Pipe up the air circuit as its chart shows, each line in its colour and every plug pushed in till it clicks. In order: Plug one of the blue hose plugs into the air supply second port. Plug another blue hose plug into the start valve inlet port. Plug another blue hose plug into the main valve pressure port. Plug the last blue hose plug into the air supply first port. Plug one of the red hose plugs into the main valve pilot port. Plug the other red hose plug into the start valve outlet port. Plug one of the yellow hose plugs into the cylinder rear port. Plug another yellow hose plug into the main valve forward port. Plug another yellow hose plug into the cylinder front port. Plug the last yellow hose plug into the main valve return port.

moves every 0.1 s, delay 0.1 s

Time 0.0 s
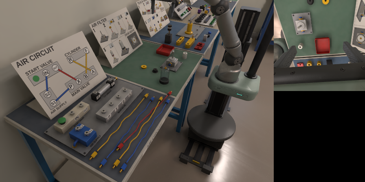C539 R536596552500600500413500549110e615580543

hold
B505500500
B516500500
B531500500
B544500500
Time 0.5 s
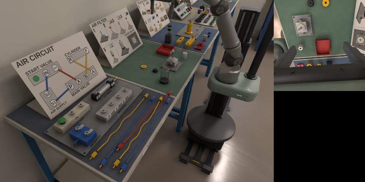C539 R533596546500600500413500549110e612580537

B553500501
B556500501
B553500500
B545499500
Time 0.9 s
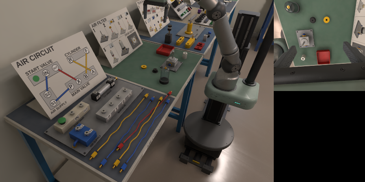C539 R522596527500600500413500549110e603580521

B534499500
B520501500
hold
hold
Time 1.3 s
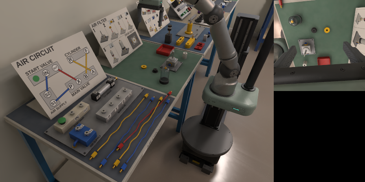C539 R516596515500600500413500549110e595580507

hold
hold
hold
hold
R500497500e500497500
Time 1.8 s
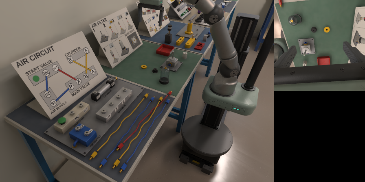C539 R516596516500600500413500549110e595580507

R500491500e500491500
R500485500e500484500
R500479500e499481500
R500474500e495482501
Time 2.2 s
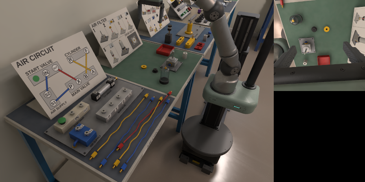C539 R516589516500600500413500549110e595574507

R500476500e497482501
R500480500e500480500
R500480500e500480500
R500480500e500480500
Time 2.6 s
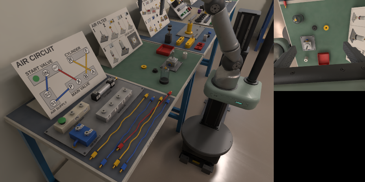C539 R516579516500600500413500549110e594566507

R500481500e500480500
R500480500e500480500
R500480500e500480500
R500482500e501480500
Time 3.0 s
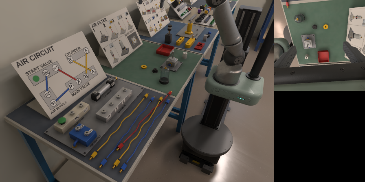C539 R516570516500600500413500549110e594557507

R500482500e501480500
R500485500e504478499
R500492500e505483499
hold
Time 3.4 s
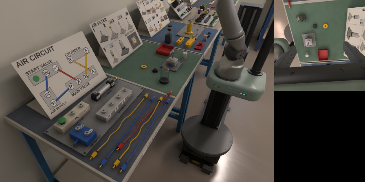C539 R516564516500600500413500549110e595550507

hold
hold
R500499500
hold
R498503494
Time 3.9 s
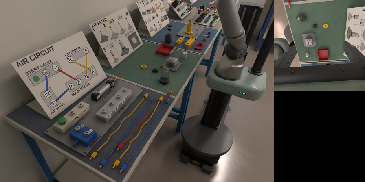C539 R516564516500600500413500549110e595548507

R495510483
R490517470
R486523458
R484527450498500501500
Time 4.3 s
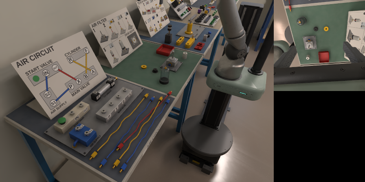C539 R513570506500600500413500549110e595549502

R483528447496500503500
R483527447494500504500
R483527446493500504500
R483527445492500504500
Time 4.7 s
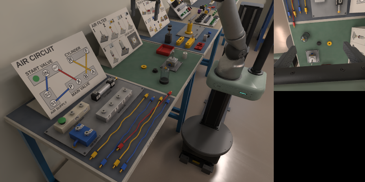C539 R506581486497600495413500549110e594550497

R484527445492500505500
R485527445491500505500
R486527445491500505500
R486527446491501506500
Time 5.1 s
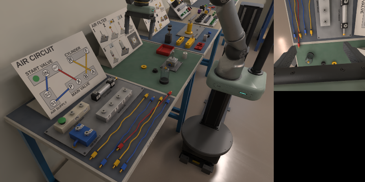C539 R498595458490598481413500549110e591554489

R487528445490501506500
R488528445489500506460
R487528445490500506460
R489528445490500506460
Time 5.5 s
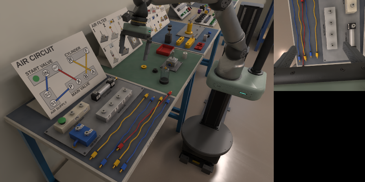C539 R493607433482593467413500549080e588558482

R490530445489500506460
R491530446490500507500
R491530446490500507500
R493531446490500506500
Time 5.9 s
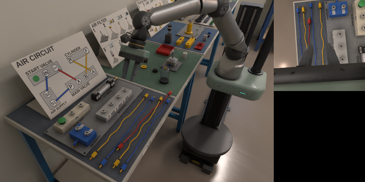C539 R489621409474585454413500549030e584565475

R493532448490500506500e491521479
R494532447490500506500e490524478
R495533447491500505500
R495534448491501505500
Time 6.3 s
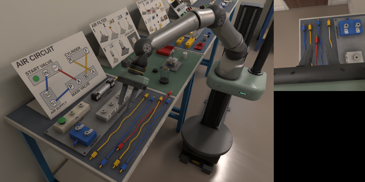C539 R487634388468576444413500549030e581572468

R496535448492501505500
R498536449492500505500
R498536452493500505500
R499532460495500504500
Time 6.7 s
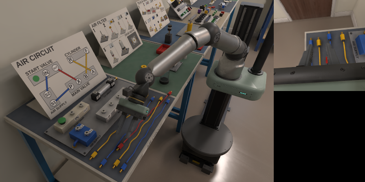C539 R486649364463567435413500550030e576588457

R500527470496500502500
R499518482
R499508493499500501500
hold
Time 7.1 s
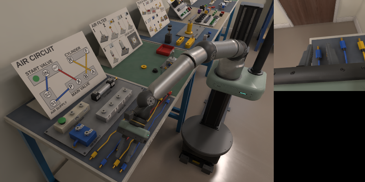C539 R486662350461562432413500550030e574605449

hold
hold
R502507499500500500493
R503514499
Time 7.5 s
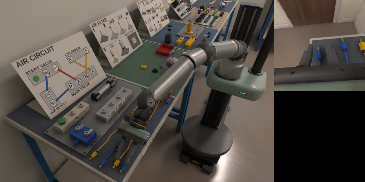C539 R486662350461561432413500550030e574605450

R502516499499499500500
R501513500
R500511500
R501509499
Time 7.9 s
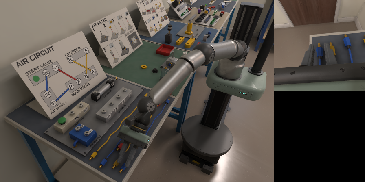C539 R486668350461561431413500549023e572607450

R500508500
R500507500
R500505500
R500502500500500501477
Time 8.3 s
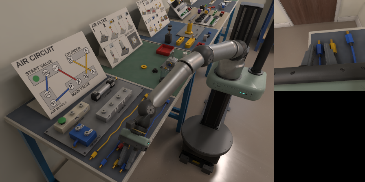C539 R487672350461561431413501549023e572609450

hold
hold
hold
R500499502
R504496509
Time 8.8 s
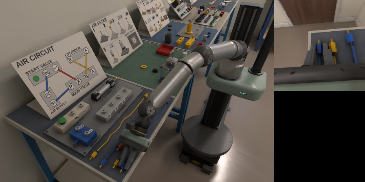C539 R487672350461561431413500549015e572609450

R509493518
R513493525500500499500
R515496528501500499500
R515498529
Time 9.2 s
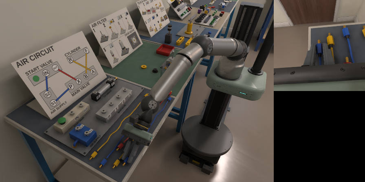C539 R491670359461561431413500549015e570594461

R516500529
R516502529
R516503529500500499500
R513505525
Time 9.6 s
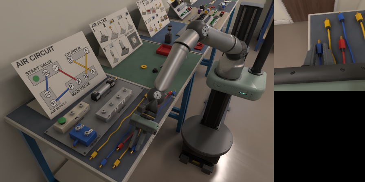C539 R497670370461561431413500550015e567587473

R510507519
R506505510
R502502503501500500510
R500501500501500500508
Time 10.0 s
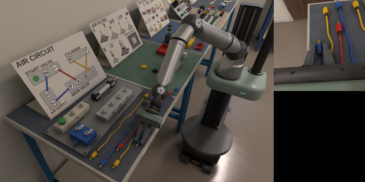C539 R502672379461561431413500550015e564585483

R500500499
hold
R501501499501500499500
R501501500506500497500
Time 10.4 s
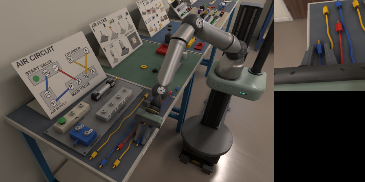C539 R502672379461562432413500550023e564585483

R500498501510500494500
R500493500512500492500
R499493501517500490500e537498448
R500494500523500488500e527515450
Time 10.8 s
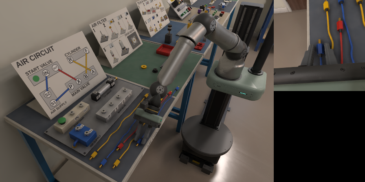C539 R502671379467573440413501549023e576579467

R500496501526501487500
R500496502525501487500
R501497502517501491500
hold
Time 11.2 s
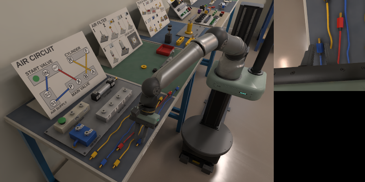C539 R502668379483594470413500549023e582591449

R500501501501500499500
hold
hold
R500503501500499500500
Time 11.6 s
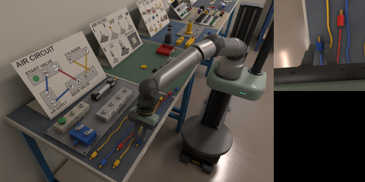C539 R502668379486596476413500550023e581595448

R499507501
R499509501
R500508500
R500507500
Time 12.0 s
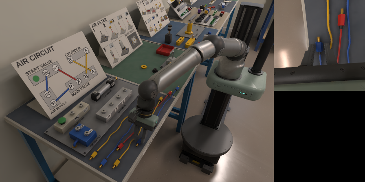C539 R502671380487596476413500549023e580596448

R500506500
R500504500
hold
hold
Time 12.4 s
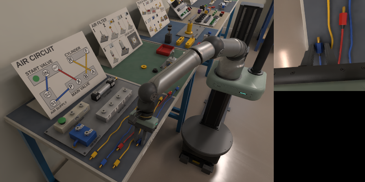C539 R502673380487596476413500549023e580597447

R500499500500499501476
hold
R500500500500500500500
hold
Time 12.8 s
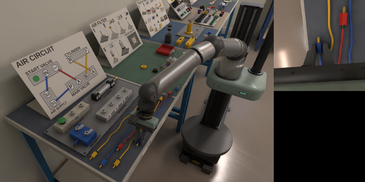C539 R502673380486596476413500548016e580596447

R499495500
R500485500
R500477500
R500474500
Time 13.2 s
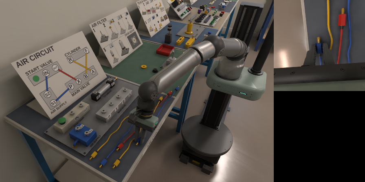C539 R502669380486596476413500549015e581594448

R500480500
R500490501
hold
hold
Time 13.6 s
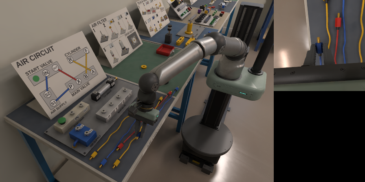C539 R502662380486596476413500549015e581593449

hold
hold
R493494498500495504500
R486488497500488508500
R480485497501482512500
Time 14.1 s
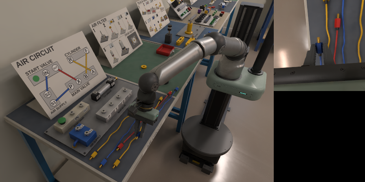C539 R501661379485596475411498546015e581593449

R476484496501479516500
R475484496502477518500
R474485498504476520500
R475488499505476520500
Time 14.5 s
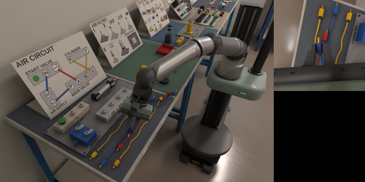C539 R489654378470591470405472511015e578594451

R476488499506476520500
R477489500507477521500
R477490500508478521500
R477492500509479521500
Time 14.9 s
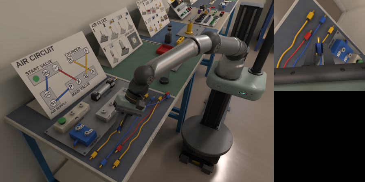C539 R479648378455582465421445474015e577593453

R477493501510480521500
R478493502511481522500
R478493503513481522500
R477494503514482522500
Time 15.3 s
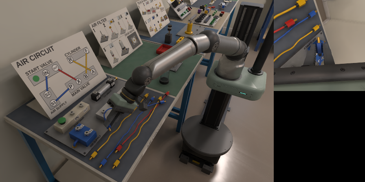C539 R470646378442572462450432447015e576593454

R477495503514483522500
R477496504515484522500
R476497506515485523500
R475499506516486523500
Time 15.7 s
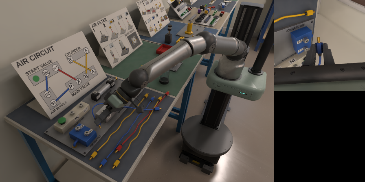C539 R459643380430559460490437423015e573596456

R475500507517488523500
R474502508518489523500
R474505509519489523500
R473510511519491522500
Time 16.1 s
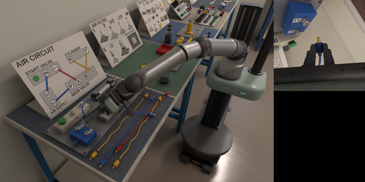C539 R447644383419542458529467410015e568605456

R474513511517493520500
R480517508512495515500
R487517505507497509500
R494510502504499505500
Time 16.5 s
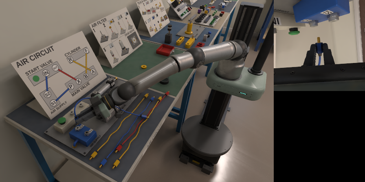C539 R437649387414530458542495410015e565616456

hold
R501500500
hold
hold
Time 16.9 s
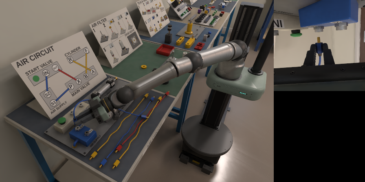C539 R436652388413528458543500410015e565621456

hold
hold
hold
R500500501
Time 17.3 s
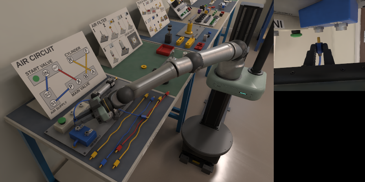C539 R436652388413528458543500410015e565621456

hold
hold
hold
R501502499
R501504498500500499500
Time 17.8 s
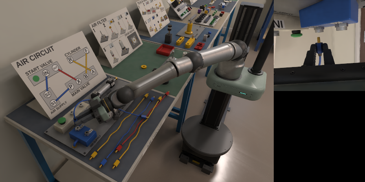C539 R436652388413528458543500410015e565620456

R501505498
R500505500
R501505499
R500507500
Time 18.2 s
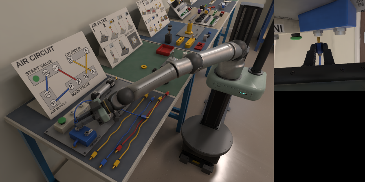C539 R436655387414529458543500410015e565622456

R500508500
R500512500
R500516500
R500519500
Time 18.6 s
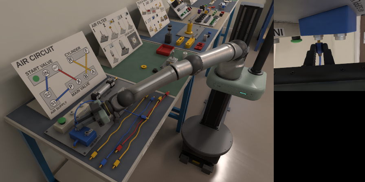C539 R436656387413527458543500410015e565625455

R500519500
hold
hold
R500505500
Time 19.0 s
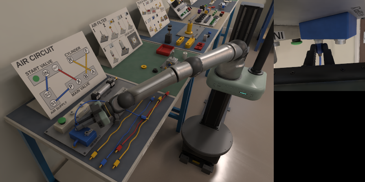C539 R436658387413527458543500410015e565626455

R500497500
R501496500
hold
hold
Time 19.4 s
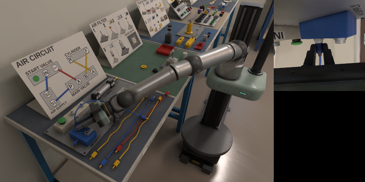C539 R436658387414529459543500410015e565624455

R501499500
hold
hold
hold
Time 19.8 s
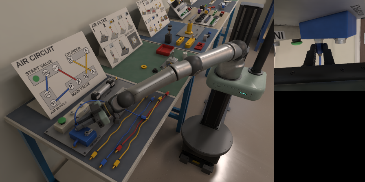C539 R436658387414529459543500410015e565625455

R500500500
hold
hold
hold
R500500500500500500514
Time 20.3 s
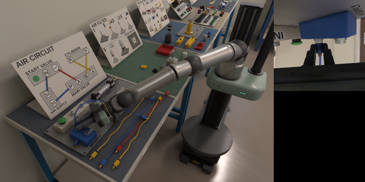C539 R436658387414529458543500410015e565625456

hold
hold
R509498498
R521494496
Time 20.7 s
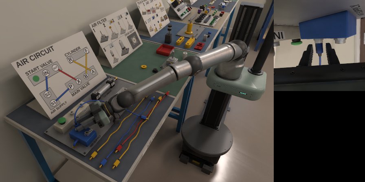C539 R437658387414529459543500410029e567622453

R533488490499501495500
R542490483498504486500
R550492481499506478500
R557493486500507473500
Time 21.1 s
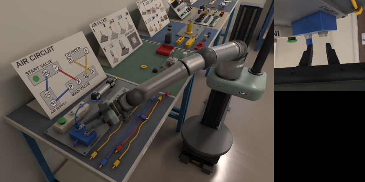C539 R452654382417540461539492408029e577601448

R557492499501509470500e509452520
R556495510502510468500e507462520
R551499520503511468500
R547501527504512469500
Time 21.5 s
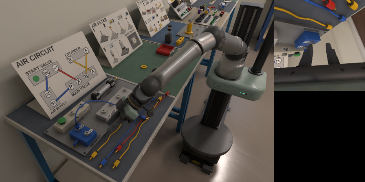C539 R477652383437573473519480404029e581583456

R545504532506513470500
R543508538507514470500
R540512542508514472500
R536516545509513475500
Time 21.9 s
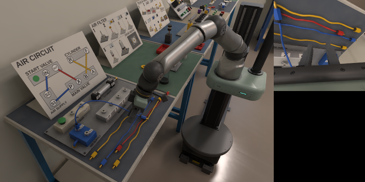C539 R494653396466593487494485401029e581578460

R529519538508509481500
R518521528505504488500
R510515516502501494500
R504506506
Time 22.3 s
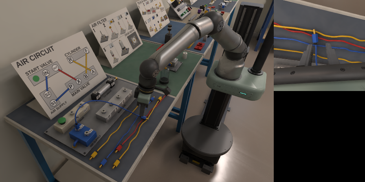C539 R506661412492600500479499402029e579576465

R501501501
hold
hold
hold
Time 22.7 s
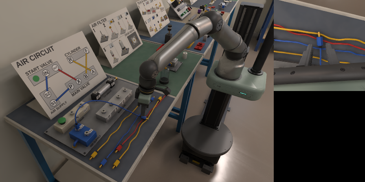C539 R507663414494600501479499402029e579576466

R500500499
hold
R500500499
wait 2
R500502500500500500493
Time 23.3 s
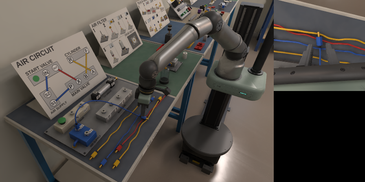C539 R507663414494600501479500402029e579576466

R499511500
R499519501500500499500
R500518501
R500511500
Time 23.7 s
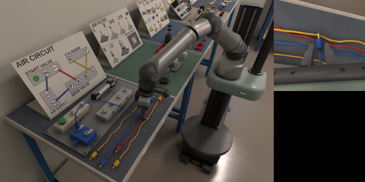C539 R507669414495600501479500402022e577579465

R500508500
R500508500
R500505500
hold
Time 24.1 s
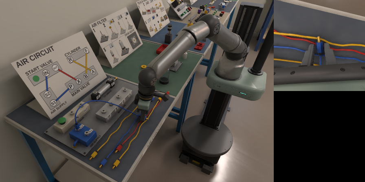C539 R507672414495600501479500402022e577580465

hold
R500500500500500500477
hold
hold
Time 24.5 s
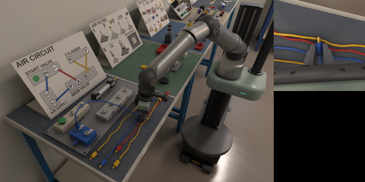C539 R507672414495600501479500402015e577580465

hold
R500494500
R500485500
R500477500
R500474500
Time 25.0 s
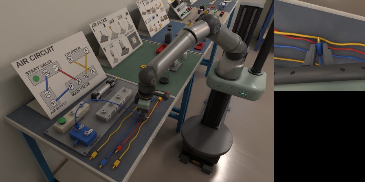C539 R507668414495600501479500402015e578578465

R500479501
R500491501
R499498500
hold
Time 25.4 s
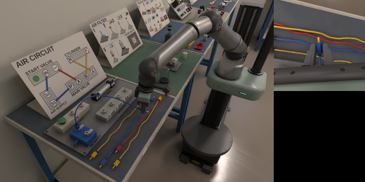C539 R507661414495600501479500402015e579576466

hold
R489493499499499504500
R476486498497497508500
R462480497494494513500
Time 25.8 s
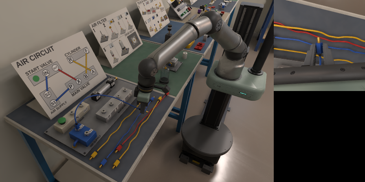C539 R505660414493600500479499402015e578576466

R451478495493491519500
R446477492492488524500
R444478490492486527500
R444480491493487528500
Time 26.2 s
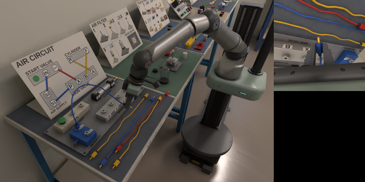C539 R485651411468594488495485401015e577576469

R445483491494487529500
R444487493496488531500
R443491495497489531500
R442496498498490531500
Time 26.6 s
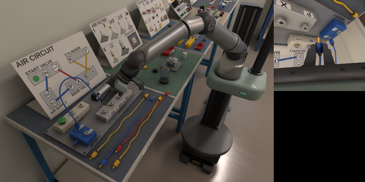C539 R457642408432567470525482405015e571582471

R440502503498491531500
R442510506498493528500
R448517508499495524500
R465521506500497517500
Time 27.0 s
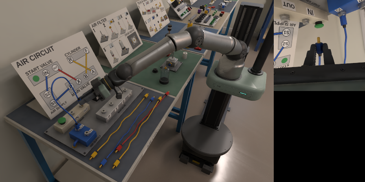C539 R431644409415533460541495409015e559607470

R481522503500498510500
R492514501
hold
R500500500
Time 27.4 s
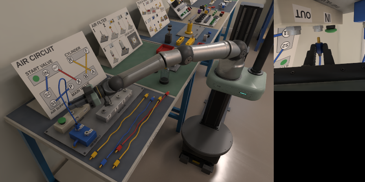C539 R423652411412522457544500410015e557619470

hold
hold
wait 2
R501502499
R501504499
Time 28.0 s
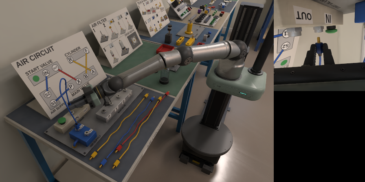C539 R423652411412522457544500410015e557620470

R501505499
R500505500
R500506500
R500507500
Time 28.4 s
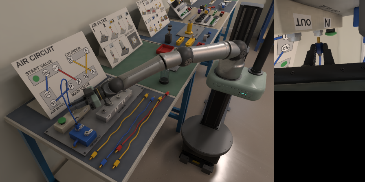C539 R424654411412522457544500410015e557621470

R500508499
R500512500
R500517500
R500521500
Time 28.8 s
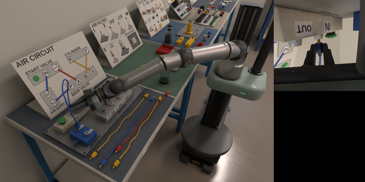C539 R424656411412521457544500410015e557622469

R500519500
hold
R500514500
hold
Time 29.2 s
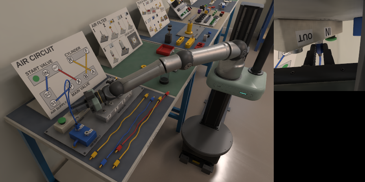C539 R424658410412519457544500410015e557625468

hold
R500505500
R500497500
R500496500
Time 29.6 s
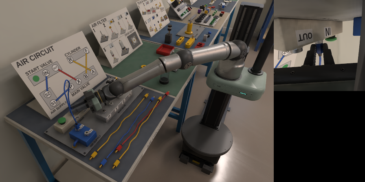C539 R424658410412522457544500410015e557623469

hold
hold
R500500500500500500500
hold
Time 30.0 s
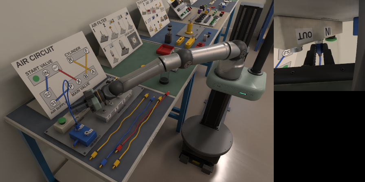C539 R424658410412522458544500410015e557623469

hold
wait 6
R500500500500500500515
hold
hold
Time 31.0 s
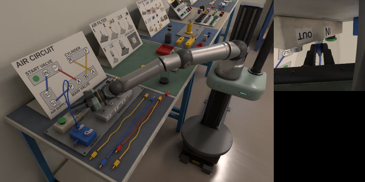C539 R424657410412522458544500410030e557623469

hold
R506496501
R516487506
R524479505500499500500
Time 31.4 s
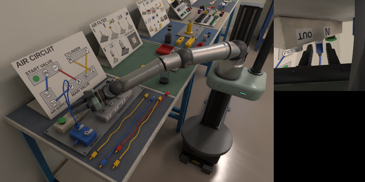C539 R426656411412522457544500410030e559614466

R529481495501498497500
R533488477502497494500
R537494459503495492500
R536502448503493490500
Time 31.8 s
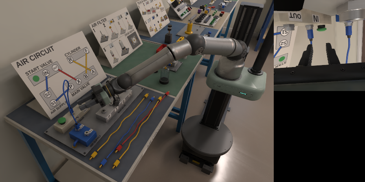C539 R437649408414526455546499411030e566600463

R534506445503493489500
R532508445504492490500
R531510444506491492500
R528513446507492495500
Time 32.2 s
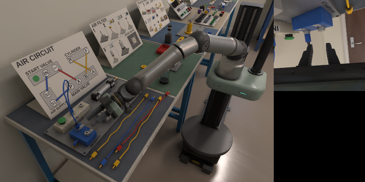C539 R454652381426543448557496418030e567600461

R526516446506493497500
R521518452504495498500
R513519465
R508515478500499500500
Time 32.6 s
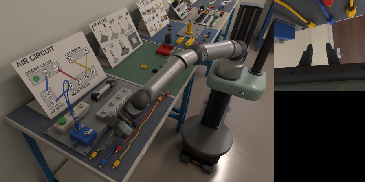C539 R465659359433550445563500423030e568617452

R503508490
hold
hold
R501507500499499501500
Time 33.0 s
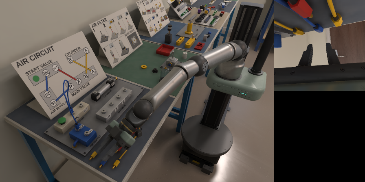C539 R466662355433550445564500423030e569622450

R502514500499498501500
R501515500
R501513500
R501511500
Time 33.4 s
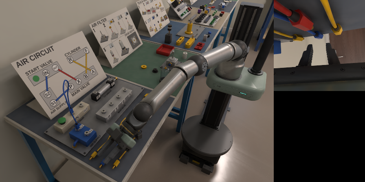C539 R466667355434549443565500424030e569622451

R500509500
R500508500
R500508500
hold
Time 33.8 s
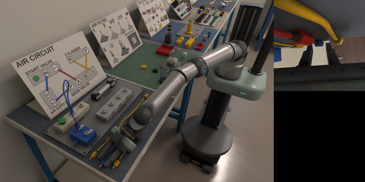C539 R467671355434549443565500424030e569625450

hold
R500500500500499500470
hold
hold
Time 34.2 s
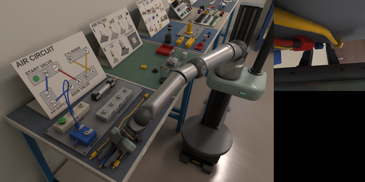C539 R467672355434549443566500425015e568625451

hold
R500499499
R500490499
R500480500
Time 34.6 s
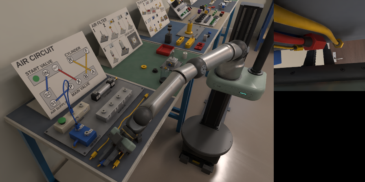C539 R467672355434549443566500425015e568625451

R500474501
R500476500
R500485500
hold
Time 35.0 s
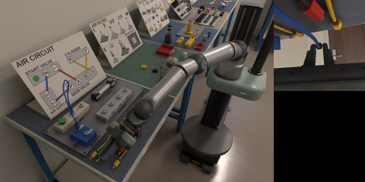C539 R467662354434549443566500425015e568619451

hold
hold
R499492502495504497500
R497483505490507492500
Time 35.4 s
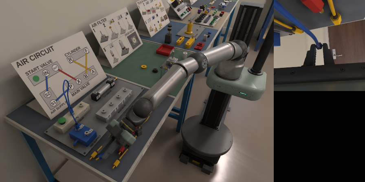C539 R466660355434549443564496423015e568617452

R495477509486510488500
R493476513483513484500e500481506
R494476515481515482500
R494478517480515482500
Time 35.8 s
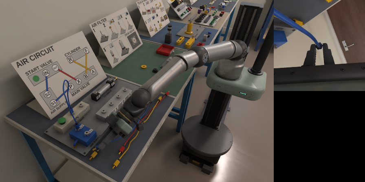C539 R464649360434549443544463418015e568609455

R495482518481515481500
R496483519483515479500
R497485519484515478500
R498489520484516478500
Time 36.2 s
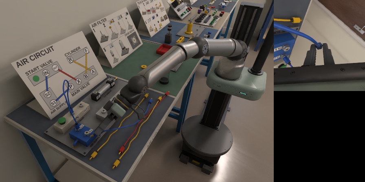C539 R462642367436553444513436425015e567603459

R499491520485516478500
R500492521486517479500
R500495522486517479500
R501497522486518478500
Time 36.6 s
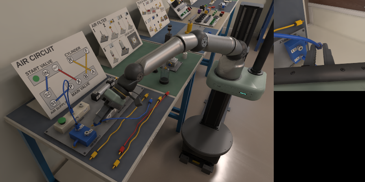C539 R462638378442561446467422447015e567595465

R501499522487518478500
R501500522488519479500
R501502522489520479500
R502504521489520479500
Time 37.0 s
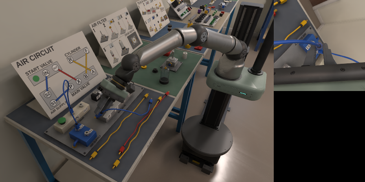C539 R462638387447568450434430474015e567592468

R502504522489520479500
R501505524490521479500
R501507523491522479500
R501508523492522480500
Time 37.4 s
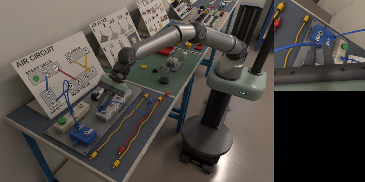C539 R463641398456577454411457514015e566590472

R500510524492522481500
R499512525493523481500
R498514525494523481500
R497517523494522483500
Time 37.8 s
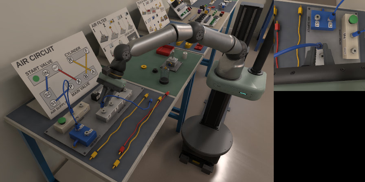C539 R462645407463583459412484545015e564591474

R497519517496516488500
R498518510498509493500
R498511505499504497500
R499504502
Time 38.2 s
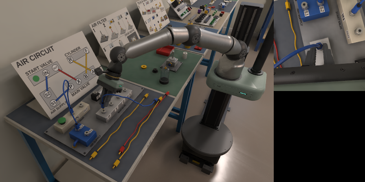C539 R461653414469587461422500563015e562595475

hold
hold
hold
R501501500
R501503500501500500500
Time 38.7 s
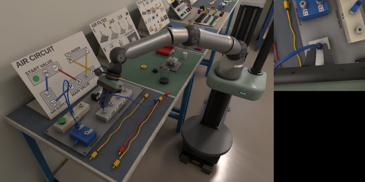C539 R461653414469587461422500563015e561595475

R500503500
R500504500
R500505501
R500506501
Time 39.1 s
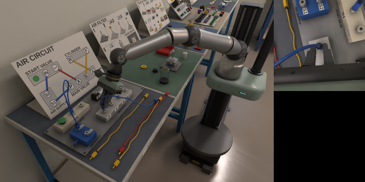C539 R462655414469587462422500563015e561595475

R500508500
R500511500
R500515500
R500517500
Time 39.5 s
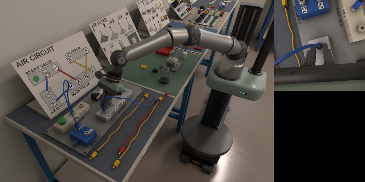C539 R461657414468587461422500563015e561596475

R500516500
hold
hold
R500505500
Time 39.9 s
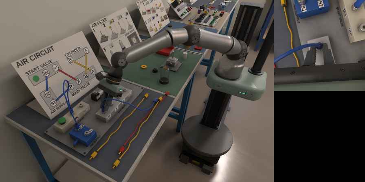C539 R461658414468586461422500563015e561596476

R500499500
R500498500
hold
hold
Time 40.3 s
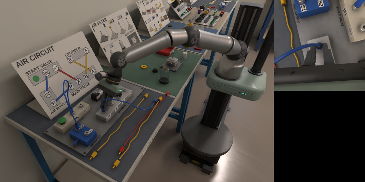C539 R461658414469587462422500563015e561597475

R501498500500500500515
hold
hold
hold
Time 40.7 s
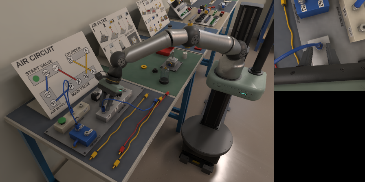C539 R462658414469587462422500563030e561596475

R503498505
R510492512
R521488520503500499500
R533487525508499496500
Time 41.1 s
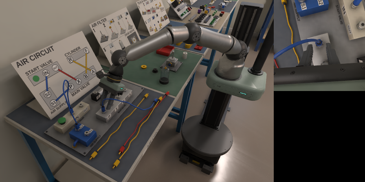C539 R465655418469587462422499563030e565586478

R542490527513496493500
R548495527517494490500
R552500525520493488500
R554504523521491488500
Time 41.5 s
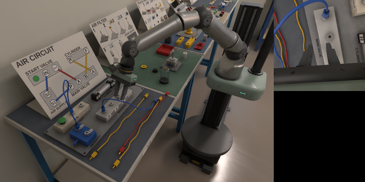C539 R481652428479595476419496559030e573574479

R554508522521491487500
R554510521521492486500
R552512519519494486500
R550515517516497488500
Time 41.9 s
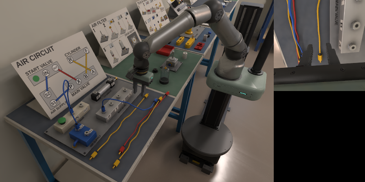C539 R505655438498600505411496546030e582567475

R541517514512499491500
R529519510508500494500
R516515506
R506507501502500499500
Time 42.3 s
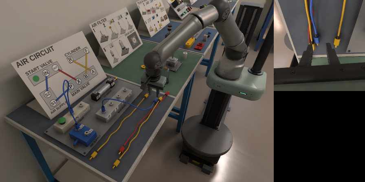C539 R522662444511597523410500544030e586565472

R502501500
hold
hold
R499506501498499494493
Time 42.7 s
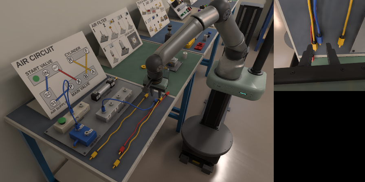C539 R524664445512596525410500544030e586565471

R499511501496498490500
R499513501496499491500
R501511500497499494500
R500509500
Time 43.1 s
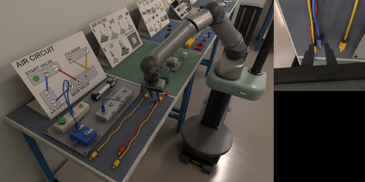C539 R524668445522595521410511542023e581569472

R500509500
R501508500
R500508500
hold
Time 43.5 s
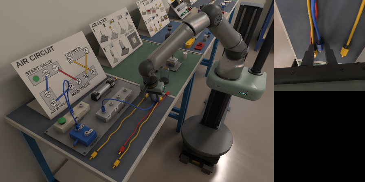C539 R524672445524595520410514541023e579571472

R500502500
R500501500500500500477
hold
hold
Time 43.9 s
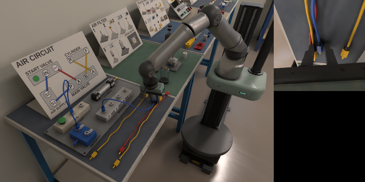C539 R524673445524595520410514541016e579572472

hold
R500499500
R500491500
R500481500
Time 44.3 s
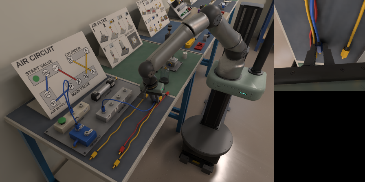C539 R524672445524595520410514541015e579571472

R500475500
R500475501
R500484500
R500495500
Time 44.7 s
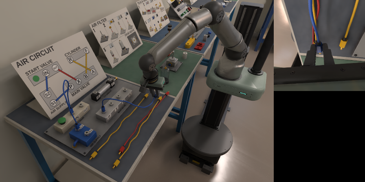C539 R524663445524595520410514541015e581568474

hold
hold
hold
R489494493499501504500
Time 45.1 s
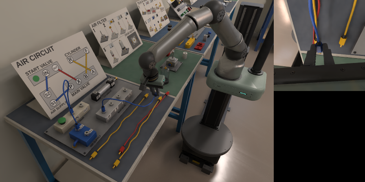C539 R524662445524595520410514541015e582568474

R477487486498503509500
R467484477496506515500
R458483469493509520500
R454483463490512524500
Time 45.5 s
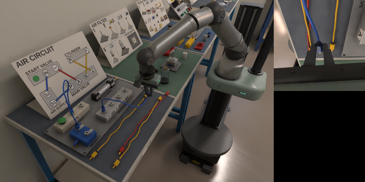C539 R513656437509599514412501547015e582569472

R453484461488513526500
R455486461486513527500
R456488461484514527500
R457489461483513526500
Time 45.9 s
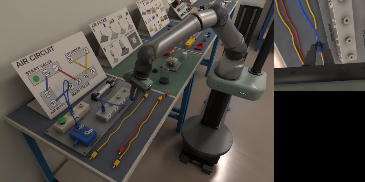C539 R490649418467594496430479568015e584570466

R458490460481512525500
R457491460479512525500
R456492459478511524500
R454494458478509523500
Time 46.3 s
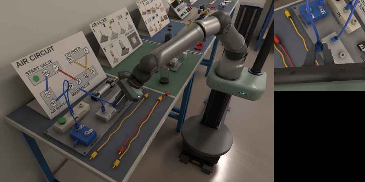C539 R471645400434572479452481586015e585578456

R453496459478508522500
R454502462479506519500
R459510468482503516500
R472519480488501511500
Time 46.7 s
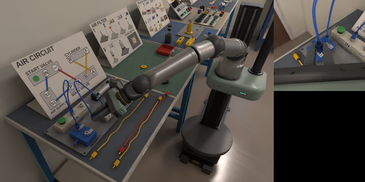C539 R451646384415543469464496593015e579603446

R486523490493501506500
R495515497
R499506500499500501500
R500500501
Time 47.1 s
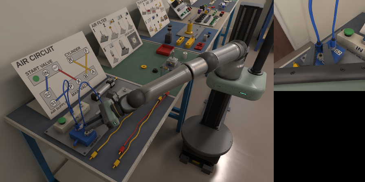C539 R448652381413536467465500594015e577614444

hold
hold
hold
hold
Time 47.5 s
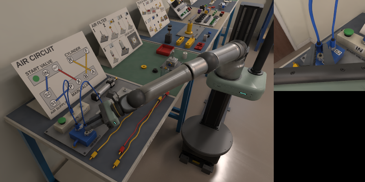C539 R448652382413536467465500594015e577614444

R500500501
hold
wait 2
R500502500
R500504500
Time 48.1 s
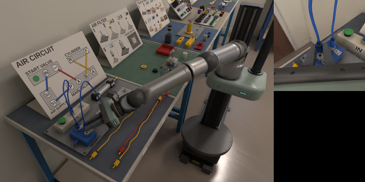C539 R448652382413536467465500594015e577613444

R500505500
R500505500
R500505500
R500506499
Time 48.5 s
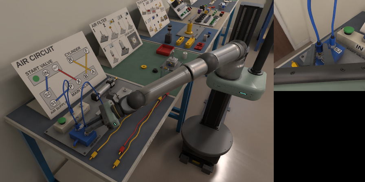C539 R448655382413536467465500594015e577615443

R500508500
R499512500
R499516500
R499519500
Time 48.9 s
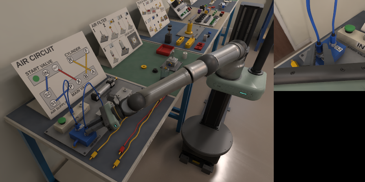C539 R448657382412535467464500593015e577617443

R499519500
hold
hold
R499505501
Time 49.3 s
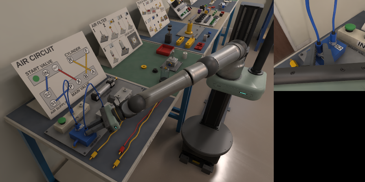C539 R448658382412534466464500593015e577619442

R499498501
R500497501
hold
R500496500
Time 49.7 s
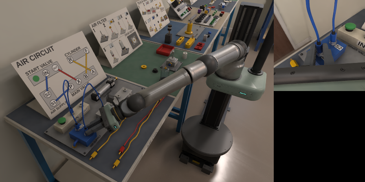C539 R448658382413537467464500593015e577617443

hold
hold
R500499500500500500500
hold
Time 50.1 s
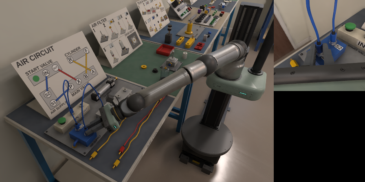C539 R448658382413537467465500594015e576617443

hold
hold
R500499501500500500515
hold
hold
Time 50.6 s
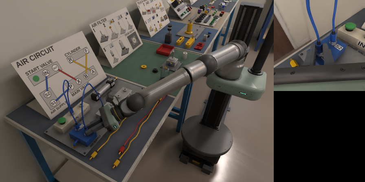C539 R447657382413537467465500593030e576616444

hold
R501502500
R509496502500500501500
R520489506
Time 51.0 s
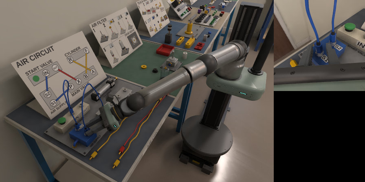C539 R448658382413537467465500594030e578614442

R532483513505500497500
R541483520512500491500
R547485525518499487500
R549488530522498484500
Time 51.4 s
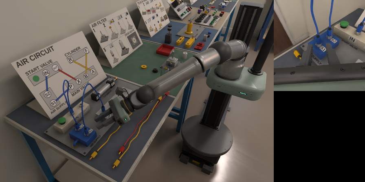C539 R461651387415544470464494593030e588596441

R546492535523497481500
R544494537523496479500
R541497538523494478500
R539500538522493477500
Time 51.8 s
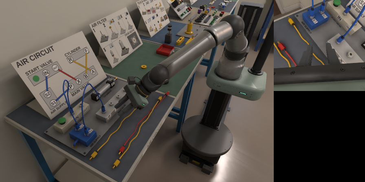C539 R484647404435575488453473584030e595570455

R537503539521493476500
R537505539519492476500
R537507540518491475500
R537509540517491474500
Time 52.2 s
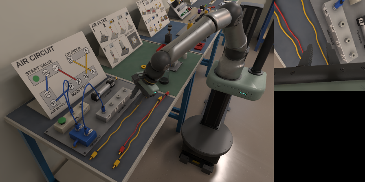C539 R500649421465593508433469568030e593565463

R539513540515491473500
R540515541513491474500
R540518540511492476500
R538520536509493478500
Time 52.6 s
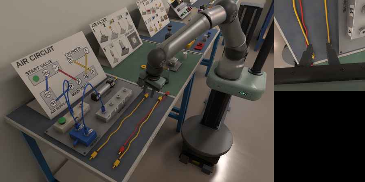C539 R516654436495597524417483553030e591565466

R530520527506496484500
R521519518503498490500
R512513510502499495500
hold
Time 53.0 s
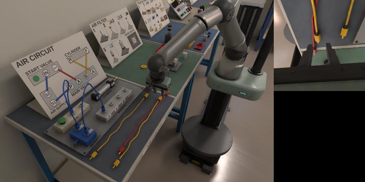C539 R530663449517593533411500546030e589565469

hold
R500500500
R500501500500500499493
R500505500497500496500
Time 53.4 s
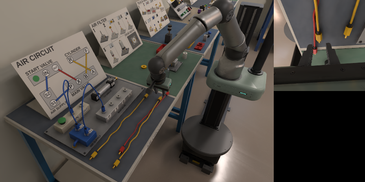C539 R530664449518592534411500546023e588565468

R499509500493500491500
R499511500493501491500
R499512500496501494500
R501510499498500497500
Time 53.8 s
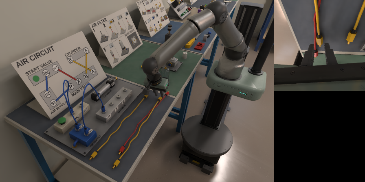C539 R530668449528592526412513546023e584568471

R500509500
R500508501
R500509500
R500506500
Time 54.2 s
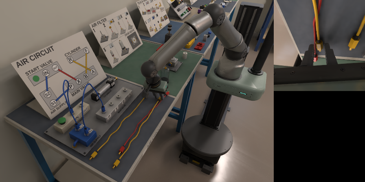C539 R530672449529592525412515546023e581570471

hold
hold
R500500500500500500477
hold
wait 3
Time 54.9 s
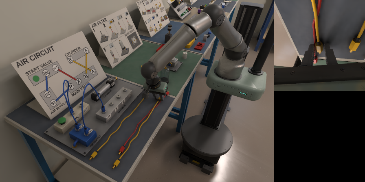C539 R530673449529592525412515546023e581571470

hold
hold
hold
R500496500500501500500
R502488499501502500500
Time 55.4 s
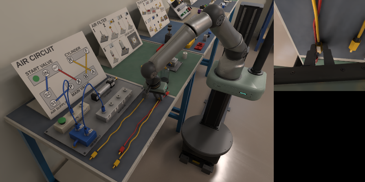C539 R530673449529592525412515546015e581571470

R505481496503505502500
R511481490505510503500
R516488486506513504500
R517503485507513505500
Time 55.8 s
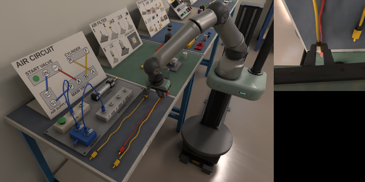C539 R534665446529592527419508559015e586567468

R514514487506512505500
R508519492504508503500
R503517497501504501500
R501509499
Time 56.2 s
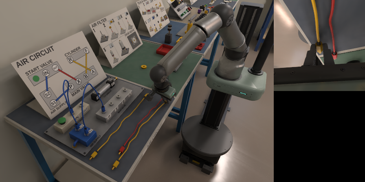C539 R538671442528591530427500568015e588569464

hold
hold
hold
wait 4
R500500500500500500515
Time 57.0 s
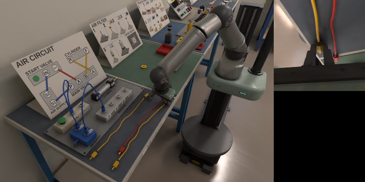C539 R539672442528592529427501569015e587569464

hold
hold
hold
R499495498
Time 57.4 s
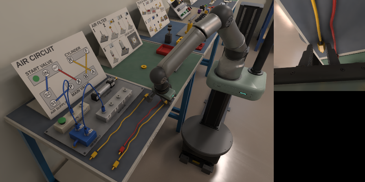C539 R539672442528591529427501569030e587569464

R496485493
R489478484497499502500
R478478469491497505500
R469480458485496507500
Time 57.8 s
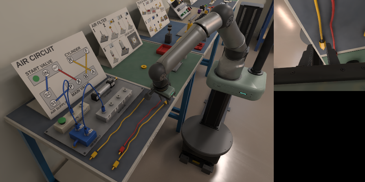C539 R533664434524594523426502567030e587569464

R464485452481495509500
R463488450479494511500
R463490449477493513500
R461491450476493515500
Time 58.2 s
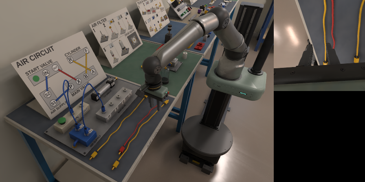C539 R519659415510599499420509560030e584572464

R461494450476493516500
R461496449476493517500
R461498449478494517500
R461502450480495516500
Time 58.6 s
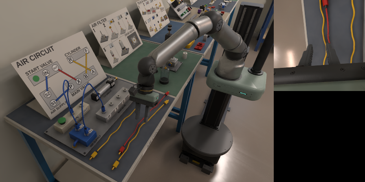C539 R500656390487591461412507546030e577578466

R462508451482496515500
R466512458485498513500
R475516469490499508500
R484515481494500504500
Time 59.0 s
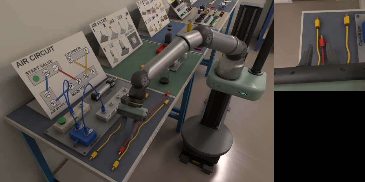C539 R487660373475578443409501542030e571591463

R493509491
R499502497
hold
hold
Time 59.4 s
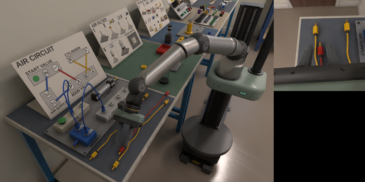C539 R484662369473576441409500542030e568598461

hold
R499511500498500495493
R499521500496500490500
R499520501497500493500
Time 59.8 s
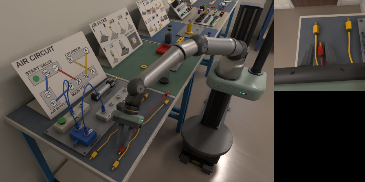C539 R484667369479576439410508542023e565604461

R500511500
R500507499
R500508500
R501505500
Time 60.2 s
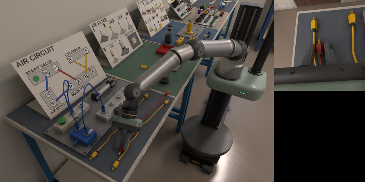C539 R484672369480576438410510542023e564607461

hold
hold
R500500500500500499477
hold
hold
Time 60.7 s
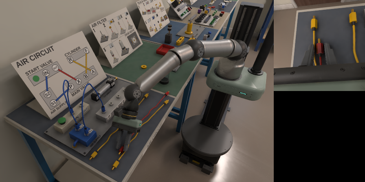C539 R484672369480576438410511542016e564607461

hold
R500495500
R500485500
R500477500
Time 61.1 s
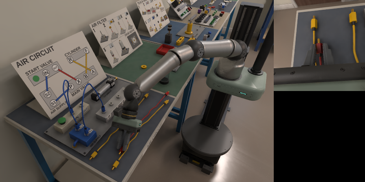C539 R484671369480576438410511542015e564607461

R500474500
R500479500
R500490500
hold
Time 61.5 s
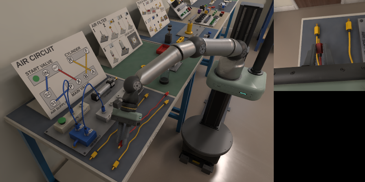C539 R484661369480576438410511542015e566603461

hold
hold
R498490504504497505500
R497480509509494510500
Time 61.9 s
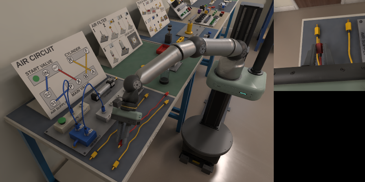C539 R484660370480576438409510541015e566603461

R496476517514492514500
R493480524519491516500
R493482527522489517500
R494486528523488517500
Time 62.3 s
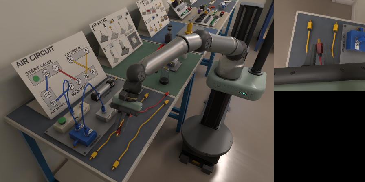C539 R481651378470583454406481527015e570595460

R494489528524488515500
R494491528526488514500
R495493527527487512500
R495494528527487511500
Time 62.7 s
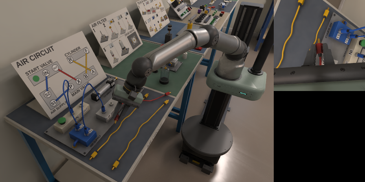C539 R479646390456587479411455496015e575589458

R494496529528488509500
R494497529529488507500
R494499529529488505500
R494500529529489504500
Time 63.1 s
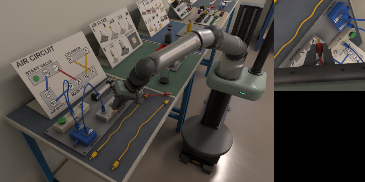C539 R476644405446584510423456455015e579588453

R492502531529489502500
R491504532529490500500
R490508534529491499500
R489512532527492498500
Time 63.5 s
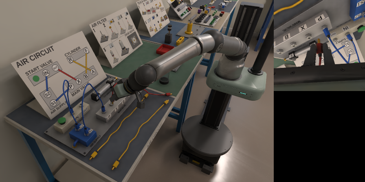C539 R472645419441573536433481428015e579593450

R491518524520495498500
R494521514512497498500
R498513506506499499500
R499504502
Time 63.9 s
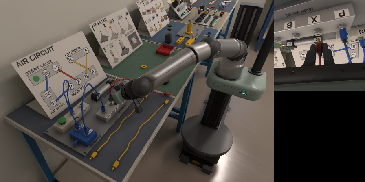C539 R469653427441565548437500423015e577599449

R500500499500500500500
hold
hold
hold
hold
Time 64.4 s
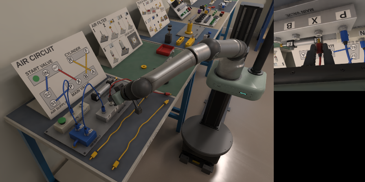C539 R469653426441565548437500423015e577600449

R500501500501500501500
R500503500
R501504500
R500504500
R500505500
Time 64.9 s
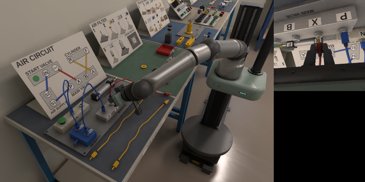C539 R469654427441564549437500423015e577600448

R500507500
R500508500
R500512500
R500514500
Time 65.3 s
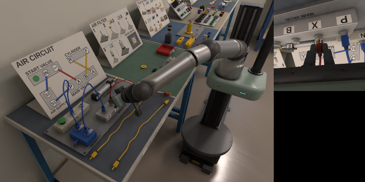C539 R469656426440564548437499423015e577601448

R501515500
R500515501
R500513501
hold
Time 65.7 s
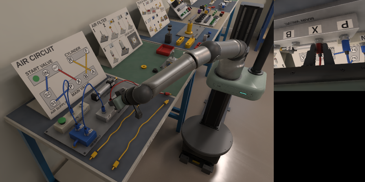C539 R469658426439562549437499423015e577602447

hold
R500504500
R500499500
R500498501
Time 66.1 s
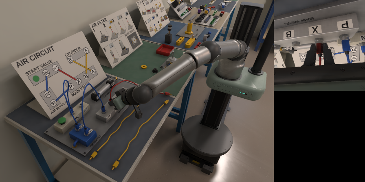C539 R469658426440563549437500423015e577602447

hold
hold
R501498500501500500515
hold
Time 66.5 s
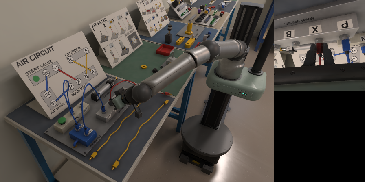C539 R469658426441564548437500423016e577602448

hold
hold
R505498497
R516494491499500500500
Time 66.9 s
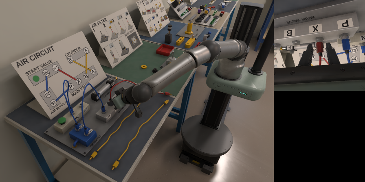C539 R469658426441564549437500423030e577602448

R527491491494505501500
R535490498486514501500
R538491506481520500500e521464504
R537492511480523500500e519465509
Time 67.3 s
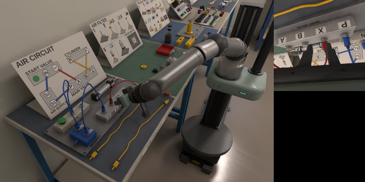C539 R480654424444568547430491430030e584591447

R533495514480524500500
R530496516481525499500
R529496515482527499500
R528497514483528498500
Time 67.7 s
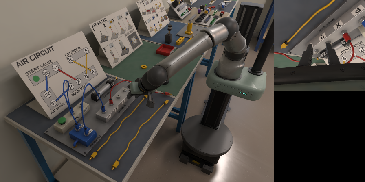C539 R495651430460582542410474464030e591577452

R526498515485528497500
R526499515486528497500
R525500515488529497500
R525500515489529496500
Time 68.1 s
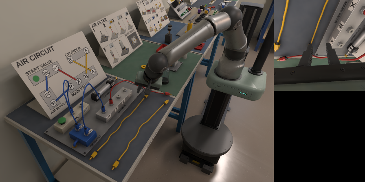C539 R507651436479592534404474511030e594568458

R525501515490529495500
R525502515491530495500
R526503516493530494500
R526505517495530493500
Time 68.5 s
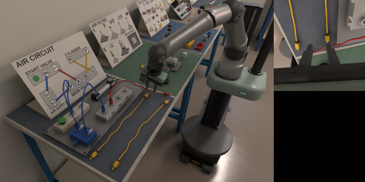C539 R520651444500597523422486561030e597561466

R526507517496530492500
R527509518497530491500
R527511519498529491500
R527515521499528491500
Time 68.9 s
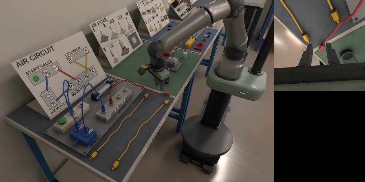C539 R532655452520597512457498590030e597558470

R524519519500523492500
R518520515501516494500
R510516509501509497500e498504497
R504507504
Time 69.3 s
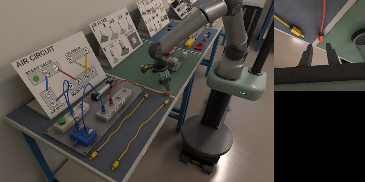C539 R541663459533594504487500599030e596558471

hold
hold
hold
R500511500500501499500
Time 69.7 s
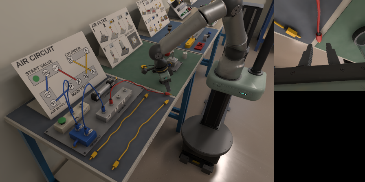C539 R541664460533594504488500599030e596558471

R499522500500502498500
R499524499
R500519499
R501510500
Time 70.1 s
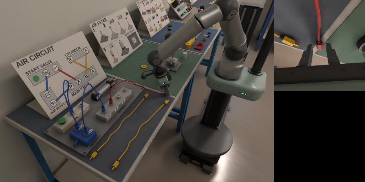C539 R541673459535594503490500599030e592563468

R500503500
hold
R500500500500500500470
hold
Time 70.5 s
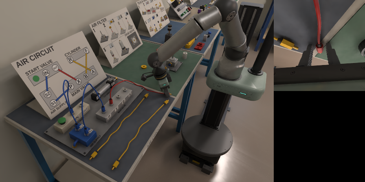C539 R541674459535594503490500599029e592563468

hold
hold
R500499500
R500490500
R499480500
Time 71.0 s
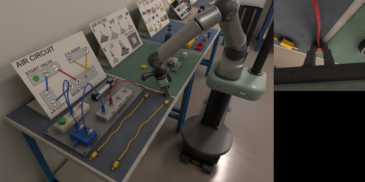C539 R541672459535594503490500599015e592562469

R500475500
R500476500
R500485500
R500495500
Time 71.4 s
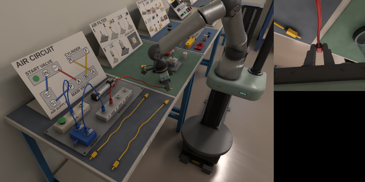C539 R541663459534594503490501599015e595559471

hold
hold
R488495499498499502500
R474489498496498505500
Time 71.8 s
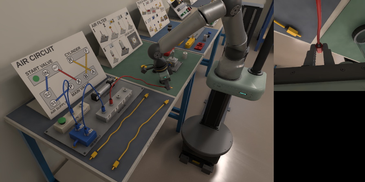C539 R539661459534594502489501599015e595559472

R460485496493497509500
R450484494490495512500
R443483492488494515500
R441483490487493517500
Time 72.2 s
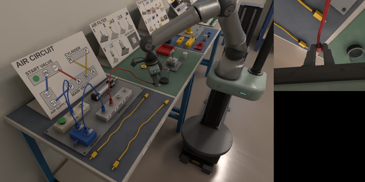C539 R521655457520598493483511598015e591560474

R440484488487492519500
R440486487487492521500
R440486486487492523500
R440486485488492524500
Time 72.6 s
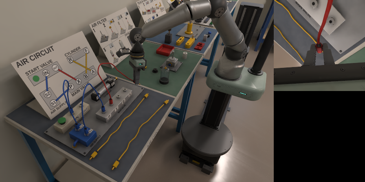C539 R492648451490595472463523590015e583564481

R440489483489492524500
R440491481490493525500
R440492479491494525500
R441494477492494524500e475526504
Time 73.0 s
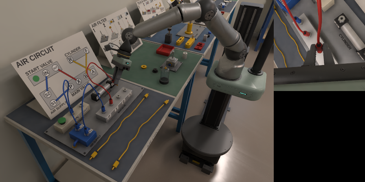C539 R468644444465584458448520583015e576569484

R442499475493495523500
R444503472494496523500
R448510471495497521500
R455516471495498518500
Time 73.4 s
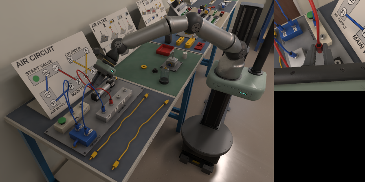C539 R441644431442561447436506577015e561590485

R469521476497499512500
R483522485498500507500
R493514491
hold
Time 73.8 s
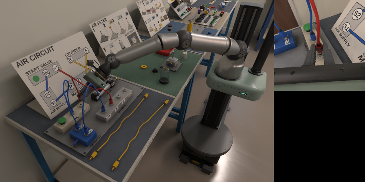C539 R432652424436552444435501576015e555604483

R501500499
hold
hold
hold
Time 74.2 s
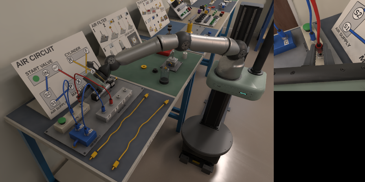C539 R432653423435552444435501576015e555606483

hold
R500502500501500501500
R500504500
R500505500500500501500
R500505501
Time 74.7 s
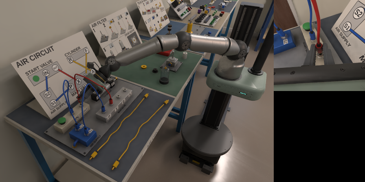C539 R432654423435551444435499576015e554606483

R500505500
R500506499
R500508500
R500512500
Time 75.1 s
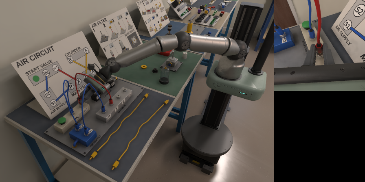C539 R432656424435551444435499576015e554606483

R500516500
R499519499
R499518500
R499517500
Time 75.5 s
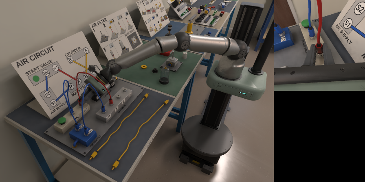C539 R432658424434550444435499576016e554608484

hold
hold
R500506499
R500499500
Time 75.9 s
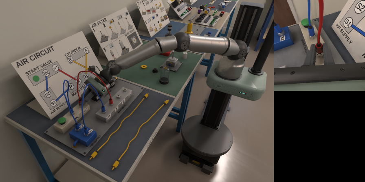C539 R432658424434550444435499576015e553608484

R500497500
hold
hold
hold
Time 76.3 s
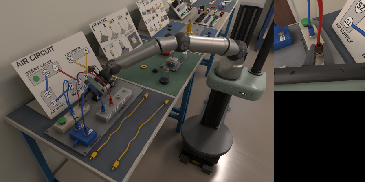C539 R432658423435552444435499576015e554608484

hold
R500500500500500500500
hold
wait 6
R500500500500500500514
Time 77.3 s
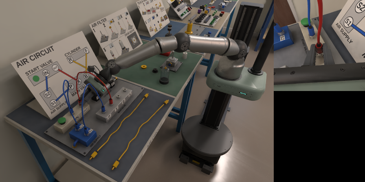C539 R432658423435552444435499576015e554608483

hold
hold
hold
R501499502
R505492511
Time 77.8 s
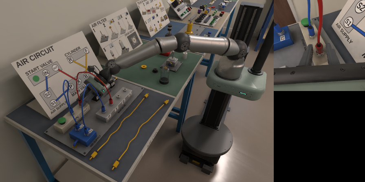C539 R432658423435552444435499576029e554607484

R510484523
R514475534501499501500
R518469538
R525462534501499501500
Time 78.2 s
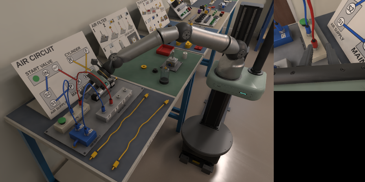C539 R435651433435551445435498576029e556595492

R532458524502498501500
R539459506502498501500
R544464490502498500500
R544470475502497499500
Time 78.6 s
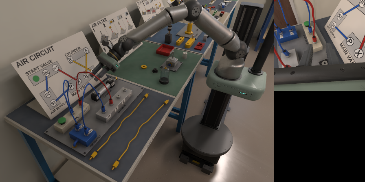C539 R452632442435551444433495574029e572568504

R542476464502495499500
R538485455502494498500
R534491450502495498500
R530497446502494498500
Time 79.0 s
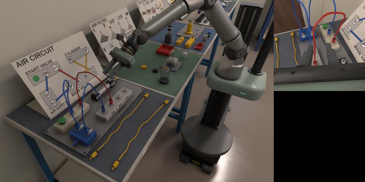C539 R468623428439553442429494570029e580560498

R526502445501494498500
R520507444501494498500
R516512442501494498500
R512516442501494498500
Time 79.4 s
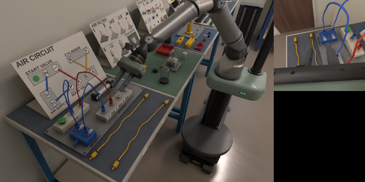C539 R479624404446557438422495563029e584561485

R508521443501494498500
R504525445501494498500e491534460
R500529447501494498500
R497533449501494498500
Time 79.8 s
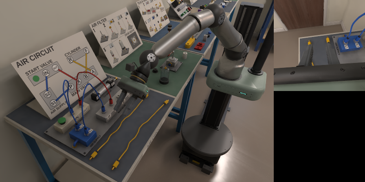C539 R483634375455560434416497554029e579578463

R494538455500495498500
R492543461499496498500
R491544469499498498500
R493539481499499499500
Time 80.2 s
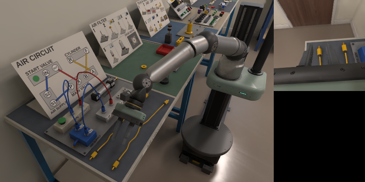C539 R481649358462562431412499548029e574598453

R496529492
R497514499
R498504499500500500500
hold
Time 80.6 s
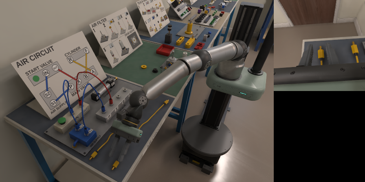C539 R479662352463562431412500547029e571614450

hold
R500512501
R499522502
R499524501
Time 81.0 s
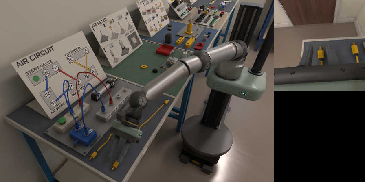C539 R479666352463562431412500547029e570618450

R500519501
R500512500
hold
hold
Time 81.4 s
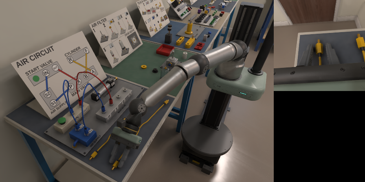C539 R479673353463562431412500547029e570620450

R500499500500500500470
hold
hold
hold
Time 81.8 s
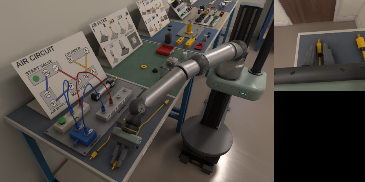C539 R479672353463562431412500547016e570620450

R500499500
R500490500
R500480500
R501475500
R500476500
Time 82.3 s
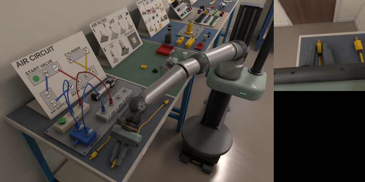C539 R479666353463562431412500547016e570616450

R500484500
hold
hold
hold
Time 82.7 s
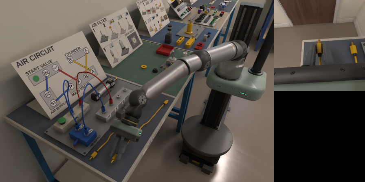C539 R479661353463562431412500547016e571615450

R499488502502498503500
R497474504505497506500
R496461512508495509500
R494457520512493512500
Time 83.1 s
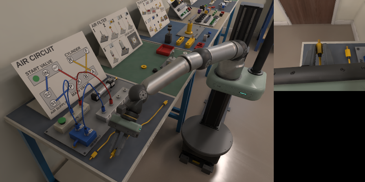C539 R478653354461563433411492544016e571612450

R493454530515491514500
R494457536517490515500
R494460542518489516500
R494464546519488516500
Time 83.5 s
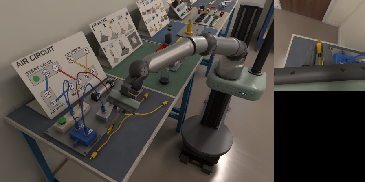C539 R475632370455569443411460522015e575591456

R494469548521487515500e513465514
R495472550522486515500
R495476550523485514500
R493479552523485513500
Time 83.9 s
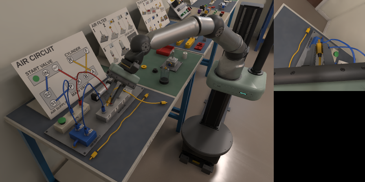C539 R472619393449574456423438486016e581576464

R492484552524485513500
R492487552524485512500
R490492553524485510500
R487497554524485509500
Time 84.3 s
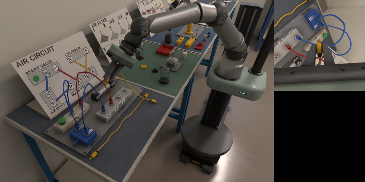C539 R469613413444577469440437451016e583569470

R484505553525485508500
R480513551525484507500
R476525546524484506500
R474534538523485505500
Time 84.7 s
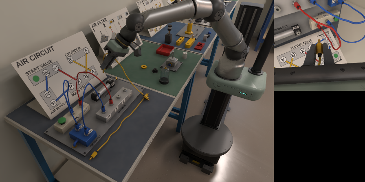C539 R460619439440579487466459415016e580567477

R473542527522486504500
R474548517521487503500
R478551509519489502500
R483549503516491501500
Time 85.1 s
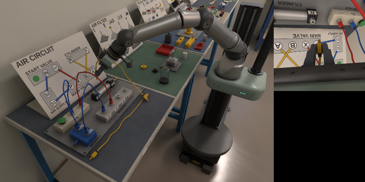C539 R449639448438579500486488402016e570580475

R489541500511493501500
R495531500506496501500e495516490
R499515499
R500505499
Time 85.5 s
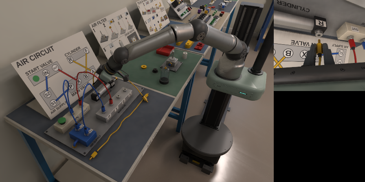C539 R446653448437578504493500400016e567588472

hold
hold
hold
hold
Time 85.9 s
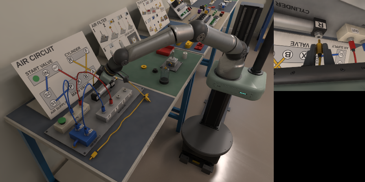C539 R446653447437578504492499400016e567588472

hold
R500501500501500500500
R501502500502500500500
R501503499
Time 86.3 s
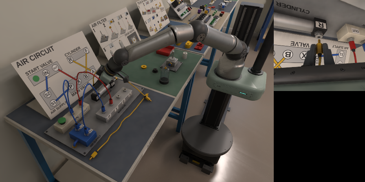C539 R446654448437578505492500400016e567588471

R500504500
R499506500
R500507500
R500508500
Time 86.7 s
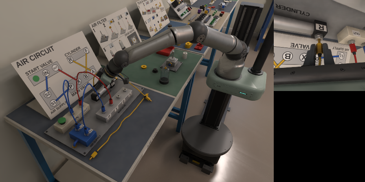C539 R446656447437578506492501400016e567589471

R500511500
R500515500
R500516500
R500516500
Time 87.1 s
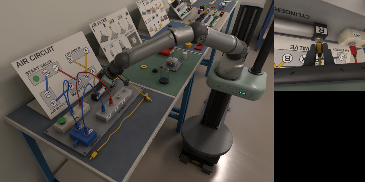C539 R446658447436576505492501400016e567590470

hold
hold
R500505500
R500500500
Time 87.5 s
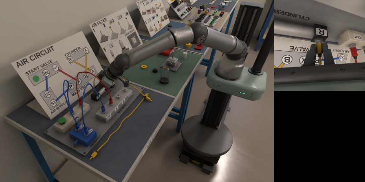C539 R446659447436577506492501400015e566590470

R501499500
R501498500
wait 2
R501498500500500499514
hold
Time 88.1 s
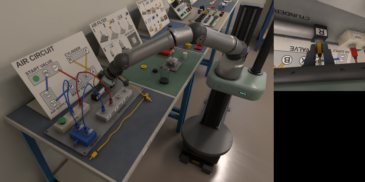C539 R446659447437578506492501400021e566590470

R500499500
hold
R506498503
R516494507
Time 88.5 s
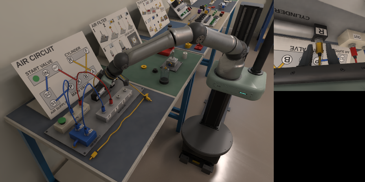C539 R446658448438578506492501400029e567589471

R529491508498502497500
R542492508494505491500
R551493504491508485500
R556494495490510480500
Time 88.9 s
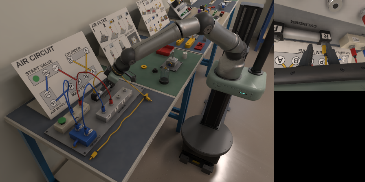C539 R458655451443582504489497401029e574577473

R559495489489512476500e514480509
R560495487489514474500
R561497488491515473500
R562500492493515473500
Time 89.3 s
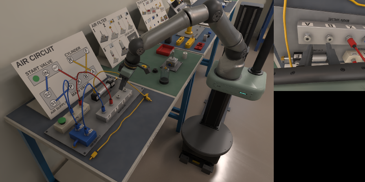C539 R484653447472596497469488406029e581567477

R558506497494514476500
R550514505496512480500
R536522510498509484500
R519525509499505489500
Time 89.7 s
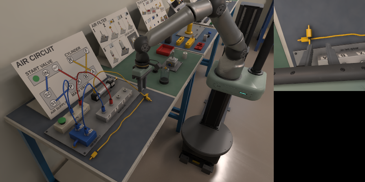C539 R508655446505599491447495415029e584562481

R508521506499502494500
hold
hold
R500500499
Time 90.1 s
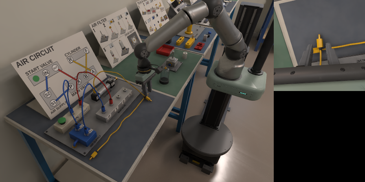C539 R514663449515598489443500418029e581564482

hold
hold
R500510500500500500493
R501520499
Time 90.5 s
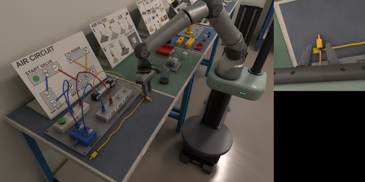C539 R514665449515598489443500418024e580565482

R501518499
R501511500
R500508500
R500508500
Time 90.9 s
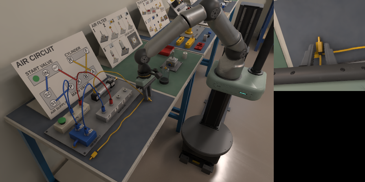C539 R514671449515598489443500418022e579567481

R500505500
hold
hold
R500500500500500500477
hold
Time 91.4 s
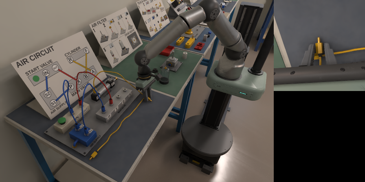C539 R514673449515598489443500418022e578568481

hold
hold
R500494500
R500485500
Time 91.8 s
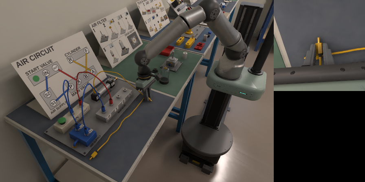C539 R514673449515598489443500418015e578568481

R500477500
R500474500
R500480500e507494500
R500490500e503498498
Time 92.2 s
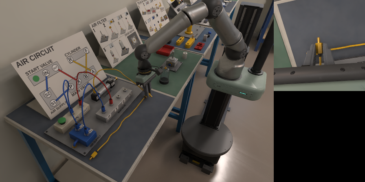C539 R514663449515598489443500418015e582564482

hold
hold
hold
hold
R496492502504500504500
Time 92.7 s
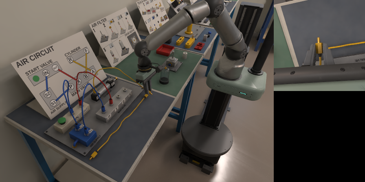C539 R514661449515598489443500418015e582563482

R491484504510500509500
R487479505515501514500
R482479507519502517500
R480481507521504519500
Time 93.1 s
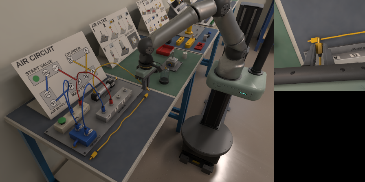C539 R510654451499600506441504419015e587561478

R478483506522505521500
R477485506521505522500
R476488506521505523500
R474492505520506524500
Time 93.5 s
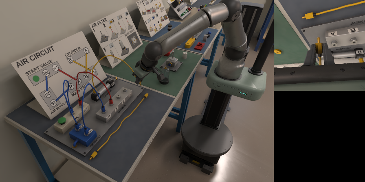C539 R500647454471588537433509426015e594562466

R473497503519505524500e509531456
R472504502518504524500
R474510500516503523500
R480516500512502517500
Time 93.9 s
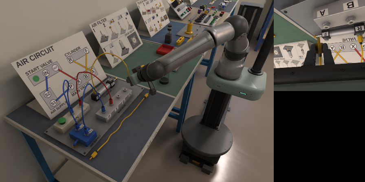C539 R488647455448560561425503434015e598575448

R487519500507501510500
R493513501504500504500
hold
hold
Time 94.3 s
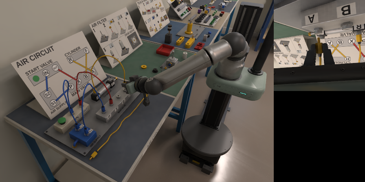C539 R483653455442546567424500435015e597589439

R500502499500500501500
R500504499
R500504499
R500505500
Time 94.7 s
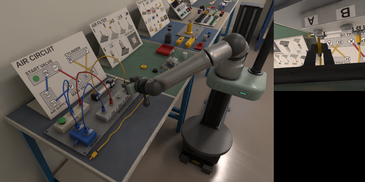C539 R483654455442545567424500435015e597590438

R500506500
R500507500
R500508500
R500511500
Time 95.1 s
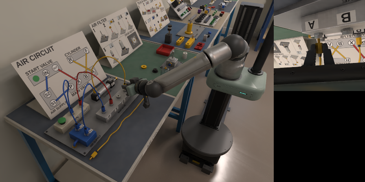C539 R483656455442545567424499435015e596591437

R500513500
R500514500500500499500
hold
R500509500
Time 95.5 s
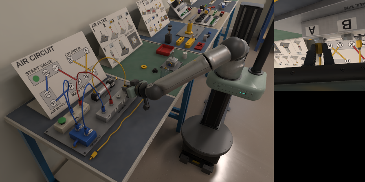C539 R483658455441544568424500435015e596593437

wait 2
R500504500
R500500500
R500499500
hold
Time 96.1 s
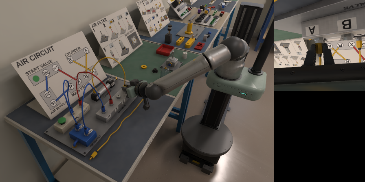C539 R483658455442545568424500435015e596592437

hold
R500499500500500500515
hold
hold
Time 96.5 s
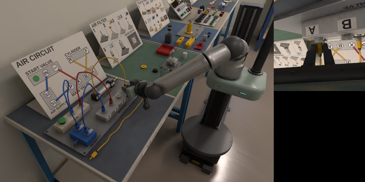C539 R483658455442545567424500435030e596592437

hold
R501500499
R508498492
R517495484498502500500
R522494484492510499500
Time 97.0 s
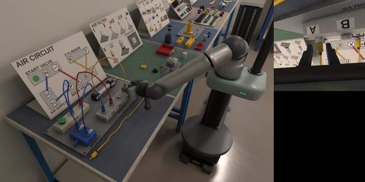C539 R487657451443546568424499435030e599591436

R523495489486519498500
R523497495483525498500
R523497500483528498500
R522499505484530497500
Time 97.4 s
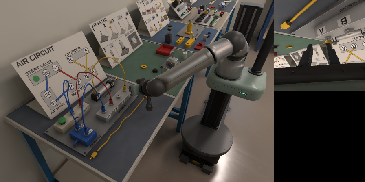C539 R497655448468564570406489467030e594587441

R521500508485531496500
R519501510488532496500
R519503511490532496500
R518508512492532496500
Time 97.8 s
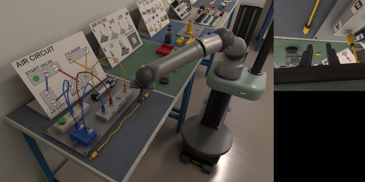C539 R505655451499576565401491509030e588588446

R517511512494531495500
R512517509496524496500
R507520505498515497500e488514503
R503514502499507498500
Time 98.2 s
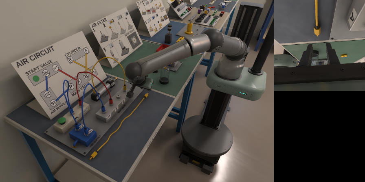C539 R512662455529580552413500549030e578592452

hold
hold
hold
R500511500
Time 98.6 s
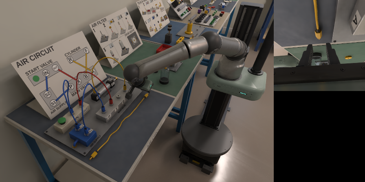C539 R512663456530580551414500550030e578593452

R500521500
R500524500
R500519500
R500511500
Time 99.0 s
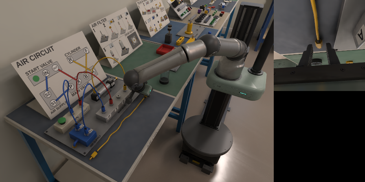C539 R512672456530580551414500550030e576597451

R500504500
hold
R500501500500500501470
hold
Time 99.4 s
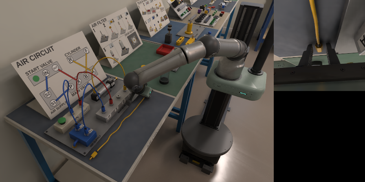C539 R512673456530580551414500550016e576597451

hold
hold
R500495500
R500486500
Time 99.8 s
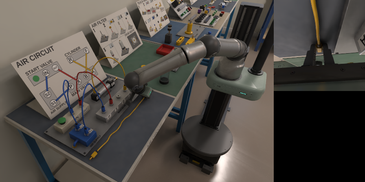C539 R512672456530580551414500550016e577597451

R500477500
R500473500
R500479501
R500491500500500499500
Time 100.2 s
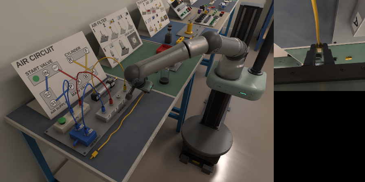C539 R512662456529581551414499550016e578592452

R500498500
hold
hold
hold
R504489505498500502500
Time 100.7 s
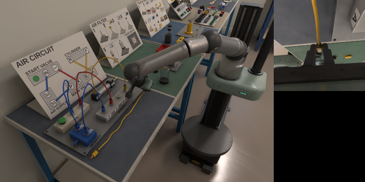C539 R512662456530580551414500550016e578592452

R509477513495500503500
R515468523490500505500
R517464531486500507500e535439525
R517461538483500510500
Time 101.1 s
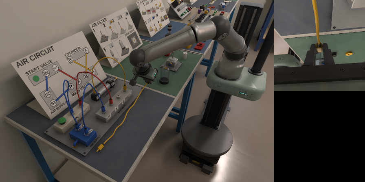C539 R518649465523589539414501550016e589571460

R512462541482500511500
R504464544480500511500
R495467544478500512500
R481473540478500512500
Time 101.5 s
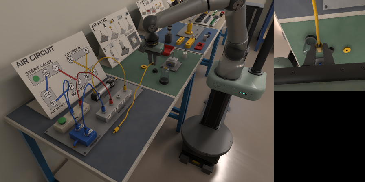C539 R520633484506599509413501550016e603550482

R466481533478500513500
R451494519477500514500
R442503507475500514500
R439512495475499515500
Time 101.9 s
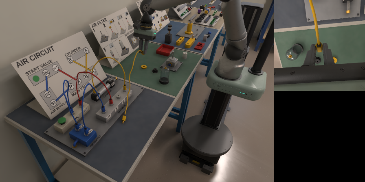C539 R504629494489597479413501550015e599549492

R440519486475500515500e460524516
R444523479476500514500e460529515
R447527474477500513500e461532516
R453529472480500512500
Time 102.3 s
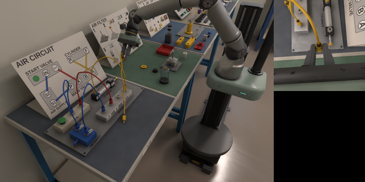C539 R478637487471579446413501549015e581559500

R459532471483501510500
R471532476488501507500
R484527484493500504500
R494516491496500502500
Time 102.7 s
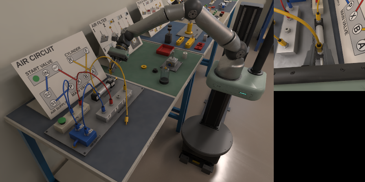C539 R462651477461560431413500549015e565576505

hold
hold
R500501499
hold
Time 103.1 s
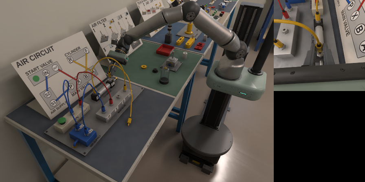C539 R461653476460559430413500549015e564577506

hold
hold
R500502499
R500503499501500500500
R500504499
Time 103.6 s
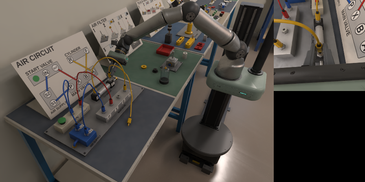C539 R461653475460559430413500549015e564577505

R500505500
R500506500
R500506500
R500508499
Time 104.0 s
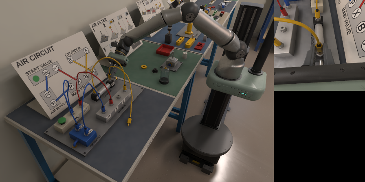C539 R461655476460560430413499549015e564578505

R500512499
R500514499
R500515499
R500515499
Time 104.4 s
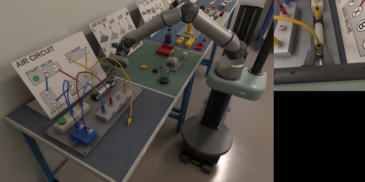C539 R461657476459558429413499549015e563578506

hold
hold
R500505499
R500500499
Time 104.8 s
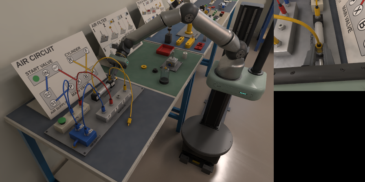C539 R461658476460558429413499549015e563579506

R500499499
hold
hold
hold
R500499499500499500514
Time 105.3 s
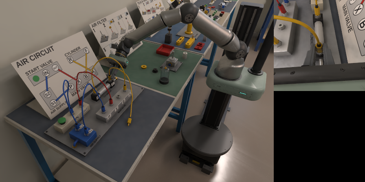C539 R461658476460560430413500549015e563579506

hold
hold
hold
R501499502
R507495510
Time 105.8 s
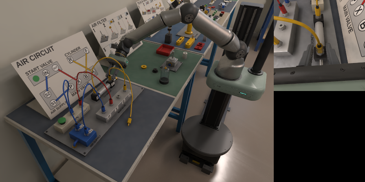C539 R461658475461560430413500549029e563579506

R516490519
R528482523501500499500
R538477519503500498500e528466500
R544474502505498497500
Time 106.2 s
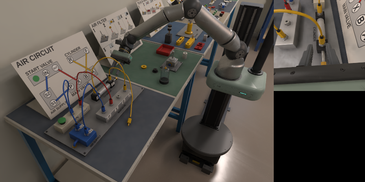C539 R471652483461561431413500549029e572567508

R546474483508497496500
R543477467509496496500
R537482456510495497500
R528489448511494496500
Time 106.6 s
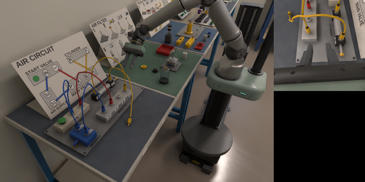C539 R488642477466568436411499546029e585556503

R522493443511493496500
R515499442511493496500
R509504441511494496500
R502510441511494496500
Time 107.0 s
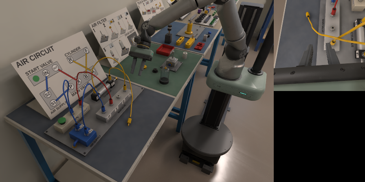C539 R498639449477581447406497535029e593553488

R498514441511493496500
R493520444510493496500e482532458
R489525447508494497500
R485532453507495497500
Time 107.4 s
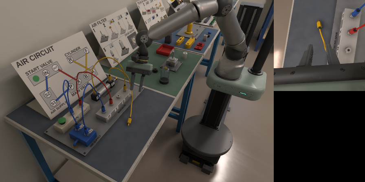C539 R497646424487590459403498525029e585567470

R484535461506496497500
R488534473504497498500
R493528486502499499500
R497515496
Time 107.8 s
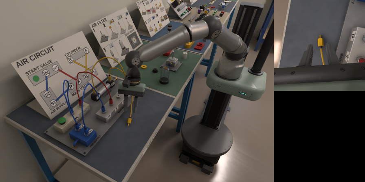C539 R491660409493594466402500520029e577582462

R499504499
hold
hold
R500511500
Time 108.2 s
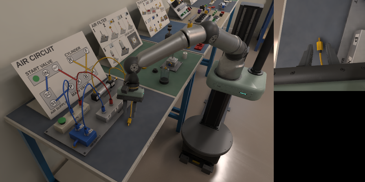C539 R491663408493594466402500520029e576585461

R500522501
R500524501
R500518500
R500511500
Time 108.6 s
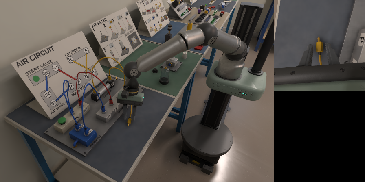C539 R491671408493594466402500520029e574588460

hold
hold
R500500500500500500470
hold
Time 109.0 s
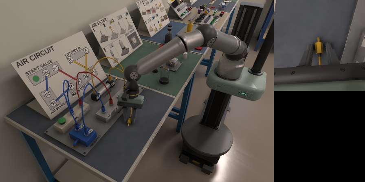C539 R491673408493594466402500520029e574589460

hold
hold
R500498500
R500490500
R500480500
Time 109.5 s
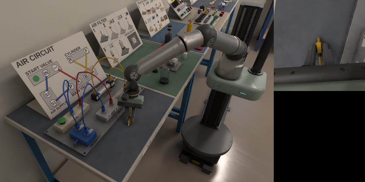C539 R491673408493594466402500520016e574588460

R500475500
R500476500
R500484500
hold
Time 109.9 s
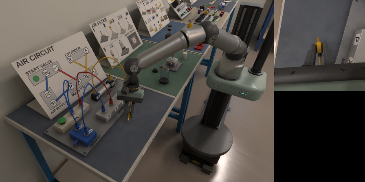C539 R490662408493594466402500520016e576584461

hold
hold
hold
R499492503504496504500e507496494
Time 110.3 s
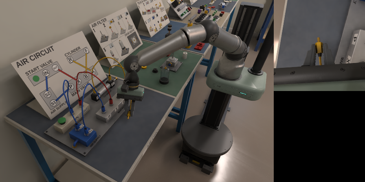C539 R490662408493594466402500520016e576584461

R497484506508492509500
R494480512513488513500
R490481518517485515500
R489483520520484515500
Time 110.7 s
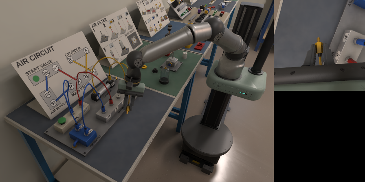C539 R488654414481596482402480500015e581580458

R489485521522483515500
R489487521523483514500
R489489521524483512500
R489491521526484510500
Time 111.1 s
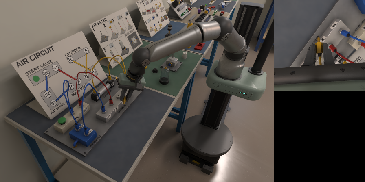C539 R484649422464593504410467470015e586579455

R489492521527485509500
R489494522527485507500
R488497525528486506500
R489504526528487504500
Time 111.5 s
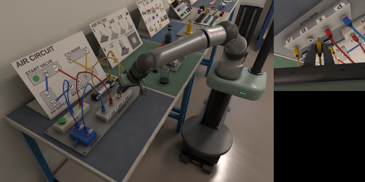C539 R478646432450581530425476438015e590581449

R492511523526489503500e507520481
R494517518519493502500
R497518511512496501500
R498512506
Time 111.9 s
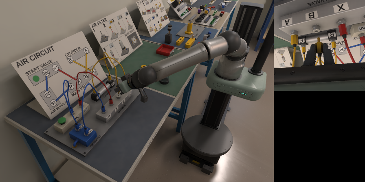C539 R475652441441565548436499423015e593590441

R499504501502500500500
R500501500500500500500
hold
hold
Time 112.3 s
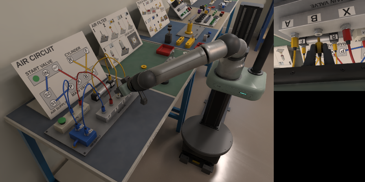C539 R475653442441564548437500423015e593591440

hold
R501502500501500500500
R501503500
R500504499
R500505500
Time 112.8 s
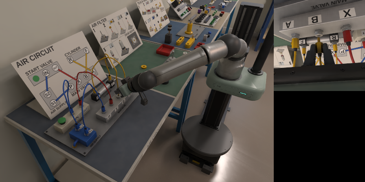C539 R475654442441564549437500423015e593591440

R500507500
R500508500
R500511500500500500500
R500513500
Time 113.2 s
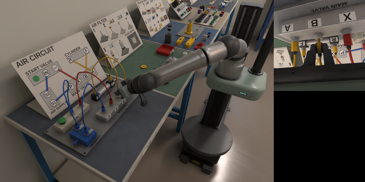C539 R475656441440563549437500422015e592593439

R500514500
hold
R500512500
hold
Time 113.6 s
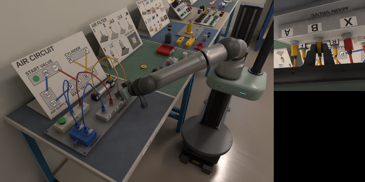C539 R475658441440563549437500423015e592594438

hold
R500504500
R500500500
R500499500
hold
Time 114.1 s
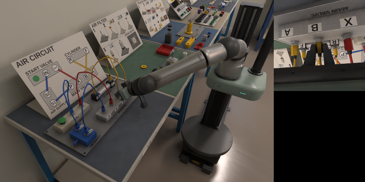C539 R475658441440564549437500423015e592594439

hold
R501499500500500500514
hold
hold
hold
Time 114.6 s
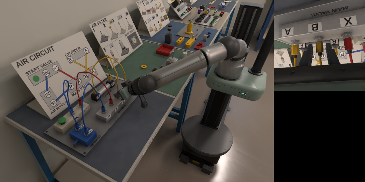C539 R475658441440564549437500423029e592593439

R504499496
R513496489
R521491483
R525486480
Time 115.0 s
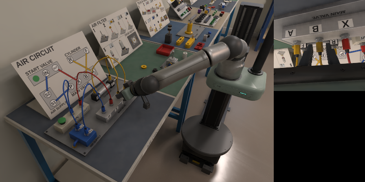C539 R479657438440564549437500422029e595592438

R524477481
R520468484
R517462486e516484501
R517462486
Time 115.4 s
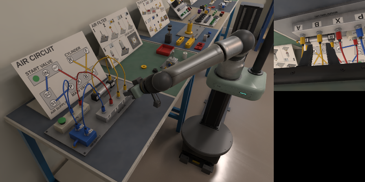C539 R490643430440564549437500422029e605584437

R517466486500500500530
R515473488
R510484491
R504494495
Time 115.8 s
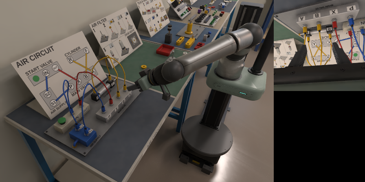C539 R496631424440564549437500422059e610579438

hold
R500500500
hold
hold
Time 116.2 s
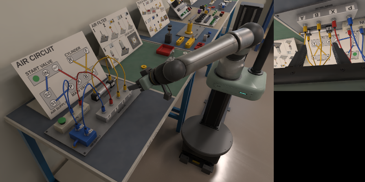C539 R496630424440564549437500422059e610579438

hold
hold
hold
hold
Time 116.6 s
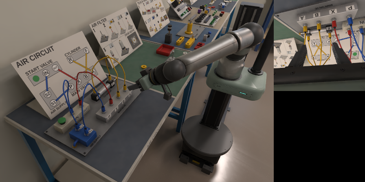C539 R496630424440564549437500422059e610579438

hold
hold
hold
hold
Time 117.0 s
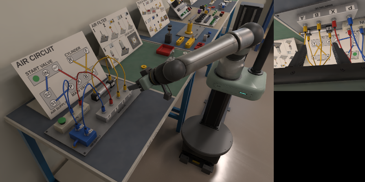C539 R496630424440564549437500422059e610579438

done
